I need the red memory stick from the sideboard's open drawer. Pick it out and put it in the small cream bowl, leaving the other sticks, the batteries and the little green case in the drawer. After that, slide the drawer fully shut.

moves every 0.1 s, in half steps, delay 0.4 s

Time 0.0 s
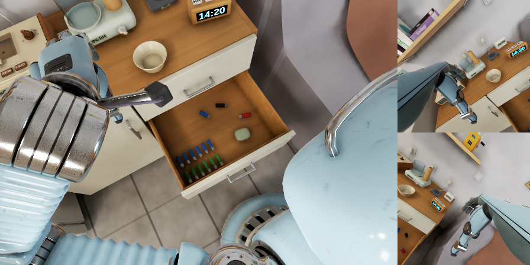C571 R564572348500600500453500589108t516523626i525655627m507655627r489656622l472656603e636578326 L452590304500600500547500412108t516477626i525345627m506345627r489344622l472344603e428596236

hold
Li499500500m500502500
Li497500500m499522502r500512503l500503502
Li494500500m498556492r499548501l502530515
Li493500500m500573472r500579478l507571508
Lm502560455r501575450l509587473
Li497500500r501543452l504560448
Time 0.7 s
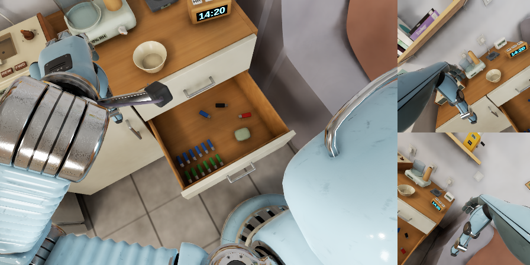C571 R564572348500600500453500589108t516523626i525655627m507655627r489656622l472656603e636578326 L452590304500600500547500412108t516477626i524345627m506346627r489344623l472344603e428596236

Lr501513476l502523457
L500500500m500503494r501501496l501503481
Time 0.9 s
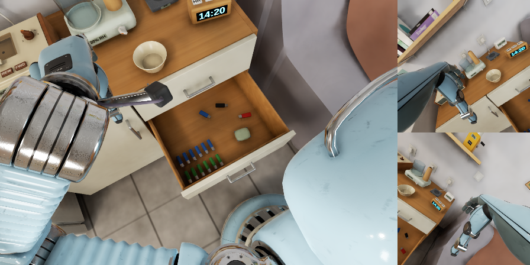C571 R564572348500600500453500589108t516523626i525655627m507655627r489656622l472656603e636578326 L452590304500600500547500412095t516477626i520345627m504386625r488376626l473363614e428596236

Lr501501497l502500497
Lr501501497l502500497
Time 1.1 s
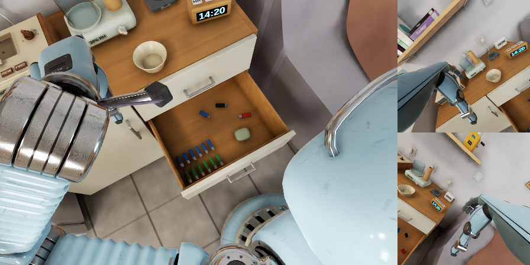C571 R564572348500600500453500589108t516523626i525655627m507655627r489656622l472656603e636578326 L452590304500600500547500412076t516478627i517345627m506426593r489431589l479430598e428596236

Lt500499500i500502500r500501495l501500495
L506502501t500492501i500512500r500500497
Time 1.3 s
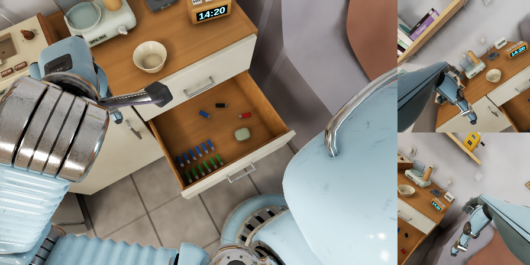C571 R564572348500600500453500588108t516523626i525655627m507655627r489656622l472656603e636578326 L452590304500600500547500412073t516477627i516345627m507430584r489436576l478439569e428596236

L515506505501502498500t500490502i500512500e499498497
L526512511502504496500t500489500i500512500e499494493
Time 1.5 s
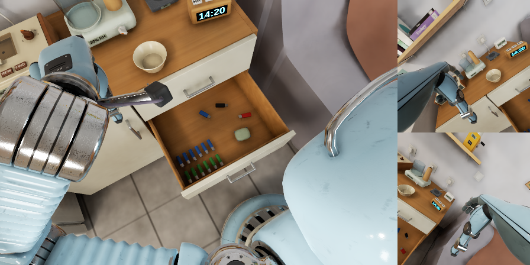C571 R564572348500600500453500589108t516523626i525655627m507655627r489656622l472656603e636578326 L452590304500600500547500412072t516477626i516345627m507431582r490436575l479439567e428596236

L534518517502506496500t500487500i500512500e501488494
L544524524502506494500t500490500i500512500e502484496
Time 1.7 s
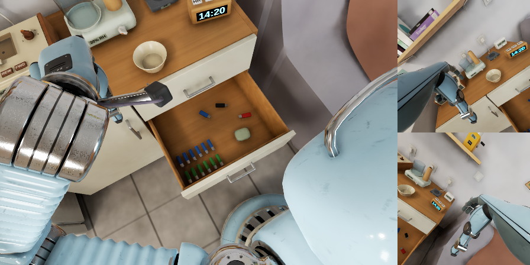C571 R564572348500600500453500589108t516523626i525655627m507655627r489656622l472656603e636578326 L453590304500600500547500412071t516476626i516346627m507432582r491437572l479439564e428596236

L553532528503508493500i500512500e503484499
L561540531503510493500i500512500e501488503
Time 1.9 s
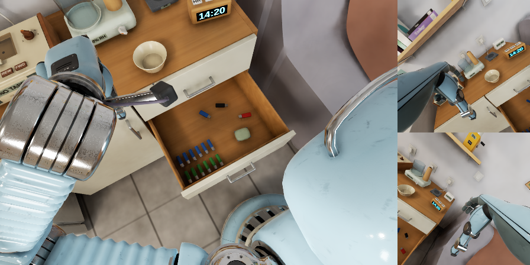C571 R564572348500600500453500589108t516523626i525655627m507655627r489656622l472656603e636578326 L455591305501600500546500411059t516469628i516356627m507432582r491437572l479439563e428596236

L567546536504512491500t500496498i500512500e503498519
L571548537504512491500t500496499i500512500e505514539
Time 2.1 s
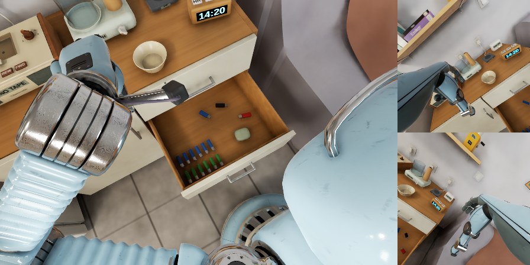C571 R564572348500600500454500589108t516523626i525655627m507655627r489656622l472656603e636578326 L459593307502600501544500410047t516462628i516364627m507432582r491437572l479439563e428595235

L574550536504512491500t500489500i500505500
L574550536504512491500t500488500i500504500
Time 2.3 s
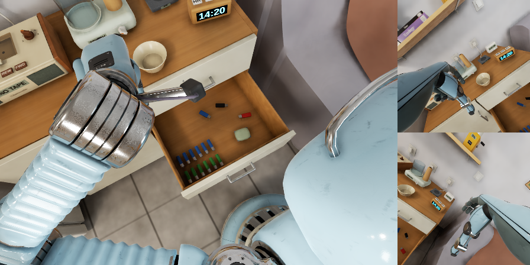C571 R564572348500600500454500589108t516523626i525655627m507655627r489656622l472656603e636578326 L465597310505600501541499409041t516459629i516371627m507432582r491437572l479439563e428593235

L569552537504510491500t500488500
L566556535504510491500t500488499
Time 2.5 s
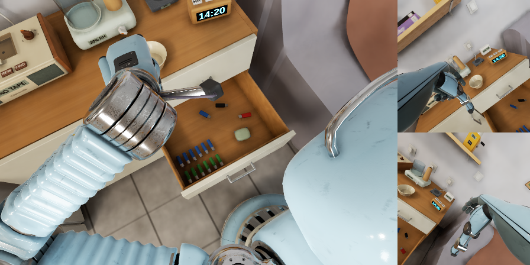C571 R564572348500600500454500589108t516523626i525655627m507655627r489656622l472656603e636578326 L473603315508600502537499407036t516457628i516379627m507431582r491437572l479439563e429592238

L565560530504510491500t499499500i500503500m500500499r500500499l501500499
L562562529504510491500t499500500i500503500m500501496r500500496l501500497
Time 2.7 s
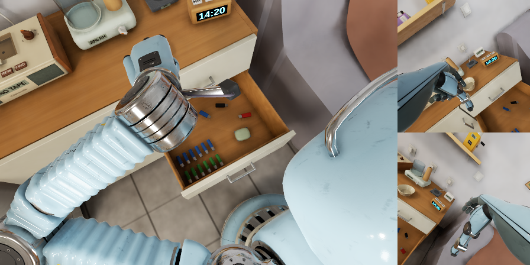C571 R564572348500600500454500589108t516523626i525655627m507655627r489656622l472656603e636578326 L481608319511599503533499406028t517451628i516383627m507431582r491437572l479439563e430595244

L556562531503508493500t499499500i500501500m500501500r499500500l501500500
L554564532503508493500t499496500i500501500m501501498r500500499l501500499
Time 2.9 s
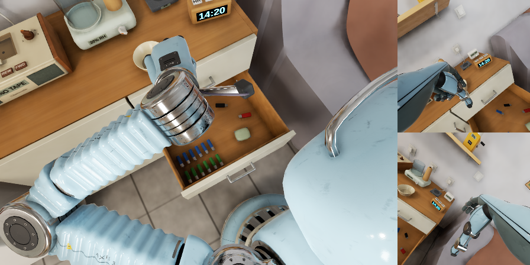C571 R564572348500600500454500589108t516523626i525655627m507655627r489656622l472656603e636578326 L489614323514599503529499404020t517445628i516384627m507431582r491437572l479439563e431599251

L554568530503508493500t499495499i500498500m501500500r500500502l501500502e529568530
L551570524503508493500t499496499e528570521
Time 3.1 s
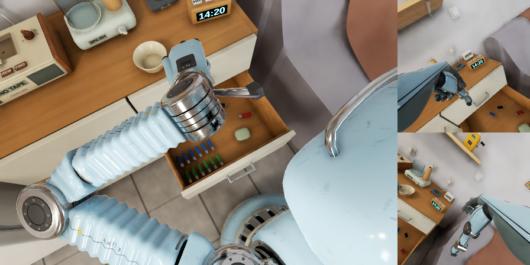C571 R564572348500600500454500589108t516523626i525655627m507655627r489656622l472656603e636578326 L496621326518598504526499403018t517442628i516386627m507431581r491437571l479439563e434604256

L545570522503508493500t499500500i500501500r500500501l501500500
L538570519503506493500t499498500i500499500m500501500l501500500
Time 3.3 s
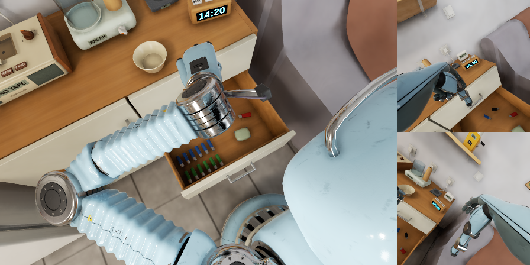C571 R564572348500600500454500589108t516523626i525655627m507655627r489656622l472656603e636578326 L502628330520598504523499403017t517442628i516387627m506431581r490437570l479439562e436610261

L532570516502506494500
L531574518502506494500
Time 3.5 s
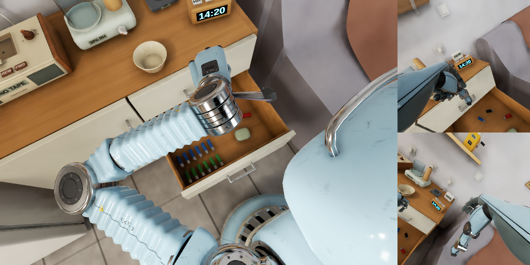C571 R564572348500600500454500589108t516523626i525655627m507655627r489656622l472656603e636578326 L509636333523597504519500402015t517440627i516386627m507430581r491437571l479439562e439617264

L534578521502506494500
L534584521501504494500
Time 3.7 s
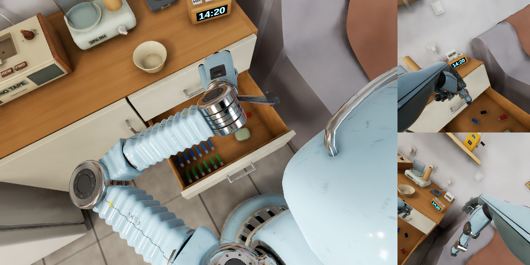C571 R564572348500600500453500589108t516523626i525655627m507655627r489656622l472656603e635578327 L513643336526597504516500401015t517440627i516386627m507430581r491437571l480439563e442624266

L531590520501504494500e523552486
L527592518502504494500e521548481
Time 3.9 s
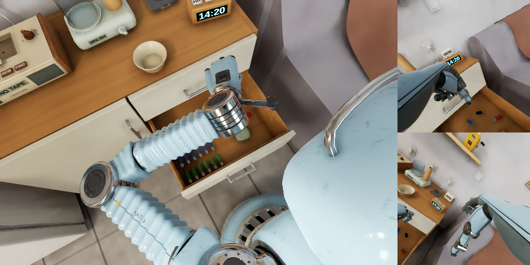C571 R564572348500600500453500589108t516523626i525655627m507655627r489656622l472656603e635578327 L517651338528596504514500401014t517439627i516385627m507430582r491437571l480440563e444630265

L525590517502504494500e524548480
L521586516502504496500e523544482
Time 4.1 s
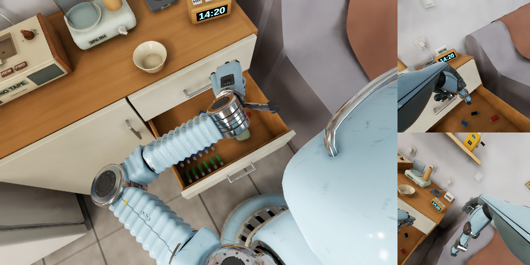C571 R564572348500600500453500589108t516523626i525655627m507655627r489656622l472656603e635578327 L521660340530595503512500401014t517439627i516385627m507430582r491437571l480440563e447636264

L517578512502504496500
L514566508502502496500
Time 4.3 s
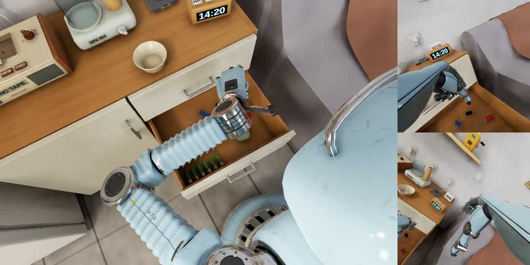C571 R564572348500600500454500589108t516523626i525655627m507655627r489656622l472656603e635578326 L525670342532595503510499400014t517439627i516385627m507430582r491437571l480440563e450642263

L512556507
L508544506501500498500
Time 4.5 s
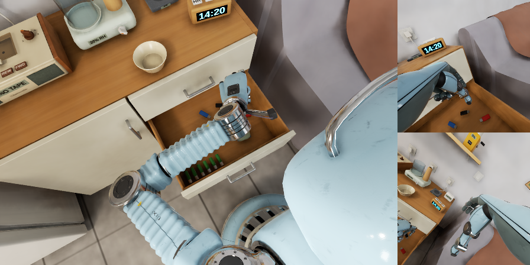C571 R564572348500600500454500589108t516523626i525655627m507655627r489656622l472656603e636578326 L528680344534594502508500400014t517439627i516385627m507430582r491437571l480440563e453647262

L505534504
L501520503
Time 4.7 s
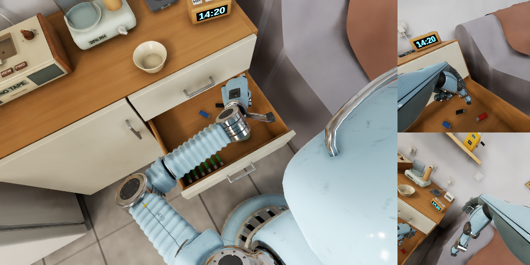C571 R564572348500600500454500589108t516523626i525655627m507655627r489656622l472656603e636578326 L530688345536593502506500400014t517439627i516385627m507430582r491437571l480440563e455651260

L500508500500500500500
hold
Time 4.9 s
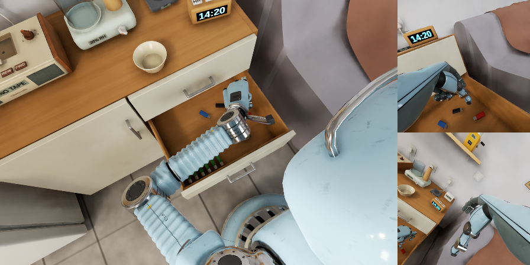C571 R564572348500600500454500589108t516523626i525655627m507655627r489656622l472656603e636578326 L532694346536593502506500400014t517439627i516385627m507430582r491437571l480440563e457654259

hold
hold
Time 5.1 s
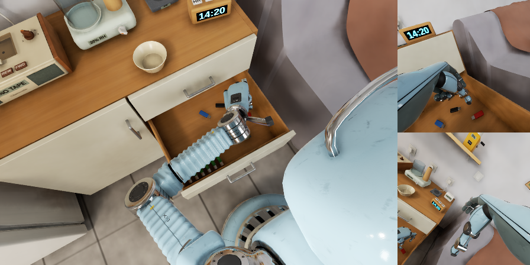C571 R564572348500600500453500589108t516523626i525655627m507655627r489656622l472656603e636578326 L532697346537593502506500400014t517439627i516385627m507430582r491437571l480440563e459656258

hold
L499508502
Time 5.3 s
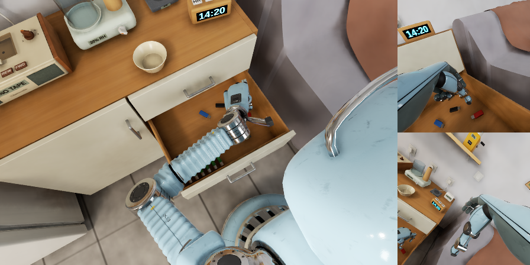C571 R564572348500600500453500589108t516523626i525655627m507655627r489656622l472656603e636578326 L532697346537593502506500400014t517439627i516385627m507430582r491437571l480440563e459657258

L499518502
L501526503e504504500
L503532503
L505542504498498499500
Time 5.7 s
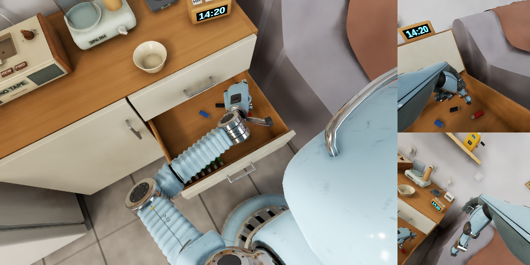C571 R564572348500600500453500589108t516523626i525655627m507655627r489656622l472656603e636578326 L532697346537593502506500400014t517439627i516385627m507430582r491437571l480440563e459657258

L503554503
L504562502
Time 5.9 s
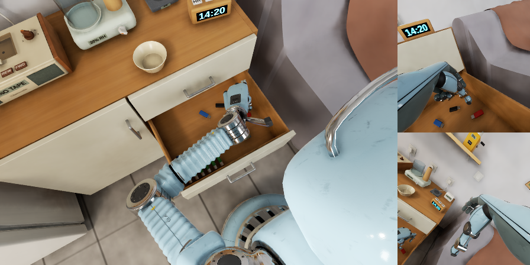C571 R564572348500600500453500589108t516523626i525655627m507655627r489656622l472656603e636578326 L532699347537593502506500400014t517439627i516385627m507430582r491437571l480440563e460657257

L506566501500498500500
L506562502498498499500e528520497
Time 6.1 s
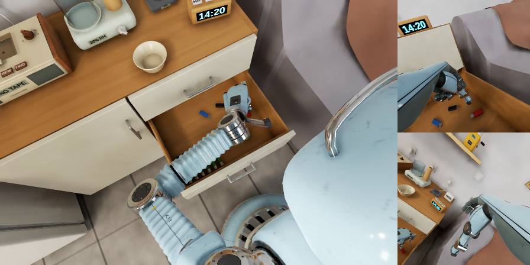C571 R564572348500600500453500589108t516523626i525655627m507655627r489656622l472656603e636578326 L533703347537593502506500400014t517439627i516385627m507430582r491437571l480440563e461658258

L504554506497498501500e523514501
L503544503e522514499
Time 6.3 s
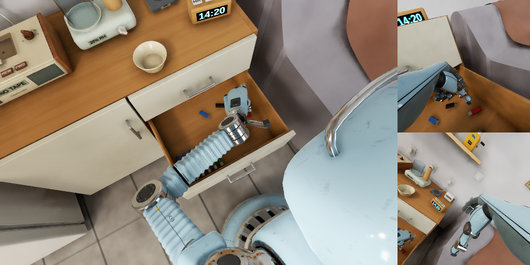C571 R564572348500600500454500589108t516523626i525655627m507655627r489656622l472656603e636578326 L533709348537593501506499400014t517439627i516385627m507430582r491437571l480440563e463660257

L502538501500498500500e519512495
L500528500e514510497
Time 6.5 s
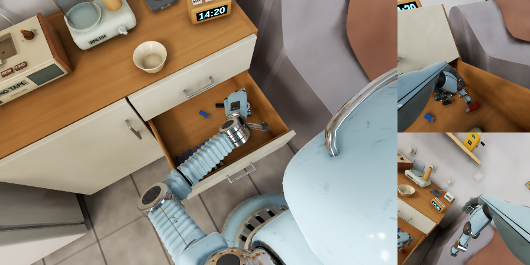C571 R564572348500600500453500589108t516523626i525655627m507655627r489656622l472656603e636578326 L534716348537593501507498400014t517439627i516385627m507430582r491437571l480440563e466663255

L499520502500498500500
L500510500
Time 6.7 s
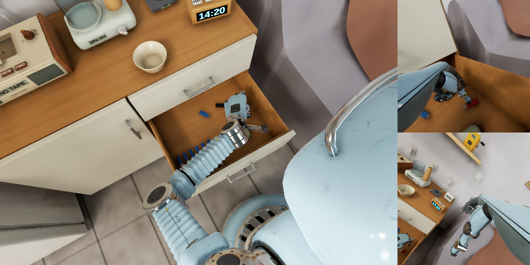C571 R564572348500600500453500589108t516523626i525655627m507655627r489656622l472656603e636578326 L534722349537593500507497400014t517439627i516385627m507430582r491437571l480440563e469665256

hold
hold
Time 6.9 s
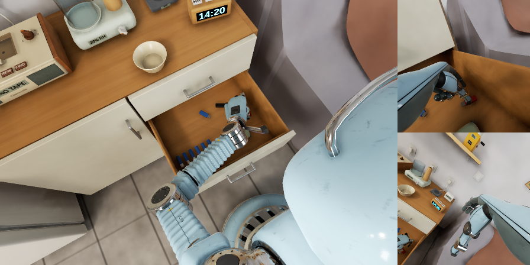C571 R564572348500600500453500589108t516523626i525655627m507655627r489656622l472656603e636578326 L535727349537593500508497400014t517439627i516385627m507430582r491437571l480440563e471666256

hold
L500502500t499496499i500503500
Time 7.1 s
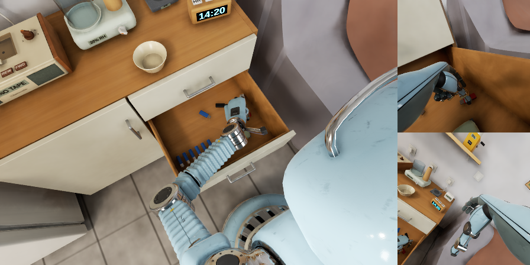C571 R564572348500600500453500589108t516523626i525655627m507655627r489656622l472656603e636578326 L534729349537593500508497400014t517439627i516385627m507430582r491437571l480440563e472667255

L501504498
L500508496t499500500i500501500
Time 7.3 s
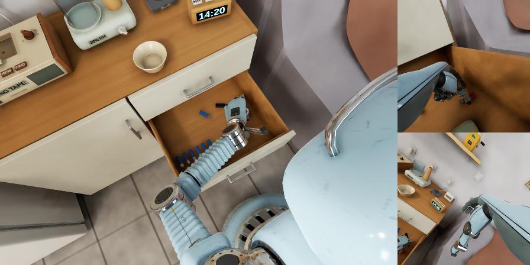C571 R564572348500600500453500589108t516523626i525655627m507655627r489656622l472656603e635578326 L534730349537593500509497400014t517439627i516385627m507430582r491437571l480440563e472667255

L500510496t499498500i500503500m500501498r500500498l500500498
L499514497t499500500i500501500m500501500r499500500l501500500
L498516499t499497500i500503500m500501498r499500499l501500499
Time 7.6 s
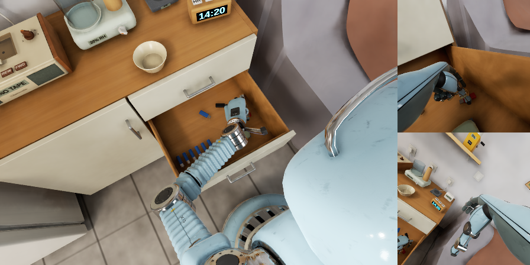C571 R564572348500600500453500589108t516523626i525655627m507655627r489656622l472656603e636578326 L534730349537593500509497400014t517438627i516385627m507430582r491437571l480440563e472667255

L498514499m501501496r500500497l501500497
L502510501
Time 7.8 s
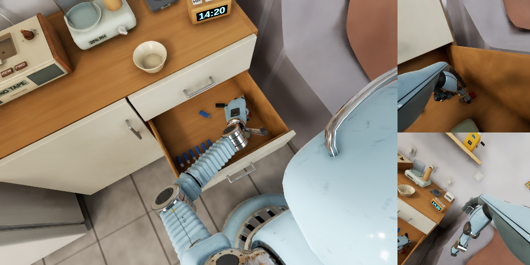C571 R564572348500600500453500589108t516523626i525655627m507655627r489656622l472656603e636578326 L534731348537593500509497400011t517436627i516387627m507430581r491437571l480440563e473668255

L502508501t499499499i500498500m500500501r500499502l501500502
L501506498i500498500r500500503l500500502
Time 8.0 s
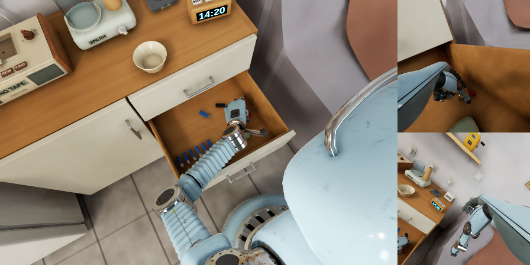C571 R564572348500600500453500589108t516523626i525655627m507655627r489656622l472656603e636578326 L534732348537593500509497400010t517436627i516388627m507431581r491437570l479440562e473668254

L501504498l500500502
Lr500500501l501500501
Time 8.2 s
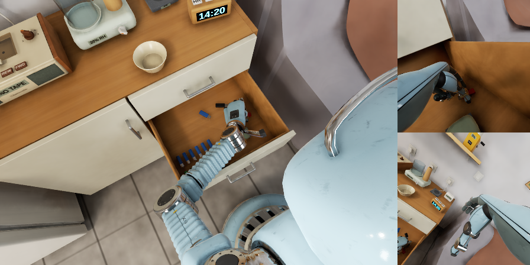C571 R564572348500600500453500589108t516523626i525655627m507655627r489656622l472656603e636578326 L534734348537593500509497400008t517435627i516389627m507431581r490437570l479439561e474669254

hold
Lt499500500
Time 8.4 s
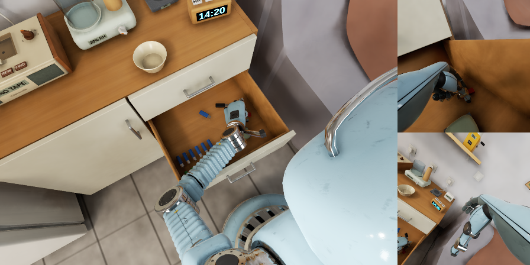C571 R564572348500600500453500589108t516523626i525655627m507655627r489656622l472656603e636578326 L534735348537593500509497400008t518435627i516389627m507431581r491438568l479440560e475669254

Lt499497501i500505500
Lt499495500
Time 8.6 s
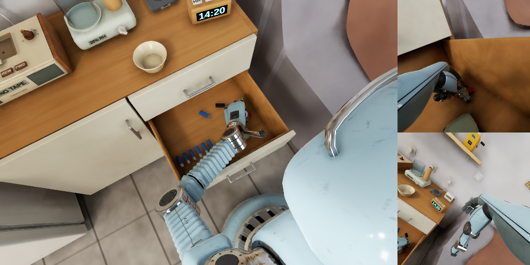C571 R564572348500600500453500589108t516523626i525655627m507655627r489656622l472656603e636578326 L534735348537593501509497400009t517434627i516388627m507430581r491438571l479440562e475669254

Lt499496501
Lt499494499i500505500
hold
Li500505500
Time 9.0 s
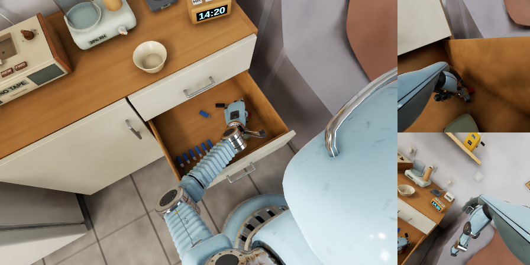C571 R564572348500600500453500589108t516523626i525655627m507655627r489656622l472656603e636578326 L534736348537593501509497400006t517433627i516390627m507430581r491437572l480440563e475669254

Lt499498499
Li500504500
Lt499499500i501504500
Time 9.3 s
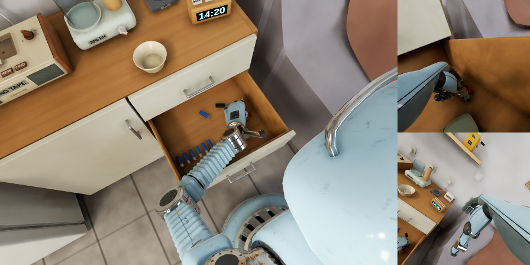C571 R564572348500600500453500589108t516523626i525655627m507655627r489656622l472656603e636578326 L534736348537593500509497400001t517429627i516392627m506431582r491437572l480440563e475669254

Lt499502501
Li499500500
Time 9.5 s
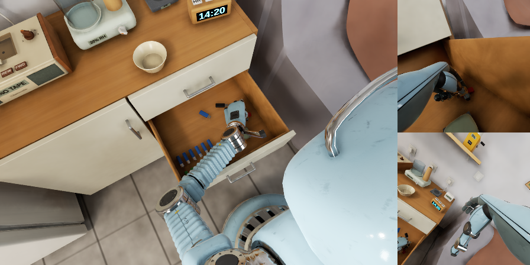C571 R564572348500600500453500589108t516523626i525655627m507655627r489656622l472656603e636578326 L534736348537593500509497400000t517428627i516394627m507431582r491437572l480440563e475669254

Lt499500500i500502500m501500498r499500499l500500499
Lt499497499i500505499m501501496r499500496l501500497
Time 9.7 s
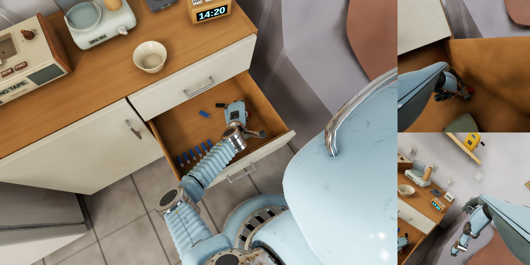C571 R564572348500600500453500589108t516523626i525655627m507655627r489656622l472656603e636578326 L534736348537593500509497400000t517428627i517395627m507431582r491437572l480440563e475669254

Lt499495498i501508498l501500496
Lm500501496r500500496
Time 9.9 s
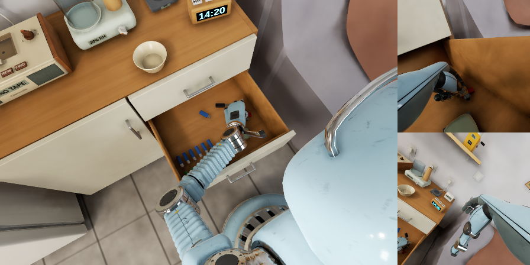C571 R564572348500600500453500589108t516523626i525655627m507655627r489656622l472656603e636578326 L534736348537593500509497400000t518428627i517396627m506431582r491437572l480440563e475669254

Lt498494499i501509499m500501496r500500496l501500496
Lt499495498i501505500m500501496r500500496
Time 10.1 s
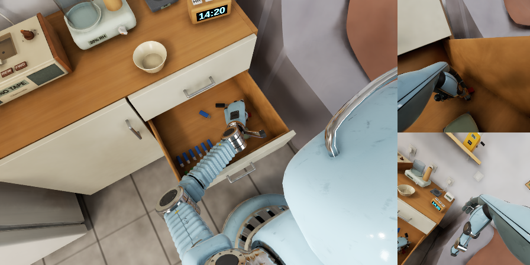C571 R564572348500600500453500589108t516523626i525655627m507655627r489656622l472656603e636578326 L535736348537593500509497400000t518428627i517396627m507431582r491437571l480440563e475669254

Lt499495498i500504500m500501496r500500496l501500497
Lm500501496r500500496l500500497
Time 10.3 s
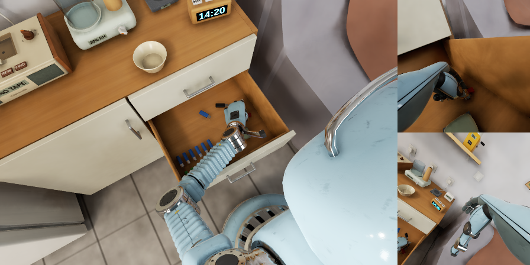C571 R564572348500600500453500589108t516523626i525655627m507655627r489656622l472656603e636578326 L534736348537593500509497400000t518428627i517397627m507432580r490438569l479439560e475669254

Lt499496498m500501496r499499497
L500496500m500501496l500499498
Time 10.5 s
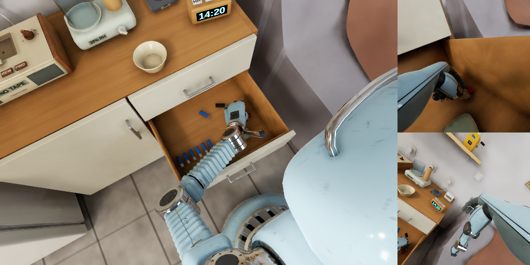C571 R564572348500600500453500589108t516523626i525655627m507655627r489656622l472656603e636578326 L535736348537593500509497400000t518428627i517398627m507432579r491438567l479439558e475669254

L500490500
L500484500m501500496r500498499
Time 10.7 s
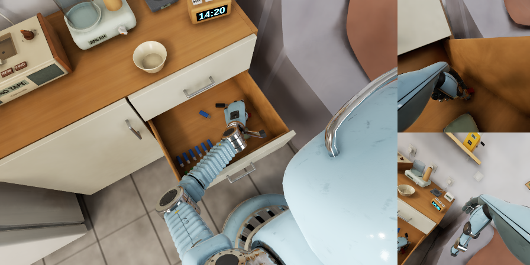C571 R564572348500600500453500589108t516523626i525655627m507655627r489656622l472656603e636578326 L535736348537593500509497400000t517428627i517398627m507432578r491438564l479439556e475669254

L498480499
L498478499
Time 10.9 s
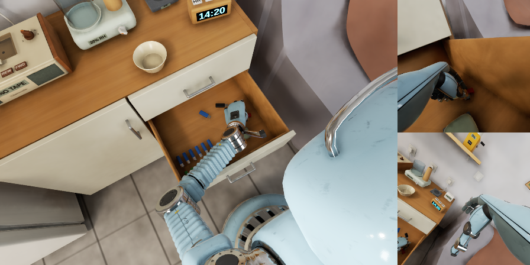C571 R564572348500600500453500589108t516523626i525655627m507655627r489656622l472656603e636578326 L535736348537593500509497400000t517427627i517397627m507432575r491438562l479439554e475669254

L501476498
L501476498
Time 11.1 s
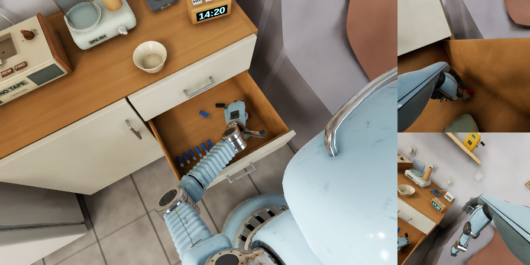C571 R564572348500600500453500589108t516523626i525655627m507655627r489656622l472656603e636578326 L534735348537593500509497400000t516428626i517397628m507433573r490438561l479438554e475669254

L498480499e488490508
L499486502t501496499m500500498
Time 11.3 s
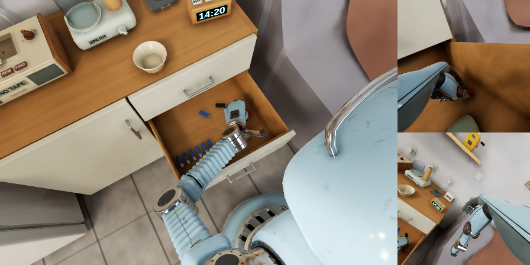C571 R564572348500600500453500589108t516523626i525655627m507655627r489656622l472656603e636578326 L534733348537593500509497400000t516428626i517397628m507432571r491437561l479438553e474669254

L499492502
hold
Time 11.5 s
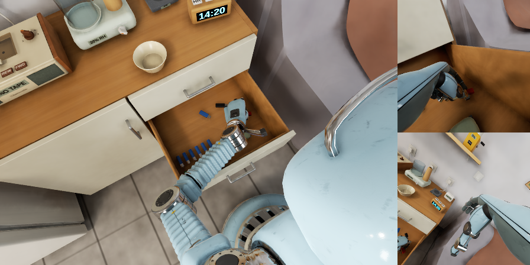C571 R564572348500600500453500589108t516523626i525655627m507655627r489656622l472656603e636578326 L534730348537593500509497400000t516428626i517397628m508432571r491436561l479438553e473668254

hold
hold
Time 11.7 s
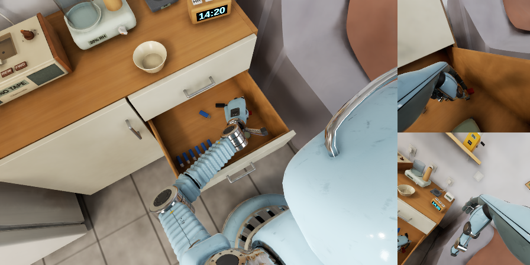C571 R564572348500600500453500589108t516523626i525655627m507655627r489656622l472656603e636578326 L534728348537593501509497400000t516428626i517397628m508432571r491436561l479438553e471667254

L500490500
L499480497
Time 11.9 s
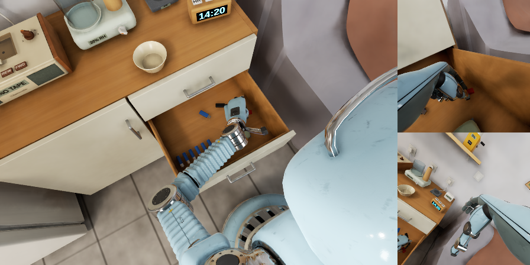C571 R564572348500600500453500589108t516523626i525655627m507655627r489656622l472656603e636578326 L534727348537593500509497400000t517428626i517397628m508432570r491436561l479438553e471666255

L498470499
L498462499
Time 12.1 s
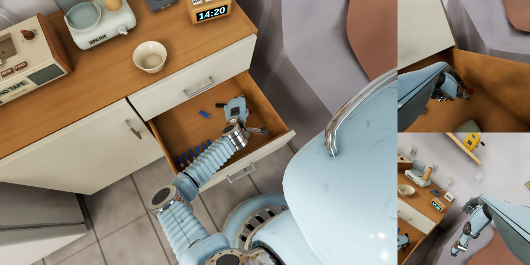C571 R564572348500600500453500589108t516523626i525655627m507655627r489656622l472656603e636578326 L534727348537593500509497400000t517428627i517397628m508432570r491436561l479438553e471666255

L498452499
L498444499
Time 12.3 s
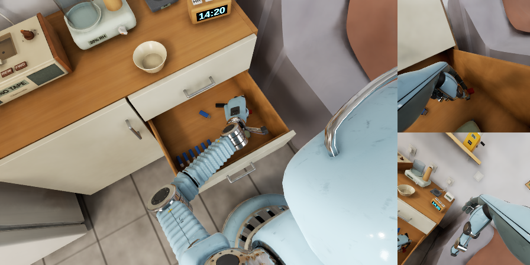C571 R564572348500600500453500589108t516523626i525655627m507655627r489656622l472656603e636578326 L534725348537593500509497400000t517428627i517397628m508432570r491436561l479438553e470666255

L496434498i501506499e474474515
L494426498t500494498m500500498r499499498l501500498e471468518
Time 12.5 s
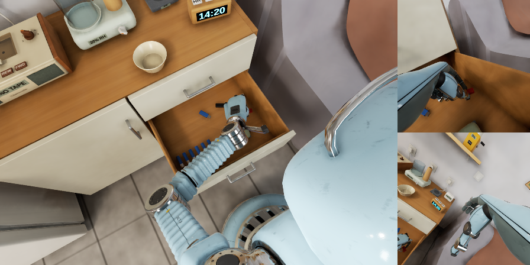C571 R564572348500600500453500589108t516523626i525655627m507655627r489656622l472656603e636578326 L534722348537593501509497400000t517428627i517397628m508432570r491436561l479438553e469665255

L495424496i501507498e473468517
L496424494t500493498i501508498m500500497r499499498e476470516
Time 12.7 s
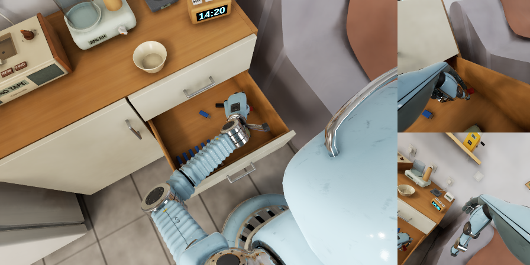C571 R564572348500600500453500589108t516523626i525655627m507655627r489656622l472656603e636578326 L533716348537593501509497400000t517428627i517397628m508432570r491436561l479438553e467664255

L494424493i502509498l500499499e476470516
L490424498t501492497r500499499e478466516
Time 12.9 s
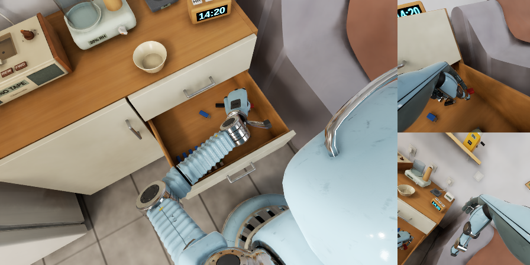C571 R564572348500600500453500589108t516523626i525655627m507655627r489656622l472656603e636578326 L533709348537593501509497400000t517428627i517398628m508432570r491436561l479438553e464661257

L486422498e475462517
R501498498 L482420497e473458517
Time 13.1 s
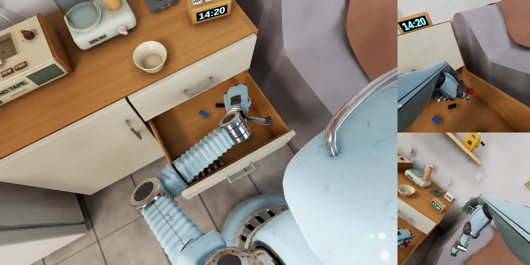C571 R564572348500600500453500589108t516523626i525655627m507655627r489656622l472656603e636578326 L532700347537593501509497400000t517427626i517398627m508431568r490436559l479438552e461658258

L478422495499502502500i501509498
L474420495
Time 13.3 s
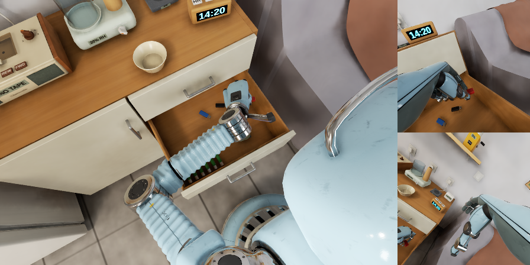C571 R564572348500600500453500589108t516523626i525655627m507655627r489656622l472656603e636578326 L532692347537593501509497400000t517427627i517398627m508431567r490436558l478437552e459655260

L471420496500500504500
L470420500499500506500
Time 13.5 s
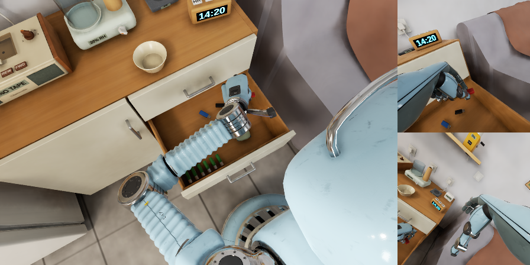C571 R564572348500600500453500589108t516523626i525655627m507655627r489656622l472656603e636578326 L530683346537593501509497400000t517427626i517398628m508431567r490435558l478437551e456651262

L465422500499500506500e473440512
L461426500500500504500e469438506
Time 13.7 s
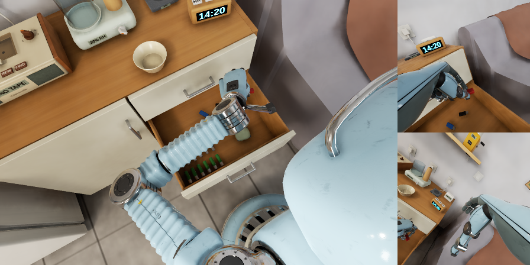C571 R564572348500600500453500589108t516523626i525655627m507655627r489656622l472656603e636578326 L527675346536593501508497400000t517427626i517398628m508431567r490435558l478437551e453646263

L456432501500500504500e472446499
L456440501499500506500t501494498i501508498l501500499
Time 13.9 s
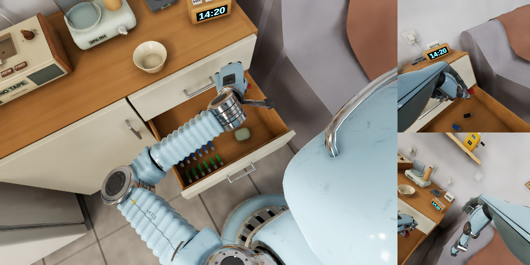C571 R564572348500600500453500589108t516523626i525655627m507655627r489656622l472656603e636578326 L524666345535594501509498400000t517427626i517398628m508431567r490435558l478437551e450641264

L454448500499500506500t501495498i501507498
L452456501499502506500t501497499i501504499
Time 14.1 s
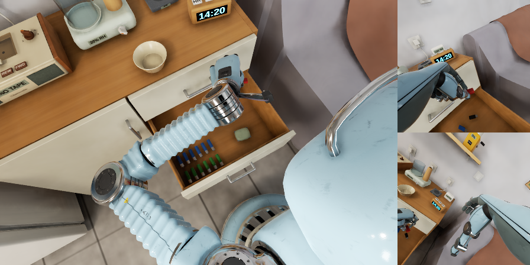C571 R564572348500600500453500589108t516523626i525655627m507655627r489656622l472656603e636578326 L520657345532595501509498400000t517427626i517398628m508431567r490435558l478437551e447635265

L447464506499502506500m500500501r500500501l501501501
L442468508499500506500r500501502
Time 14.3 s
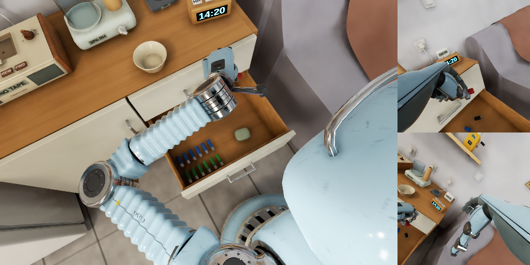C571 R564572348500600500453500589108t516523626i525655627m507655627r489656622l472656603e635578326 L515650345531595501509498400000t517427626i517398628m508431567r490435558l478437551e444629265

L436472512501498507500t500496499i500505499m500500502
L433474514501500507500l501500501
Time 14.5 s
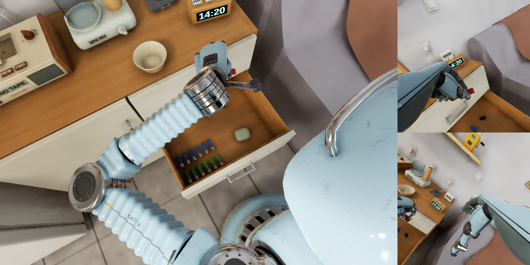C571 R564572348500600500453500589108t516523626i525655627m507655627r489656622l472656603e635578326 L509645345528596501509498400000t517427626i517398628m508431567r490435558l478437551e441625264

L427478518501500507500t500495499i501506499r499499500
L422478523501500507500i501507498m500500499r499499499l500500499
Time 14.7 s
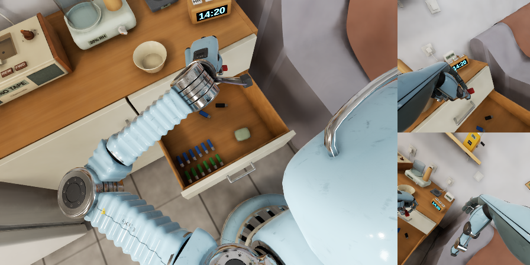C571 R564572348500600500453500589108t516523626i525655627m507655627r489656622l472656603e636578326 L503641346526597500508498400000t518428626i517398628m508431567r491435558l479438551e439621262

L422482525501500507500t500494498i501508498m500500498
L423486526501498507500t500493498r500500498
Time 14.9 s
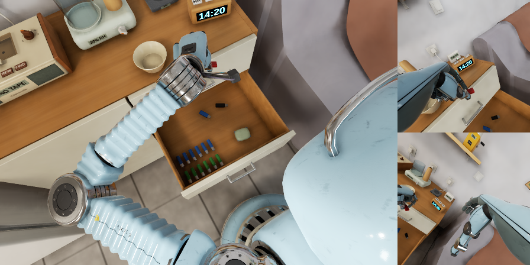C571 R564572348500600500453500589108t516523626i525655627m507655627r489656622l472656603e636578326 L496639348523597501509499400000t518428626i517398628m508431568r491436559l479438552e437618259

L426498525501498507500t500492497i501509497
L431508523
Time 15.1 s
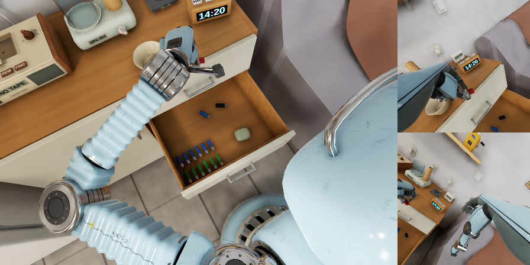C571 R564572348500600500453500589108t516523626i525655627m507655627r489656622l472656603e636578326 L487636350521598501508499400000t518427627i517398628m508431569r490436560l479438553e435615256

L440514522501500503500e497496492
L448518523500500504500t499494498i501508498l501499499
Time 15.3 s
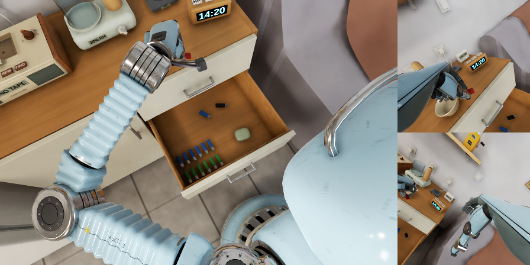C571 R564572348500600500453500589108t516523626i525655627m507655627r489656622l472656603e636578326 L479634353518598501508500400000t518427627i517398627m508431567r490436559l478438552e433613254

L456518520
L464518517
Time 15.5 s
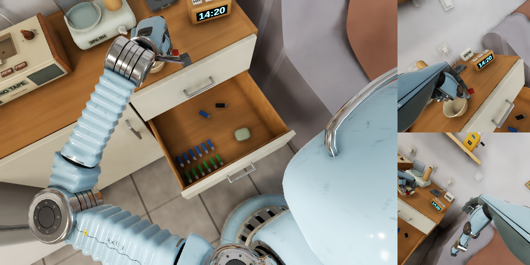C571 R564572348500600500453500589108t516523626i525655627m507655627r489656622l472656603e636578326 L470635355516599501509500400000t517426626i517400627m507431567r490436558l478438551e433612253

L476514511
L484508506
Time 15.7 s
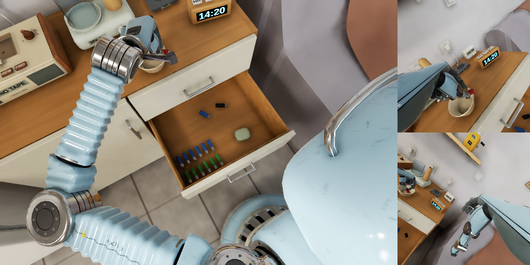C571 R564572348500600500453500589108t516523626i525655627m507655627r489656622l472656603e636578326 L464636358515599501508500400000t518425626i517400627m507431567r490436558l478438551e433612252

L492504503501498503500
Lt499496499i501506499m500501499r499499500
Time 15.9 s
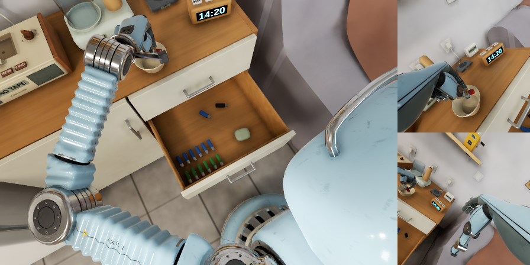C571 R564572348500600500453500589108t516523626i525655627m507655627r489656622l472656603e636578326 L459639360514599501508500400000t517425626i517400627m507431567r490436558l478437551e433612252

Lt499498499i501504499
Lm500501501r500500501l501501501
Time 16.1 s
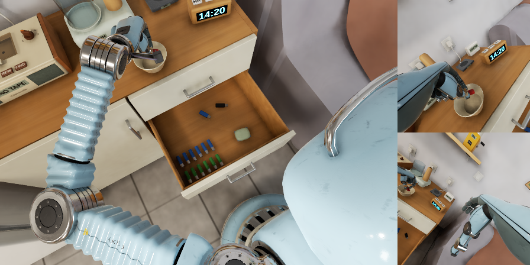C571 R564572348500600500453500589108t516523626i525655627m507655627r489656622l472656603e636578326 L457640361514599501508500400000t517425626i517400627m507431567r490436558l478437551e433613253

Lr500500502l501501502
L500502500m500501502
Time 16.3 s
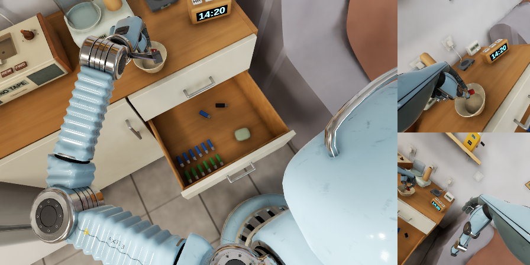C571 R564572348500600500453500589108t516523626i525655627m507655627r489656622l472656603e636578326 L456640362514599501509500400000t517425626i517400627m507431567r490436558l478437551e433613253

L501506498
L501512498
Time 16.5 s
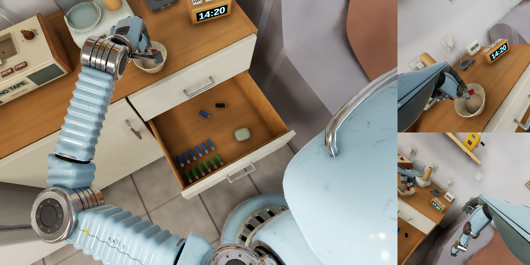C571 R564572348500600500453500589108t516523626i525655627m507655627r489656622l472656603e636578326 L456640362513599501509500400000t517426626i517400628m507431567r490435558l478437551e433613253

L500518500
L500522500
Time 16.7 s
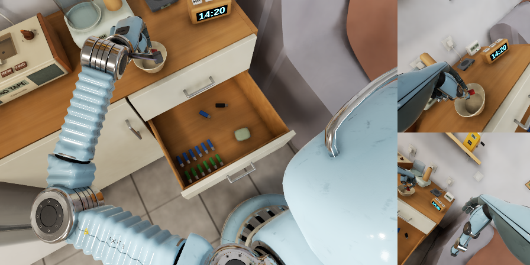C571 R564572348500600500453500589108t516523626i525655627m507655627r489656622l472656603e636578326 L456640362513599501509500400000t517426626i517400628m507431568r490436559l479438552e433613253

L501524498
L501522498
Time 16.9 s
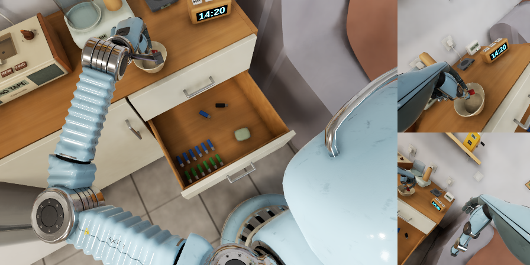C571 R564572348500600500453500589108t516523626i525655627m507655627r489656622l472656603e636578326 L456641362513599501509500400000t517426626i517400628m507431568r490436559l479438553e433614253

L501520498
L501516498
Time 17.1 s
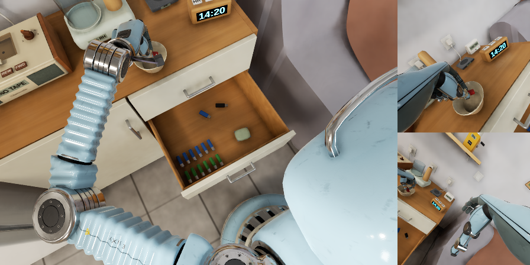C571 R564572348500600500453500589108t516523626i525655627m507655627r489656622l472656603e636578326 L456644362513599501509500400000t517426626i517400628m507432568r490436559l479438553e433615252

L502510501
hold
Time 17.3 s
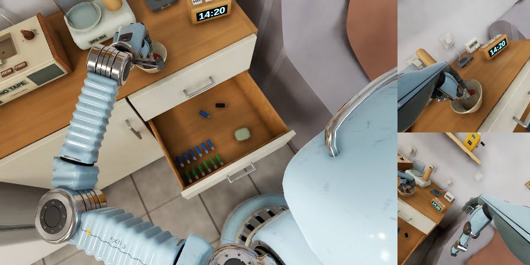C571 R564572348500600500453500589108t516523626i525655627m507655627r489656622l472656603e636578326 L456646362513599501509500400000t517426626i517400628m507432568r490436559l479438553e433616252

hold
hold
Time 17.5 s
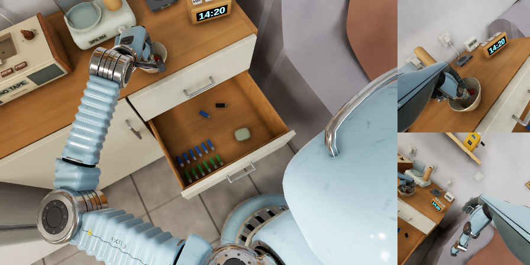C571 R564572348500600500453500589108t516523626i525655627m507655627r489656622l472656603e636578326 L456649361513599501509500400000t517426626i517400628m507432568r490436559l479438553e433617252

hold
L501502498
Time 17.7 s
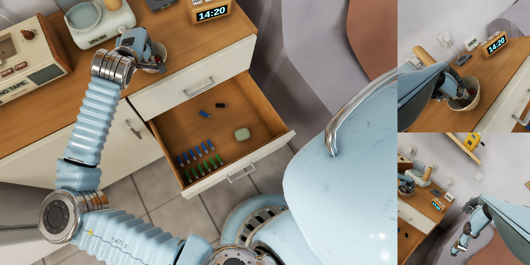C571 R564572348500600500453500589108t516523626i525655627m507655627r489656622l472656603e636578326 L456650362513599501509500400000t517426626i517400628m507432568r490436559l479438553e433618251

L499506497
hold
L500502500
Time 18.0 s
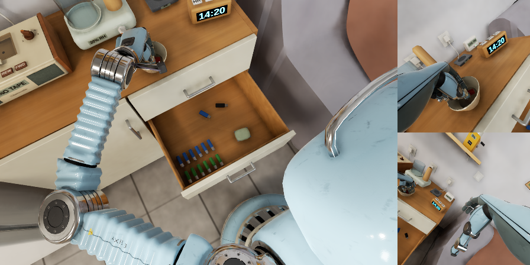C571 R564572348500600500453500589108t516523626i525655627m507655627r489656622l472656603e636578326 L456650362513599501509500400000t517426626i517400628m507432568r490436559l479438553e434618252

hold
hold
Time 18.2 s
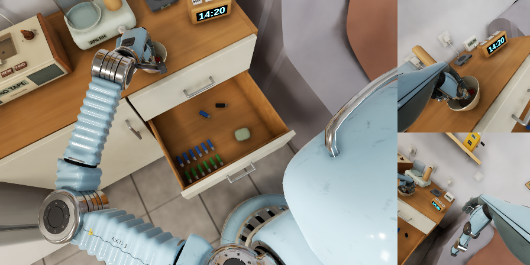C571 R564572348500600500453500589108t516523626i525655627m507655627r489656622l472656603e636578326 L457650362513599501509500400000t517426626i517400628m507432568r490436559l479438553e434618251

Lt500498500i500503499r500500501
Lt500499500i500501500
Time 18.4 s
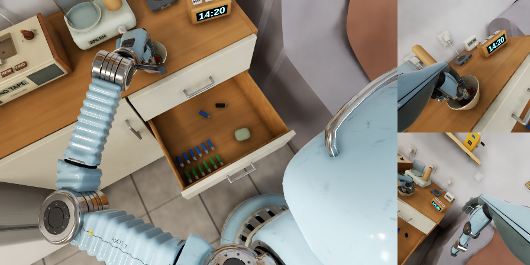C571 R564572348500600500453500589108t516523626i525655627m507655627r489656622l472656603e636578326 L456651361513599501509500400000t517426626i517400628m507432568r490436559l479438553e434618251

Lt500501500i500499500r500500499
Lt500503499i500496500r500500499
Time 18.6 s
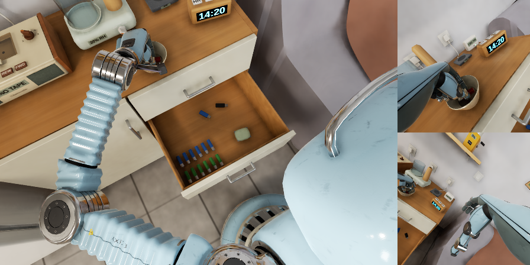C571 R564572348500600500453500589108t516523626i525655627m507655627r489656622l472656603e636578326 L456651362513599501509500400000t517426626i517400627m507432568r490436559l479438553e434618251

Lt500504502i500494500
Lt499508501i499489500m500501505r500501505l501502503
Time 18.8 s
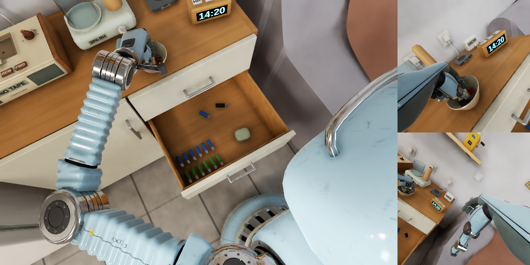C571 R564572348500600500453500589108t516523626i525655627m507655627r489656622l472656603e636578326 L456651362513599501509500400000t517426626i517400627m507431568r490436560l479438553e434618251

Lt499505500m500499508r500500505l501502505
Lt499506500i499493500m500499508r500501504l500500503
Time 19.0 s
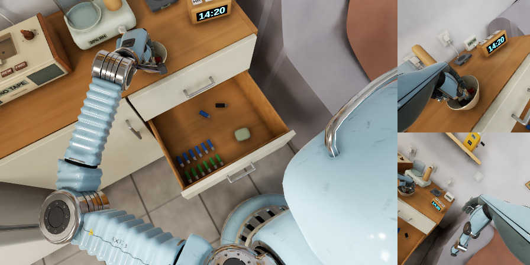C571 R564572348500600500453500589108t516523626i525655627m507655627r489656622l472656603e636578326 L456651362513599501509500400000t517427626i517400628m507432568r490436560l479438553e434618251

Lt500501500i500498500m500499507r500500503l501500502
Lt500499500m500500505r500500503l501500502
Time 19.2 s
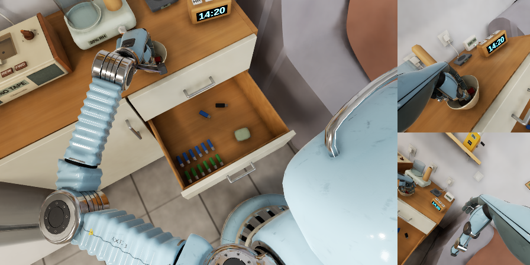C571 R564572348500600500453500589108t516523626i525655627m507655627r489656622l472656603e636578326 L456651362513599501509500400000t517430627i517396628m507432569r491436559l479438553e434618251

Lt500499497l501500502
Lt500497496m500502501r499500503l501500502
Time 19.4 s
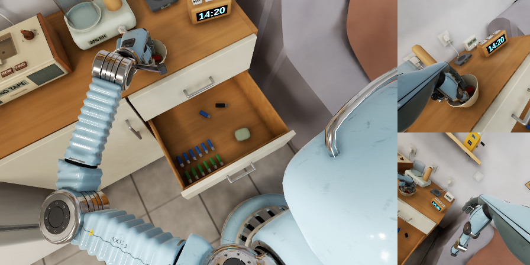C571 R564572348500600500453500589108t516523626i525655627m507655627r489656622l472656603e636578326 L456651362513599501509500400007t516434627i516389628m507432575r491436564l479440557e434618251

Lt499497496i499498500m500502501l501500502
Lt499498498i499498500r500500503l501500502
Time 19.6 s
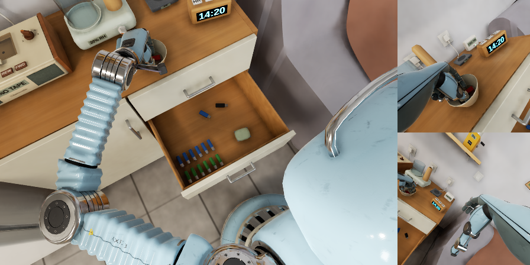C571 R564572348500600500453500589108t516523626i525655627m507655627r489656622l472656603e636578326 L456651362513599501509500400009t516435629i516389628m507430579r491437565l479440557e434618251

Lt498504500r500500503l501500502
Lt498506501l501499502
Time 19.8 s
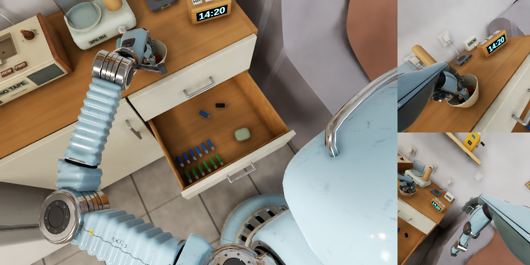C571 R564572348500600500453500589108t516523626i525655627m507655627r489656622l472656603e636578326 L456651362513599501509500400008t517434627i517389627m507430581r491437567l479440559e434618251

Lt498506501r500500502
L500498500
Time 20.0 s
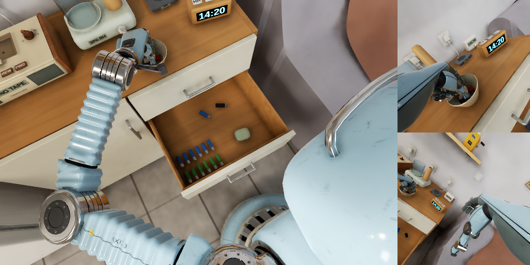C571 R564572348500600500453500589108t516523626i525655627m507655627r489656622l472656603e636578326 L456651362513599501509500400002t518428625i516388628m507430581r490437568l479440560e434618251

L501490498
L499480497i501500500
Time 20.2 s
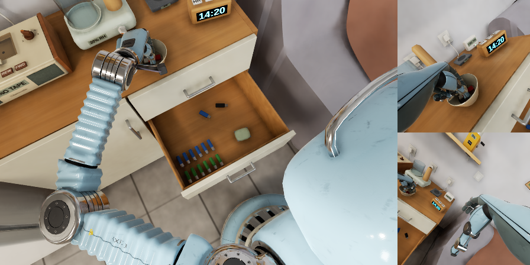C571 R564572348500600500453500589108t516523626i525655627m507655627r489656622l472656603e636578326 L456651362513599501509500400004t518429626i516388627m507431582r491437570l479440562e434618251

L500470496t500501500
L501462494
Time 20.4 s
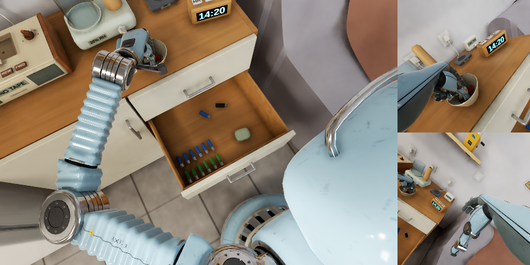C571 R564572348500600500453500589108t516523626i525655627m507655627r489656622l472656603e636578326 L456651362513599501509500400006t517432626i516388627m507431582r491437571l479439563e434618251

L501450492i500501500
L504440486m499499500
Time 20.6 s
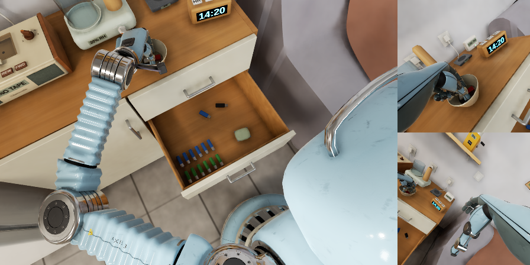C571 R564572348500600500453500589108t516523626i525655627m507655627r489656622l472656603e636578326 L456649361513599501509500400007t517433626i516387627m507432582r491437572l479439563e433618251

L514442469
L525450452
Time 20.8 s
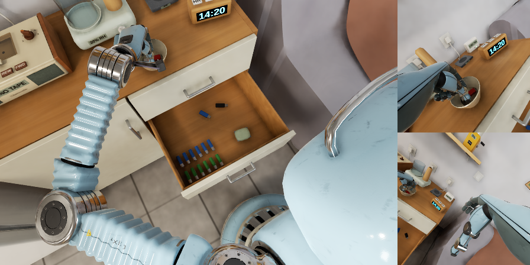C571 R564572348500600500453500589108t516523626i525655627m507655627r489656622l472656603e636578326 L456646361513599501509500400007t517433626i517387628m507432582r491437572l480439563e433617251

L525466448e485474463
L520480450
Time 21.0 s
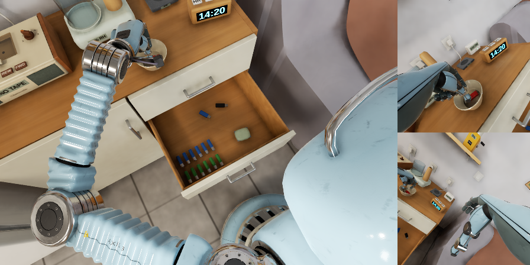C571 R564572348500600500453500589108t516523626i525655627m507655627r489656622l472656603e636578326 L457640360513599501509500400007t518433626i517388628m507432582r491437572l480439563e433614251

L516490453t499500500m501500500
L514496458
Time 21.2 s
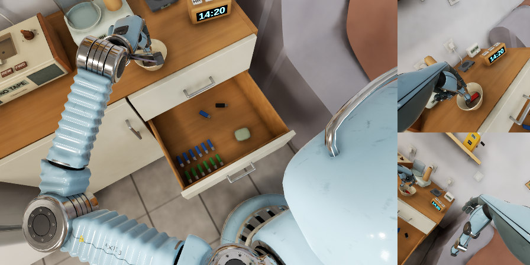C571 R564572348500600500453500589108t516523626i525655627m507655627r489656622l472656603e636578326 L459634356513599502509500400007t518433626i516388628m506431582r491437572l480439563e432611250

L511498465
L509500475t499501500
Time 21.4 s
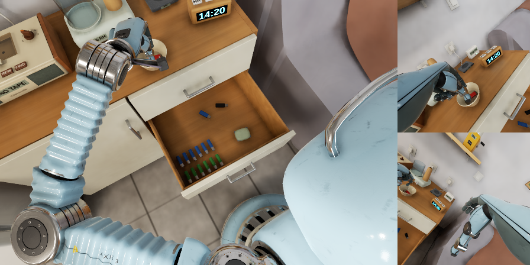C571 R564572348500600500453500589108t516523626i525655627m507655627r489656622l472656603e636578326 L461631350513599502509501400007t518433626i516388628m506431582r491437572l480439563e430608246

L506500487
hold
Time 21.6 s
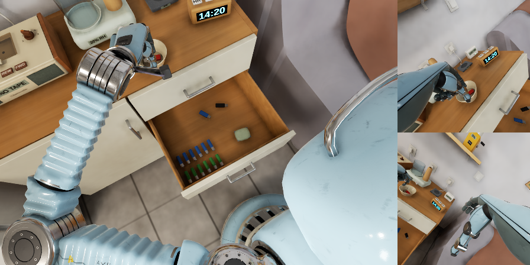C571 R564572348500600500453500588108t516523626i525655627m507655627r489656622l472656603e635578326 L463630345513599502509501400007t517433626i516388628m506431582r491437572l480439563e429607242

hold
hold
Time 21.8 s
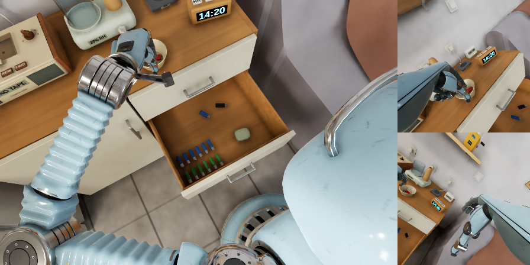C571 R564572348500600500453500588108t516523626i525655627m507655627r489656622l472656603e635578326 L464630342513599502509501400007t517433626i516388628m507431582r491437572l480439563e428606238

L501498498t504499500i499495501m500500501
Lt526488496i499473502m499493522r500500506l501500502
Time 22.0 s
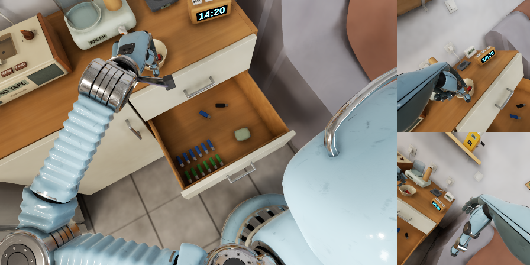C571 R564572348500600500453500589108t516523626i525655627m507655627r489656622l472656603e635578326 L464630341513599501509500400007t517433626i516388628m507431582r491437572l480439563e428606237

Lt547468481i503442492m497455552r498481543l500496521
Lt548452461i506427472m497387539r491422558l490464547
Lt523445446i511437457m499368495r491370520l477410534
Lt497457453i511465466m501398457r492378472l474393492
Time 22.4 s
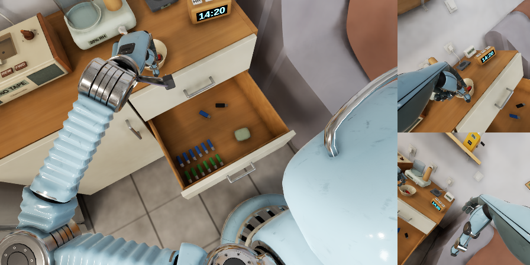C571 R564572348500600500453500589108t516523626i525655627m507655627r489656622l472656603e635578326 L464630341513599501509500400008t518433626i516387628m507431582r491437572l480439563e428606237

Lt485474471i508487484l481426471
Lt490491492i503505507m500489485l494475478
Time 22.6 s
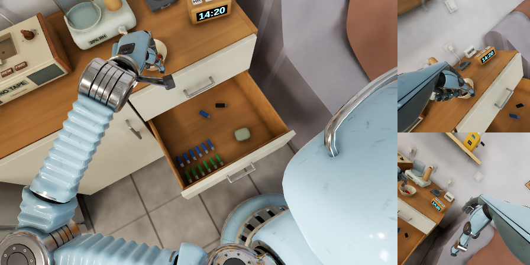C571 R564572348500600500453500589108t516523626i525655627m507655627r489656622l472656603e635578326 L464629341513599501509500400014t544421623i515359630m506422609r490437585l480439569e428606237

Lt497502506i498547538m500527526r501506508
Lt498513519i494610530m500600543r504565542l505527522
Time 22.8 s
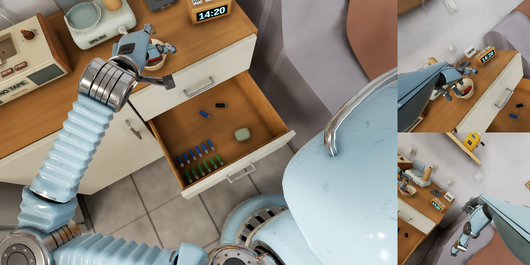C571 R564572348500600500453500589108t516523626i525655627m507655627r489656622l472656603e635578326 L464629341513599501509500400051t574386590i521309605m503327632r484363633l471402612e428606237

Lt488521526i493626476m501643498r509627521l518582524
Lt475523524i495587442m501618443r509629464l525606484
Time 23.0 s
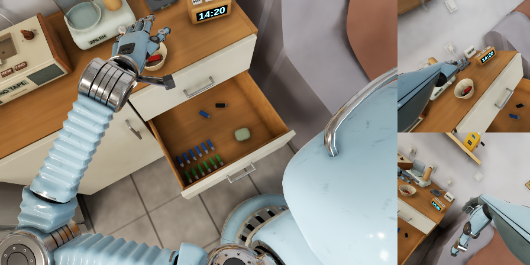C571 R564572348500600500453500589108t516523626i525655627m507655627r489656622l472656603e635578326 L464629341513599501509500400056t565364564i528297588m505285597r481299595l454333588e428606237

Lt478516515i498530450r511578435l518581454
Lt487515506i499504481r503522451l510531450
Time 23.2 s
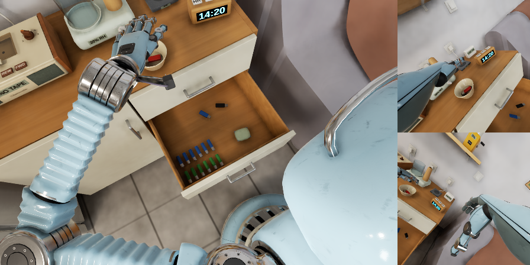C571 R564572348500600500453500589108t516523626i525655627m507655627r489656622l472656603e635578326 L464629341513599501509500400047t562363565i528310605m505290602r481297592l453331585e428606237

Lt495512500i498502493r499503485l504504480
Lt497511499i497502495m500500498l502500493
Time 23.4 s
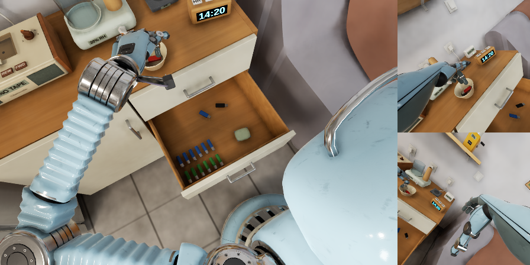C571 R564572348500600500453500589108t516523626i525655627m507655627r489656622l472656603e635578326 L464630341513599501509500400000t560374581i523406619m505383635r480364632l460363609e428605237

L502504496501500498500t496511497i497501495m500499498r500500497l500500497
L505510489500500496500t500513502i498498497l501500497
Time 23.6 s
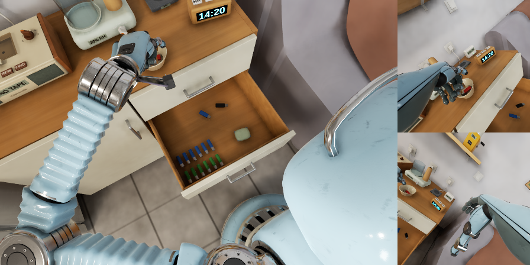C571 R564572348500600500453500589108t516523626i525655627m507655627r489656622l472656603e635578326 L464629341513599501509500400000t545380596i523432576m506437578r492439582l476439581e428605237

L508516482501500494500t499509505l500500498
L513522475502500490500t499506503i499496499r499500498
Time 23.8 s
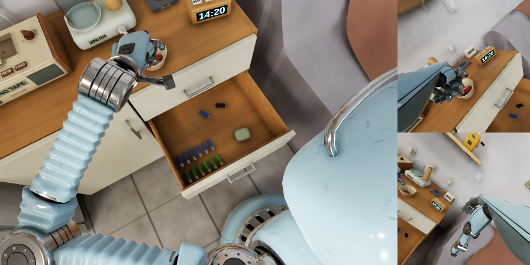C571 R564572348500600500453500589108t516523626i525655627m507655627r489656622l472656603e635578326 L464629341513599501509500400000t544380599i523433572m506438570r491442567l478443560e428605237

L515530470501500487500t498504501
L519534462502498486500t499504502
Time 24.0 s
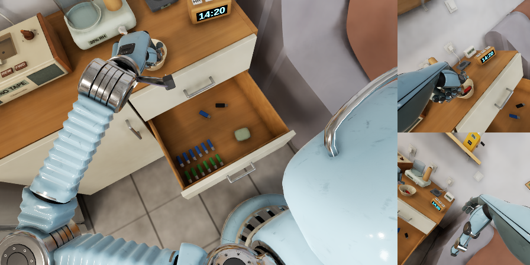C571 R564572348500600500453500589108t516523626i525655627m507655627r489656622l472656603e635578326 L465630341514599501509500400000t541385591i519439572m506438570r491442566l479443559e428606237

L520542454503498482500t499504503i500497499
L521552446502498479500t500503504i500497499
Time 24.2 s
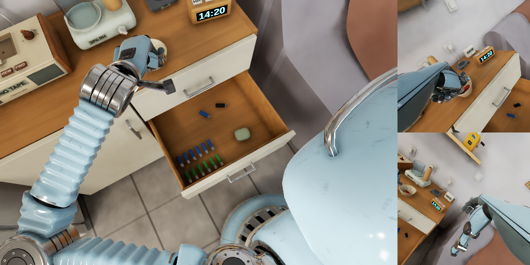C571 R564572348500600500453500589108t516523626i525655627m507655627r489656622l472656603e635578326 L466632339516599502509500400000t541389592i518438570m506437568r491442564l479443557e428606235

L523558442502498479500t500503504i500496498
L527556442502498479500t500503504
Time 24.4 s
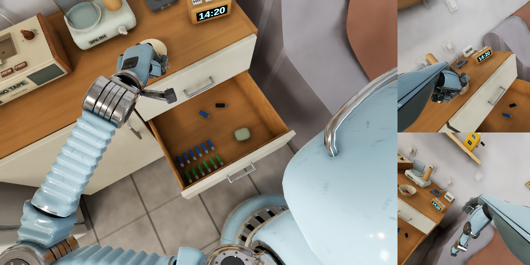C571 R564572348500600500453500588108t516523626i525655627m507655627r489656622l472656603e635578326 L467635335521598502509500400000t541391592i518437570m505437568r491442563l479443557e427607230

L527554442502498479500t500503504i500496498
L527552442502498479500i500497498m500501501e510490441
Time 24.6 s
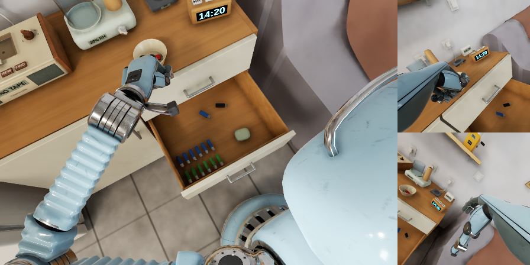C571 R564572348500600500453500588108t516523626i525655627m507655627r489656622l472656603e635578326 L470639331527596504510501401000t541392592i517437569m505437568r490442563l478443557e427608224

L528552440502498481500t500503504i500497498
L529552438502500481500i500497498
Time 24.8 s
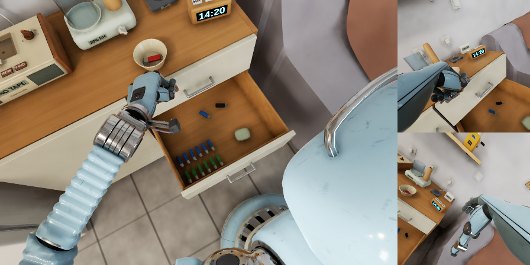C571 R564572348500600500453500588108t516523626i525655627m507655627r489656622l472656603e635578326 L473646324534594505511502401000t541392593i517436568m505437568r490442563l478443557e428608216

L530552437502500481500t500502504
L532550437501498483500i499498499
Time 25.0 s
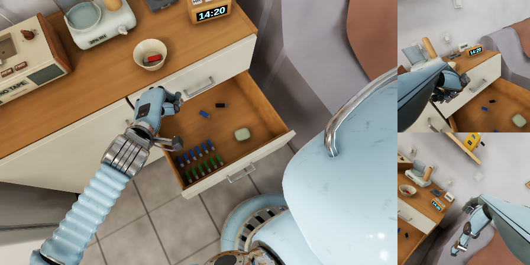C571 R564572348500600500453500588108t516523626i525655627m507655627r489656622l472656603e635578326 L476651318542591507512502401000t541392593i517435567m505437568r490442563l478443557e429608209

L535548439501498483500i499498498
L535544439502498481500t499502502
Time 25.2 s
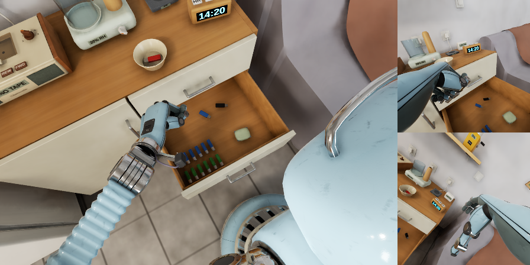C571 R564572348500600500453500588108t516523626i525655627m507655627r489656622l472656603e636578326 L480657312548587508513502401000t542393594i517434566m505437568r490442563l478443557e430607202

L536542437502498481500t499502503i500498498
L541544435502498481500i500498498
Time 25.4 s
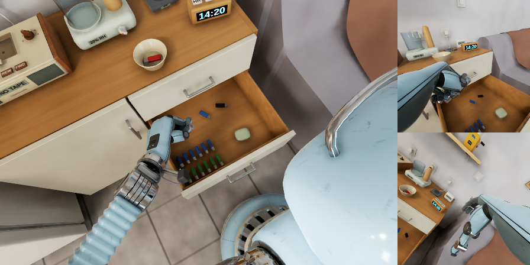C571 R564572348500600500453500588108t516523626i525655627m507655627r489656622l472656603e636578326 L483662305554583509513502401000t542393596i517433565m505437569r490442563l478443557e432609196

L547546437502500481500t500501502i499500500
L550548441501500483500t500501502i500498498
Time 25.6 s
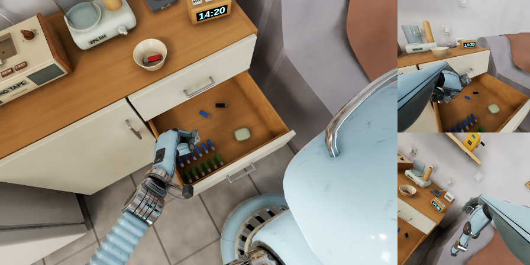C571 R564572348500600500453500588108t516523626i525655627m507655627r489656622l472656603e636578326 L487668298560580511515502401000t542394597i517433564m505437569r490442563l478443557e435614189

L548550445500500485500t500501502i499501500
L546548448501500487500t500500501i500499498
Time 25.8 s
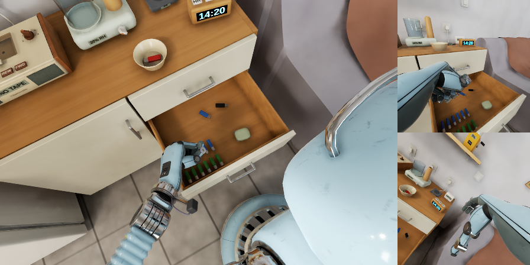C571 R564572348500600500453500588108t516523626i525655627m507655627r489656622l472656603e636578326 L492672291565575512516502401000t542395598i517432563m505437569r490442563l478443557e439618182

L544550454500500491500i499502501
L541556461500500496500
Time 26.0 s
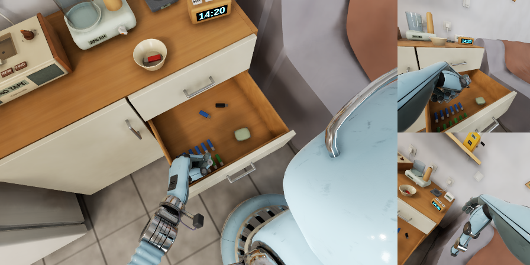C571 R564572348500600500453500588108t516523626i525655627m507655627r489656622l472656603e636578326 L497677284570570513516502401000t542395600i517431562m505438569r490442563l478443557e444622175

L538562468
L535570474i500501500
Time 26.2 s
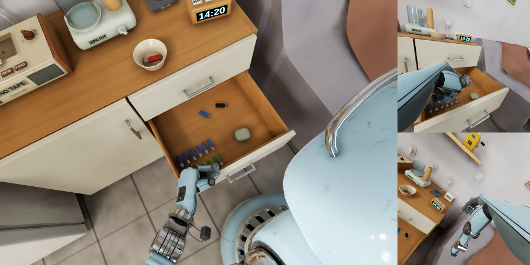C571 R564572348500600500453500588108t516523626i525655627m507655627r489656622l472656603e636578326 L503682278574566514517502401000t542396601i517430561m505438569r490442563l478443557e449625171

L528576481i500499498
L519580491498500499500i500501500
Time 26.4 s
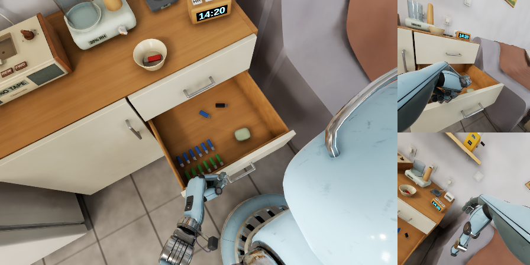C571 R564572348500600500453500589108t516523626i525655627m507655627r489656622l472656603e636578326 L508688273576563515518502402000t543396601i517430561m505438569r490442563l478443557e454629167

L510578498
L506568501
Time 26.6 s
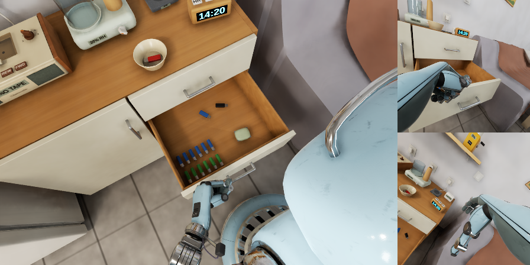C571 R564572348500600500453500589108t516523626i525655627m507655627r489656622l472656603e636578326 L512695269577562515518502402000t543396601i516431562m505438570r490442563l478443557e458633165

L504556502t499500499i500499498
L502548501i499501500
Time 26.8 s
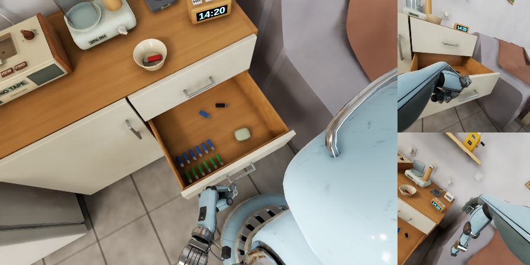C571 R564572348500600500453500589108t516523626i525655627m507655627r489656622l472656603e636578326 L515703267577562515518502402000t543396601i517431561m505438569r490442563l478443557e461638165

L500538500
L500528500t499499499
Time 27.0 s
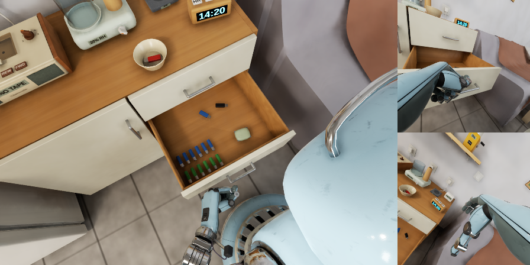C571 R564572348500600500453500589108t516523626i525655627m507655627r489656622l472656603e636578326 L517712267577562515518502402000t543396601i517431561m505438569r490442563l478443557e463644167

L500518500i500499498
Li500501500m499499499
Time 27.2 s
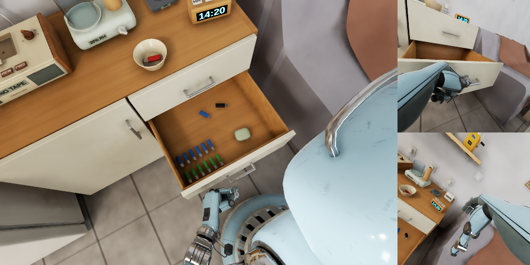C571 R564572348500600500453500589108t516523626i525655627m507655627r489656622l472656603e636578326 L517718267577562515518502402000t543396601i517431561m505438569r490442563l478443557e464647170

hold
Li500502501
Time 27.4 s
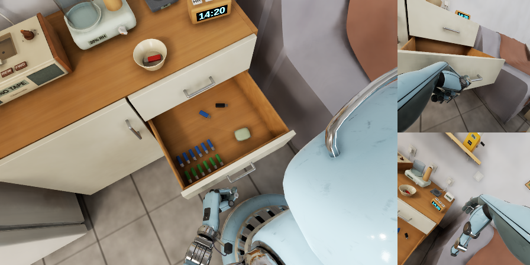C571 R564572348500600500453500589108t516523626i525655627m507655627r489656622l472656603e636578326 L517723267577562515518502402000t542396600i517431561m505438569r490442563l478443557e464650172

Lm499500500
L495500502
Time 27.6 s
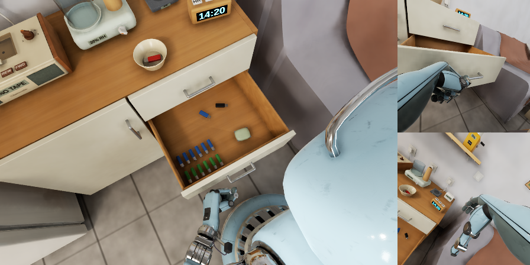C571 R564572348500600500453500589108t516523626i525655627m507655627r489656622l472656603e636578326 L518725267577562515518502402000t542396600i517431561m505438569r490442563l478443557e465651172

L488500508i500499498m501500500
L484500511i500501500m501500500
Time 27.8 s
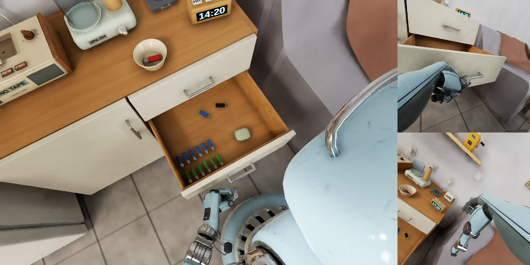C571 R564572348500600500453500589108t516523626i525655627m507655627r489656622l472656603e636578326 L517725267577562515518501402000t542396600i517432561m504437569r490442563l478443557e465651172

L484500511i500501500
L486500511
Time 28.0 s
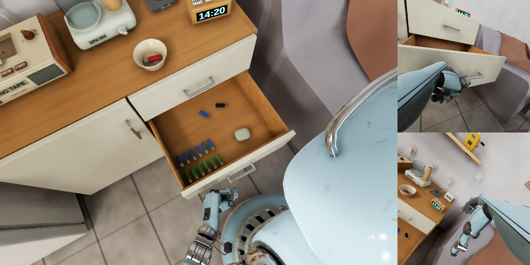C571 R564572348500600500453500589108t516523626i525655627m507655627r489656622l472656603e636578326 L517725267577562515518501402000t542396600i517432561m504437569r490442563l478443557e465651172

L493498512
L494498513
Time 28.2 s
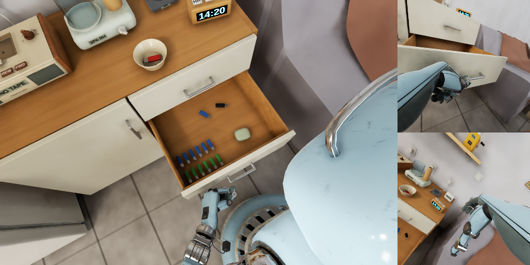C571 R564572348500600500453500589108t516523626i525655627m507655627r489656622l472656603e636578326 L516725268577562515518501402000t542396600i517431560m504438569r490442563l478443557e464651173

L494498515i500499498
L489498519i500501500
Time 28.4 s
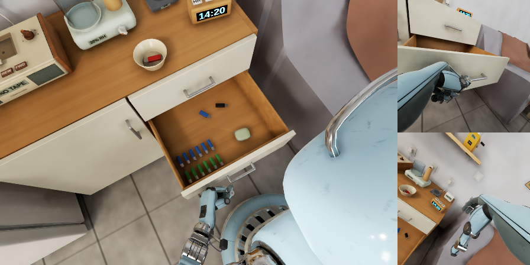C571 R564572348500600500453500589108t516523626i525655627m507655627r489656622l472656603e636578326 L514725269577562515518501402000t542396600i517432561m504438569r490442563l478443557e462651174

L489498521
L485498524
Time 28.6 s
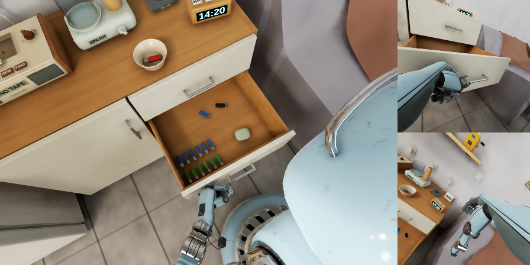C571 R564572348500600500453500589108t516523626i525655627m507655627r489656622l472656603e636578326 L513725271577562515518501402000t542396600i517432561m504438569r490442563l478443557e462651175

L483500530
L480500535t500499499m501500500
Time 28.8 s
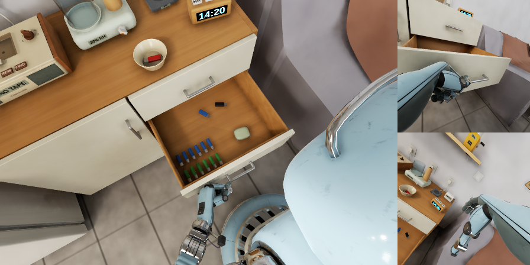C571 R564572348500600500453500589108t516523626i525655627m507655627r489656622l472656603e636578326 L513725272577562515518501402000t542396600i517431560m504438569r490442563l478443557e462651176

L478500541i500499498
L476500546t499499498i500501500
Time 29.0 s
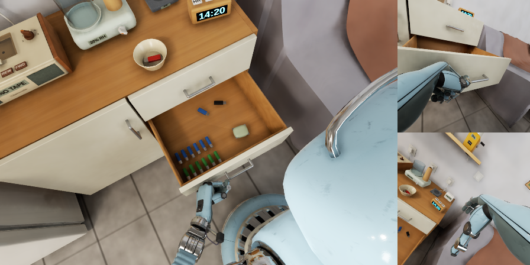C571 R564572348500600500453500589108t516523626i525655627m507655627r489656622l472656603e636578326 L511725274577562515518501402000t542396600i517432561m504438569r490442563l478443557e461652177

L474498550i500501501m501499500
L473498552
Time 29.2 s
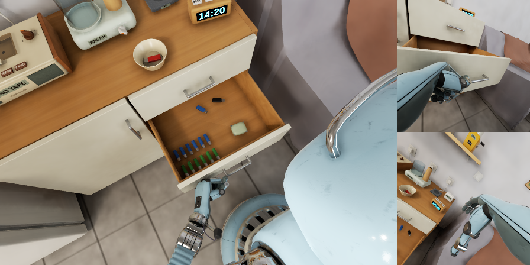C571 R564572348500600500454500589108t516523626i525655627m507655627r489656622l472656603e636578326 L510725278577562515518502402000t542396600i517432561m504438569r490442563l478443557e460653180

L471498551m501499499
L471498553
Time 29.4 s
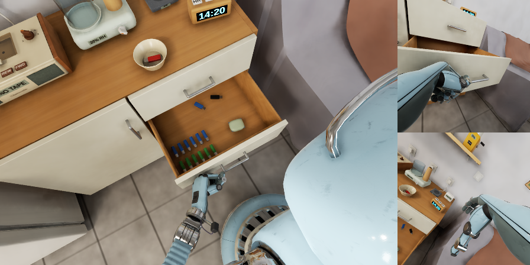C571 R564572348500600500454500589108t516523626i525655627m507655627r489656622l472656603e636578326 L507725282577562516518502402000t542396600i517431560m505438569r490442563l478443557e458653183

L472498553
L472498553m500500499
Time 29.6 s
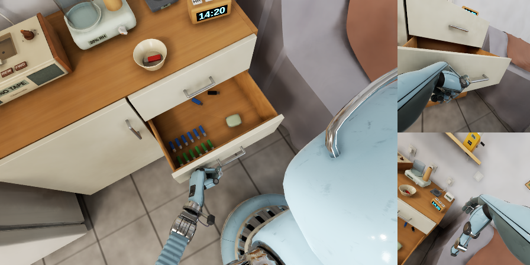C571 R564572348500600500453500589108t516523626i525655627m507655627r489656622l472656603e636578326 L505725287577562515518502402000t542396599i517432561m505437569r490442563l478443557e456654187

L473500552i501501501
L473500552
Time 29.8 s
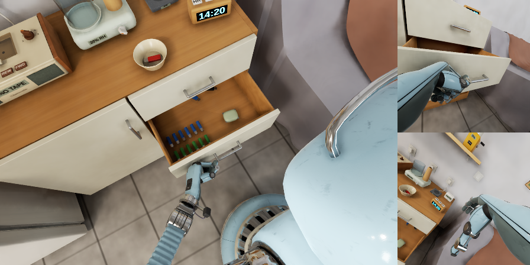C571 R564572348500600500454500589108t516523626i525655627m507655627r489656622l472656603e636578326 L502725293577562515518502402000t542396599i517432561m506437569r490442563l478443557e453655192

L474498550i501500501
L474496550
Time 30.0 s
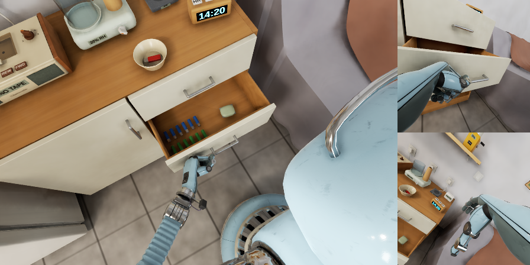C571 R564572348500600500453500589108t516523626i525655627m507655627r489656622l472656603e636578326 L499725298577562515518502402000t542396599i517432561m506437569r490442563l478443557e451655197

L473494552
L473494552
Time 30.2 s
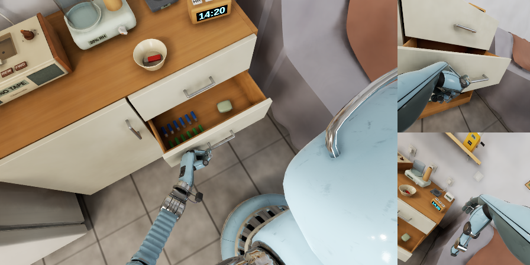C571 R564572348500600500453500589108t516523626i525655627m507655627r489656622l472656603e636578326 L496726304577562516518502402000t542396599i518432561m506437569r490442563l478443557e449655202

L471498551
L472500549
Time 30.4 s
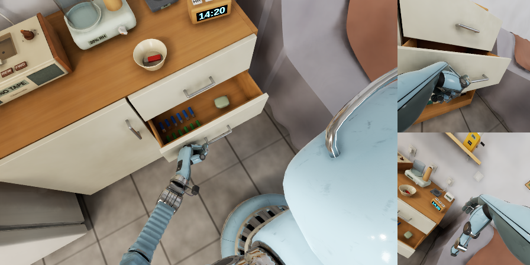C571 R564572348500600500453500589108t516523626i525655627m507655627r489656622l472656603e636578326 L494726309577562515518502402000t542396599i518432561m506437569r490442563l478443557e448655207

L473500547
L475498543
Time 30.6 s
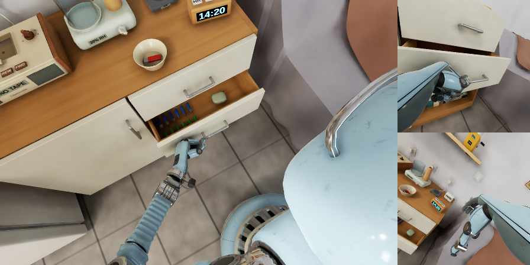C571 R564572348500600500454500589108t516523626i525655627m507655627r489656622l472656603e636578326 L491725314577562515518502402000t542396599i518432561m506437569r490442563l478443557e446654213

L478498541m500501500
L480498535
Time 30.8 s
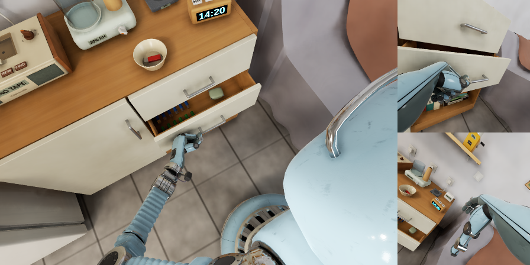C571 R564572348500600500454500589108t516523626i525655627m507655627r489656622l472656603e636578326 L488725319577562515518502402000t542396599i518432561m506437569r490442563l478443557e445653218

L483498530
L487498525m501500499
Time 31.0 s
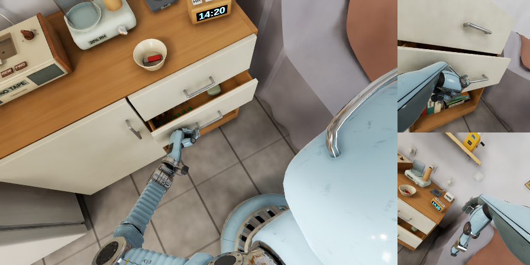C571 R564572348500600500454500589108t516523626i525655627m507655627r489656622l472656603e636578326 L485725324577562515518502402000t542396599i518432561m506437569r490442563l478443557e444653224

L489498519
L492500514
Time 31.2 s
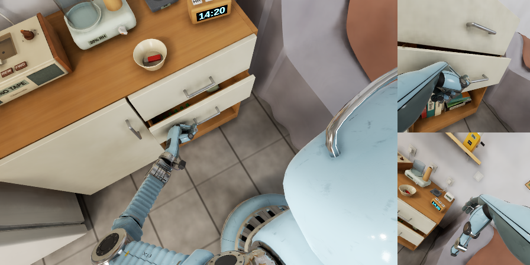C571 R564572348500600500453500589108t516523626i525655627m507655627r489656622l472656603e636578326 L483725328577562515518502402000t542396599i518432561m506438569r490442563l478443557e444652228

hold
hold
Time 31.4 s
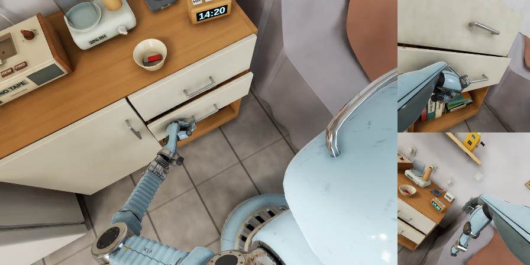C571 R564572348500600500453500589108t516523626i525655627m507655627r489656622l472656603e636578326 L482725331577562515518502402000t542396599i518432561m506438569r490442563l478443557e444651231

hold
L498498504
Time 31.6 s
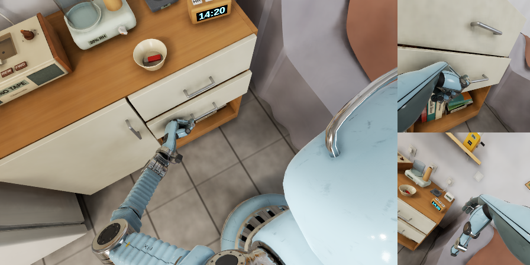C571 R564572348500600500453500589108t516523626i525655627m507655627r489656622l472656603e636578326 L481725333577562515518502402000t542396599i518432561m506438569r490442563l478443557e444651233

L497498507m500500499
L493498510
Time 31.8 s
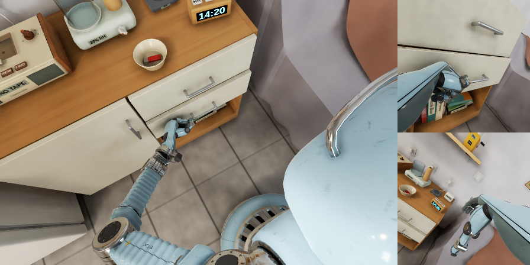C571 R564572348500600500453500589108t516523626i525655627m507655627r489656622l472656603e636578326 L481725333577562515518502402000t542396599i518432561m506438569r490442563l478443557e444651234

L493498512m499499499
L493498512
L493498512i501501501
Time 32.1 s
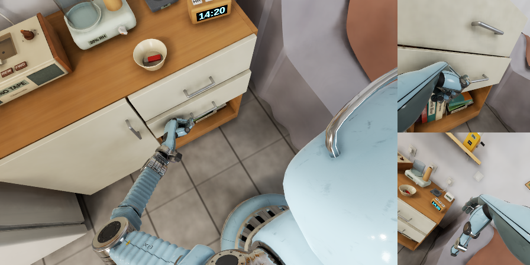C571 R564572348500600500453500589108t516523626i525655627m507655627r489656622l472656603e636578326 L480725334577562515518502402000t542396599i518432561m506438569r490442563l478443557e444651235

L493498510
L494498508m501500500
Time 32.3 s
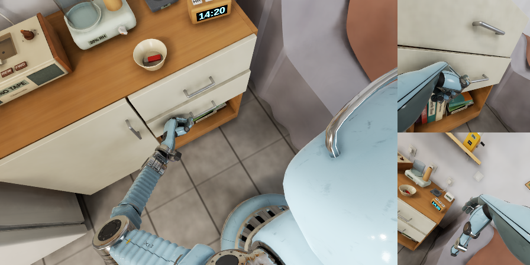C571 R564572348500600500453500589108t516523626i525655627m507655627r489656622l472656603e636578326 L480725335577562515518502402000t542396599i518432561m506438569r490442563l478443557e444651235

L495496507
L496496505
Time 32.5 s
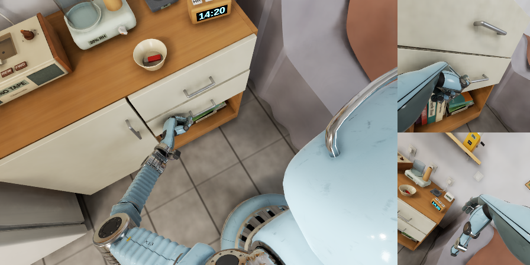C571 R564572348500600500454500589108t516523626i525655627m507655627r489656622l472656603e636578326 L479725336577562515518502402000t542396599i518432561m505437569r490442563l478443557e444651237

hold
hold
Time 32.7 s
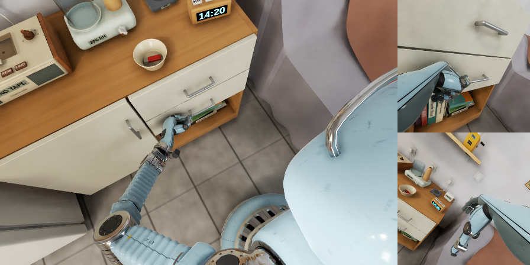C571 R564572348500600500454500589108t516523626i525655627m507655627r489656622l472656603e636578326 L479725337577562515518502402000t542396599i518432561m505437568r490442563l478443557e444650238

L501496494
L505496485
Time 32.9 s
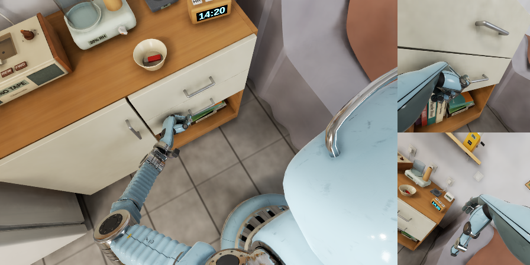C571 R564572348500600500453500589108t516523626i525655627m507655627r489656622l472656603e636578326 L479725337577562515518502402000t542396599i518432561m506437569r490442563l478443557e444650239

L514496469m499500500
L518494460m497500500
L520492450i501500501
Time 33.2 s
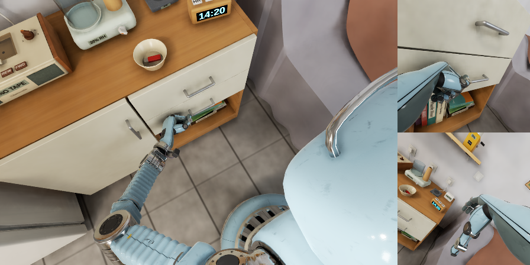C571 R564572348500600500453500589108t516523626i525655627m507655627r489656622l472656603e636578326 L479725337577562516518502402000t542396599i518432561m506437569r490442563l478443557e445650238

L522488444m498500500
L523478436498502504500m498500500
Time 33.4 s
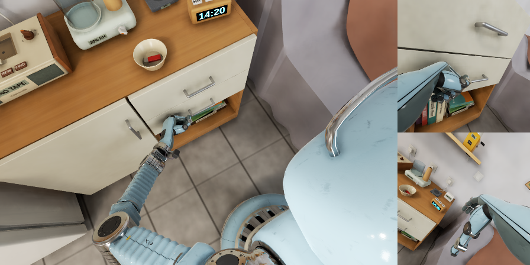C571 R564572348500600500453500589108t516523626i525655627m507655627r489656622l472656603e636578326 L479725336577562515518502402000t542396599i518432561m506437569r490442563l478443557e444650237

L521466431499502508500
L518454427498500514500
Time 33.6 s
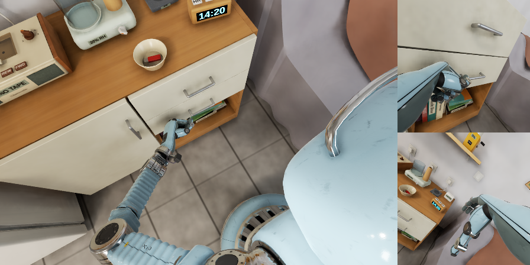C571 R564572348500600500453500589108t516523626i525655627m507655627r489656622l472656603e636578326 L481724331577562515518501402000t542396599i518432561m505437569r490442563l478443557e443650232

L517446427497500518500
L515446435497500518500
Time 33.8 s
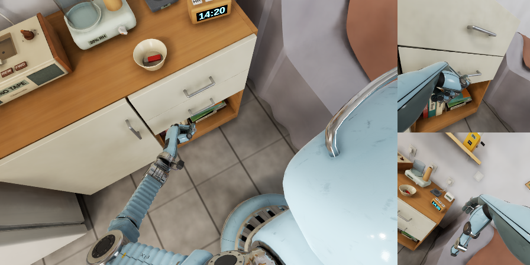C571 R564572348500600500453500588108t516523626i525655627m507655627r489656622l472656603e636578326 L483723325577562515518501402000t542396599i519432561m503437569r490442563l478443557e442650226

L512448446497500518500t500500499
L506454457497500518500
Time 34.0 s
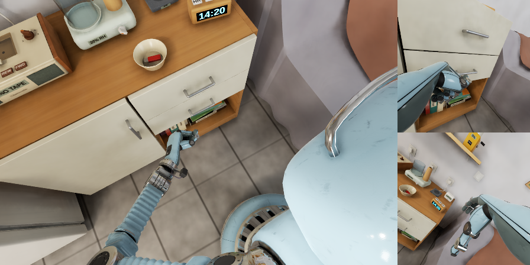C571 R564572348500600500453500588108t516523626i525655627m507655627r489656622l472656603e636578326 L485720318574565514518501402000t542396599i519432561m502437569r490442563l478443557e441648216

L500460465497500516500e497470462
L498470475497500512500i500500501e495474476
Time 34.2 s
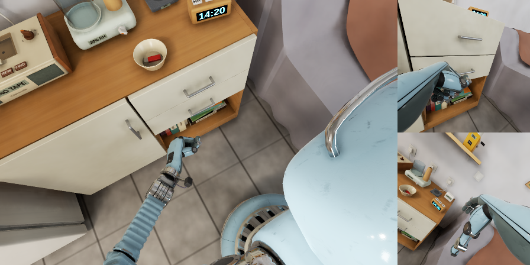C571 R564572348500600500453500588108t516523626i525655627m507655627r489656622l472656603e636578326 L487714309569571513518501402000t542396599i519432561m502437569r490442563l478443557e442646205

L498482484499500508500e497482486
L500490491e499490493
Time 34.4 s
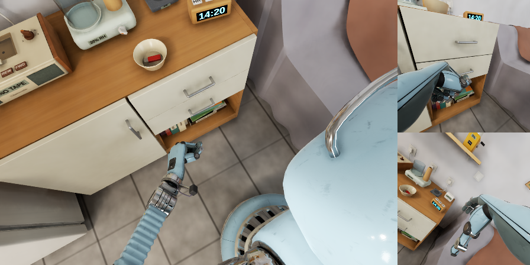C571 R564572348500600500453500588108t516523626i525655627m507655627r489656622l472656603e636578326 L488708303564576512519500402000t542396599i519432561m502437569r490442563l478443557e443643196

Le499496497
Lt499499499
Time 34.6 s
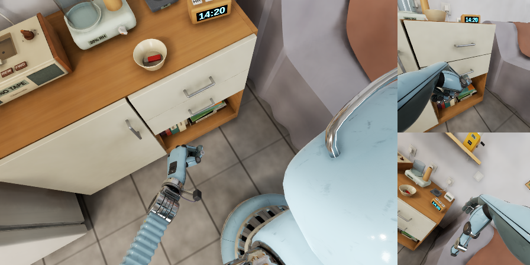C571 R564572348500600500453500589108t516523626i525655627m507655627r489656622l472656603e636578326 L488704299558580511519500402000t542396598i519432561m502437569r490442563l478443557e443640191

Li501500501
Lt502500499i500499501
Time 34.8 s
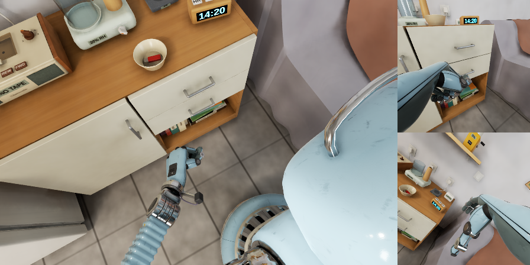C571 R564572348500600500453500589108t516523626i525655627m507655627r489656622l472656603e636578326 L487702297555583511519500402000t542396598i518432561m502437569r490442563l478443557e443638190

Lt503506506i500501512m499500504r500500501
Lt496526524i502488543m499493527r500499515l501501505
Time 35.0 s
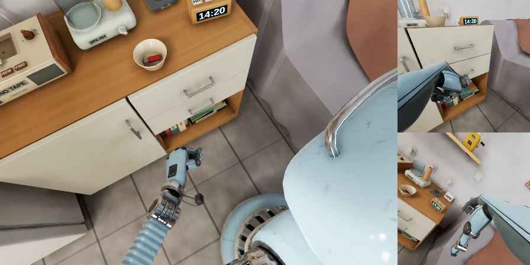C571 R564572348500600500453500589108t516523626i525655627m507655627r489656622l472656603e636578326 L487702297555583511519500402000t542396598i518432561m502437569r490442563l478443557e443638189

Lt490551532i506448563m500458555r499476549l502497535
Lt483569522i508412547m503426553r496429560l498462560
Lt481554507i504424519m502425530r498409541l492413546
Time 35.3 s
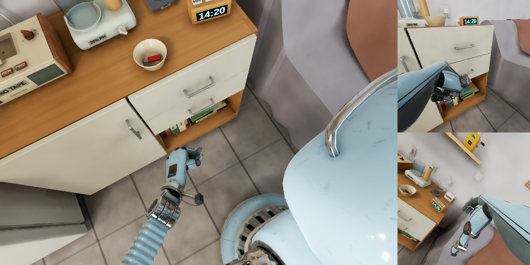C571 R564572348500600500453500589108t516523626i525655627m507655627r489656622l472656603e636578326 L487702297555583511519500402000t543396598i519431562m502437569r490442563l478443557e443638189

Lt484534497i496461498m499453506r500432512l492407511
Lt489515497i498489498m501477498r501470497l497445489
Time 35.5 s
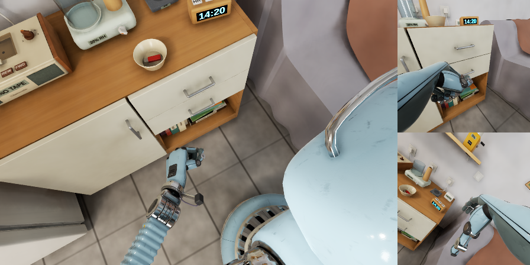C571 R564572348500600500453500589108t516523626i525655627m507655627r489656622l472656603e636578326 L487702297555583511519500402000t544403606i515432578m501437576r490443567l478443558e443638189

Li499496500m500486498r501486496l500480488
Lm501491498r500491497l500492494
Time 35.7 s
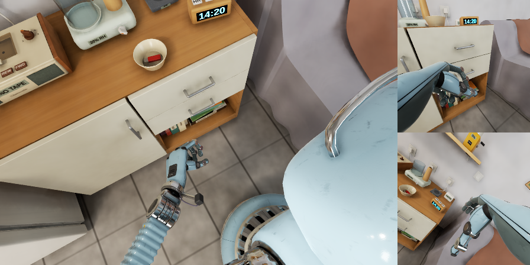C571 R564572348500600500453500589108t516523626i525655627m507655627r489656622l472656603e636578326 L487702297555583511519500402033t535443630i529386628m505401623r489420613l480439594e443638189

Li500500501
Lt499503499
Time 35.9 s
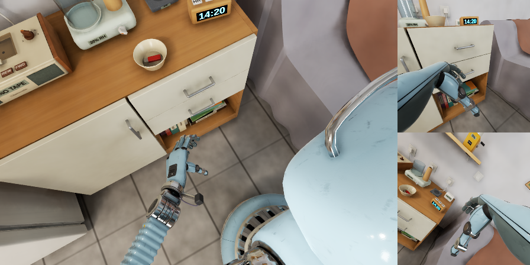C571 R564572348500600500453500589108t516523626i525655627m507655627r489656622l472656603e636578326 L487702297555583511519500402102t523471629i525347626m505358630r488358627l473367617e443638189

Li501501501
Lt498501499i501501501m501500500
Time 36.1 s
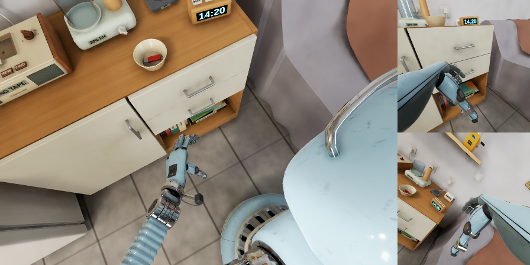C571 R564572348500600500453500589108t516523626i525655627m507655627r489656622l472656603e636578326 L487702297555583511519500402108t518475628i524344626m505349628r489350625l472350608e443638189

hold
hold
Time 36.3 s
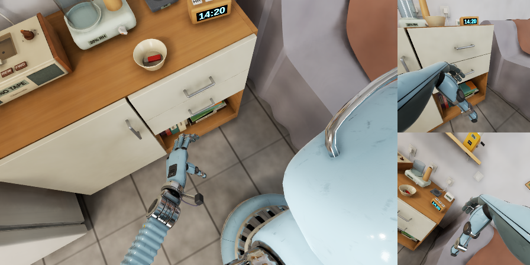C571 R564572348500600500453500589108t516523626i525655627m507655627r489656622l472656603e636578326 L487702297555583511519500402108t518476627i524344626m505345627r489344623l472345604e443638189

hold
hold
hold
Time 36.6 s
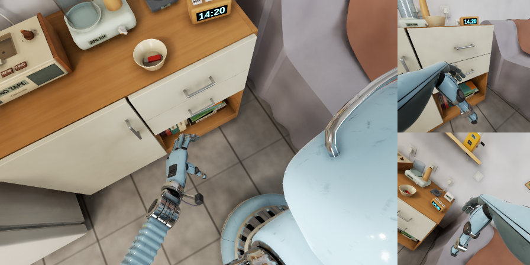C571 R564572348500600500453500589108t516523626i525655627m507655627r489656622l472656603e636578326 L487702297555583511519500402108t517478627i525344627m505345627r489344623l472345604e443638189

hold
hold
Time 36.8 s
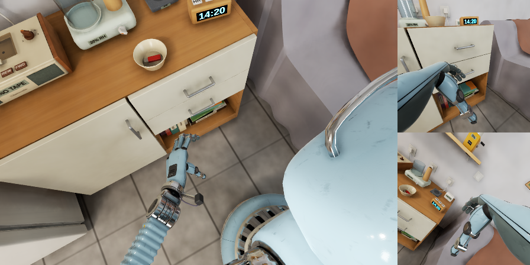C571 R564572348500600500453500589108t516523626i525655627m507655627r489656622l472656603e636578326 L487702297555583511519500402108t516477627i525345627m506345627r488344623l472345604e443638189

hold
hold
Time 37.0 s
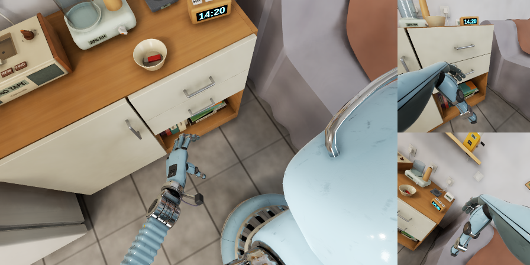C571 R564572348500600500453500589108t516523626i525655627m507655627r489656622l472656603e636578326 L487702297555583511519500402108t516477627i525345627m506345627r489344623l472345604e443638189

hold
hold
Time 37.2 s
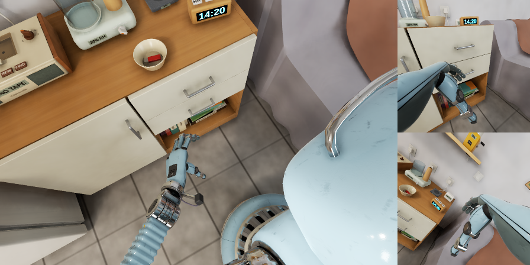C571 R564572348500600500453500589108t516523626i525655627m507655627r489656622l472656603e636578326 L487702297555583511519500402108t516477627i525345627m506345627r489344623l472345604e443638189

hold
hold
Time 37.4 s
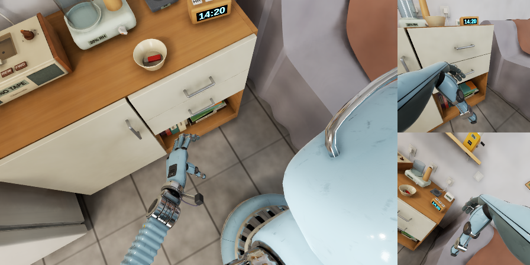C571 R564572348500600500453500589108t516523626i525655627m507655627r489656622l472656603e636578326 L487702297555583511519500402108t516477627i525345627m506345627r488344623l472345604e443638189

done
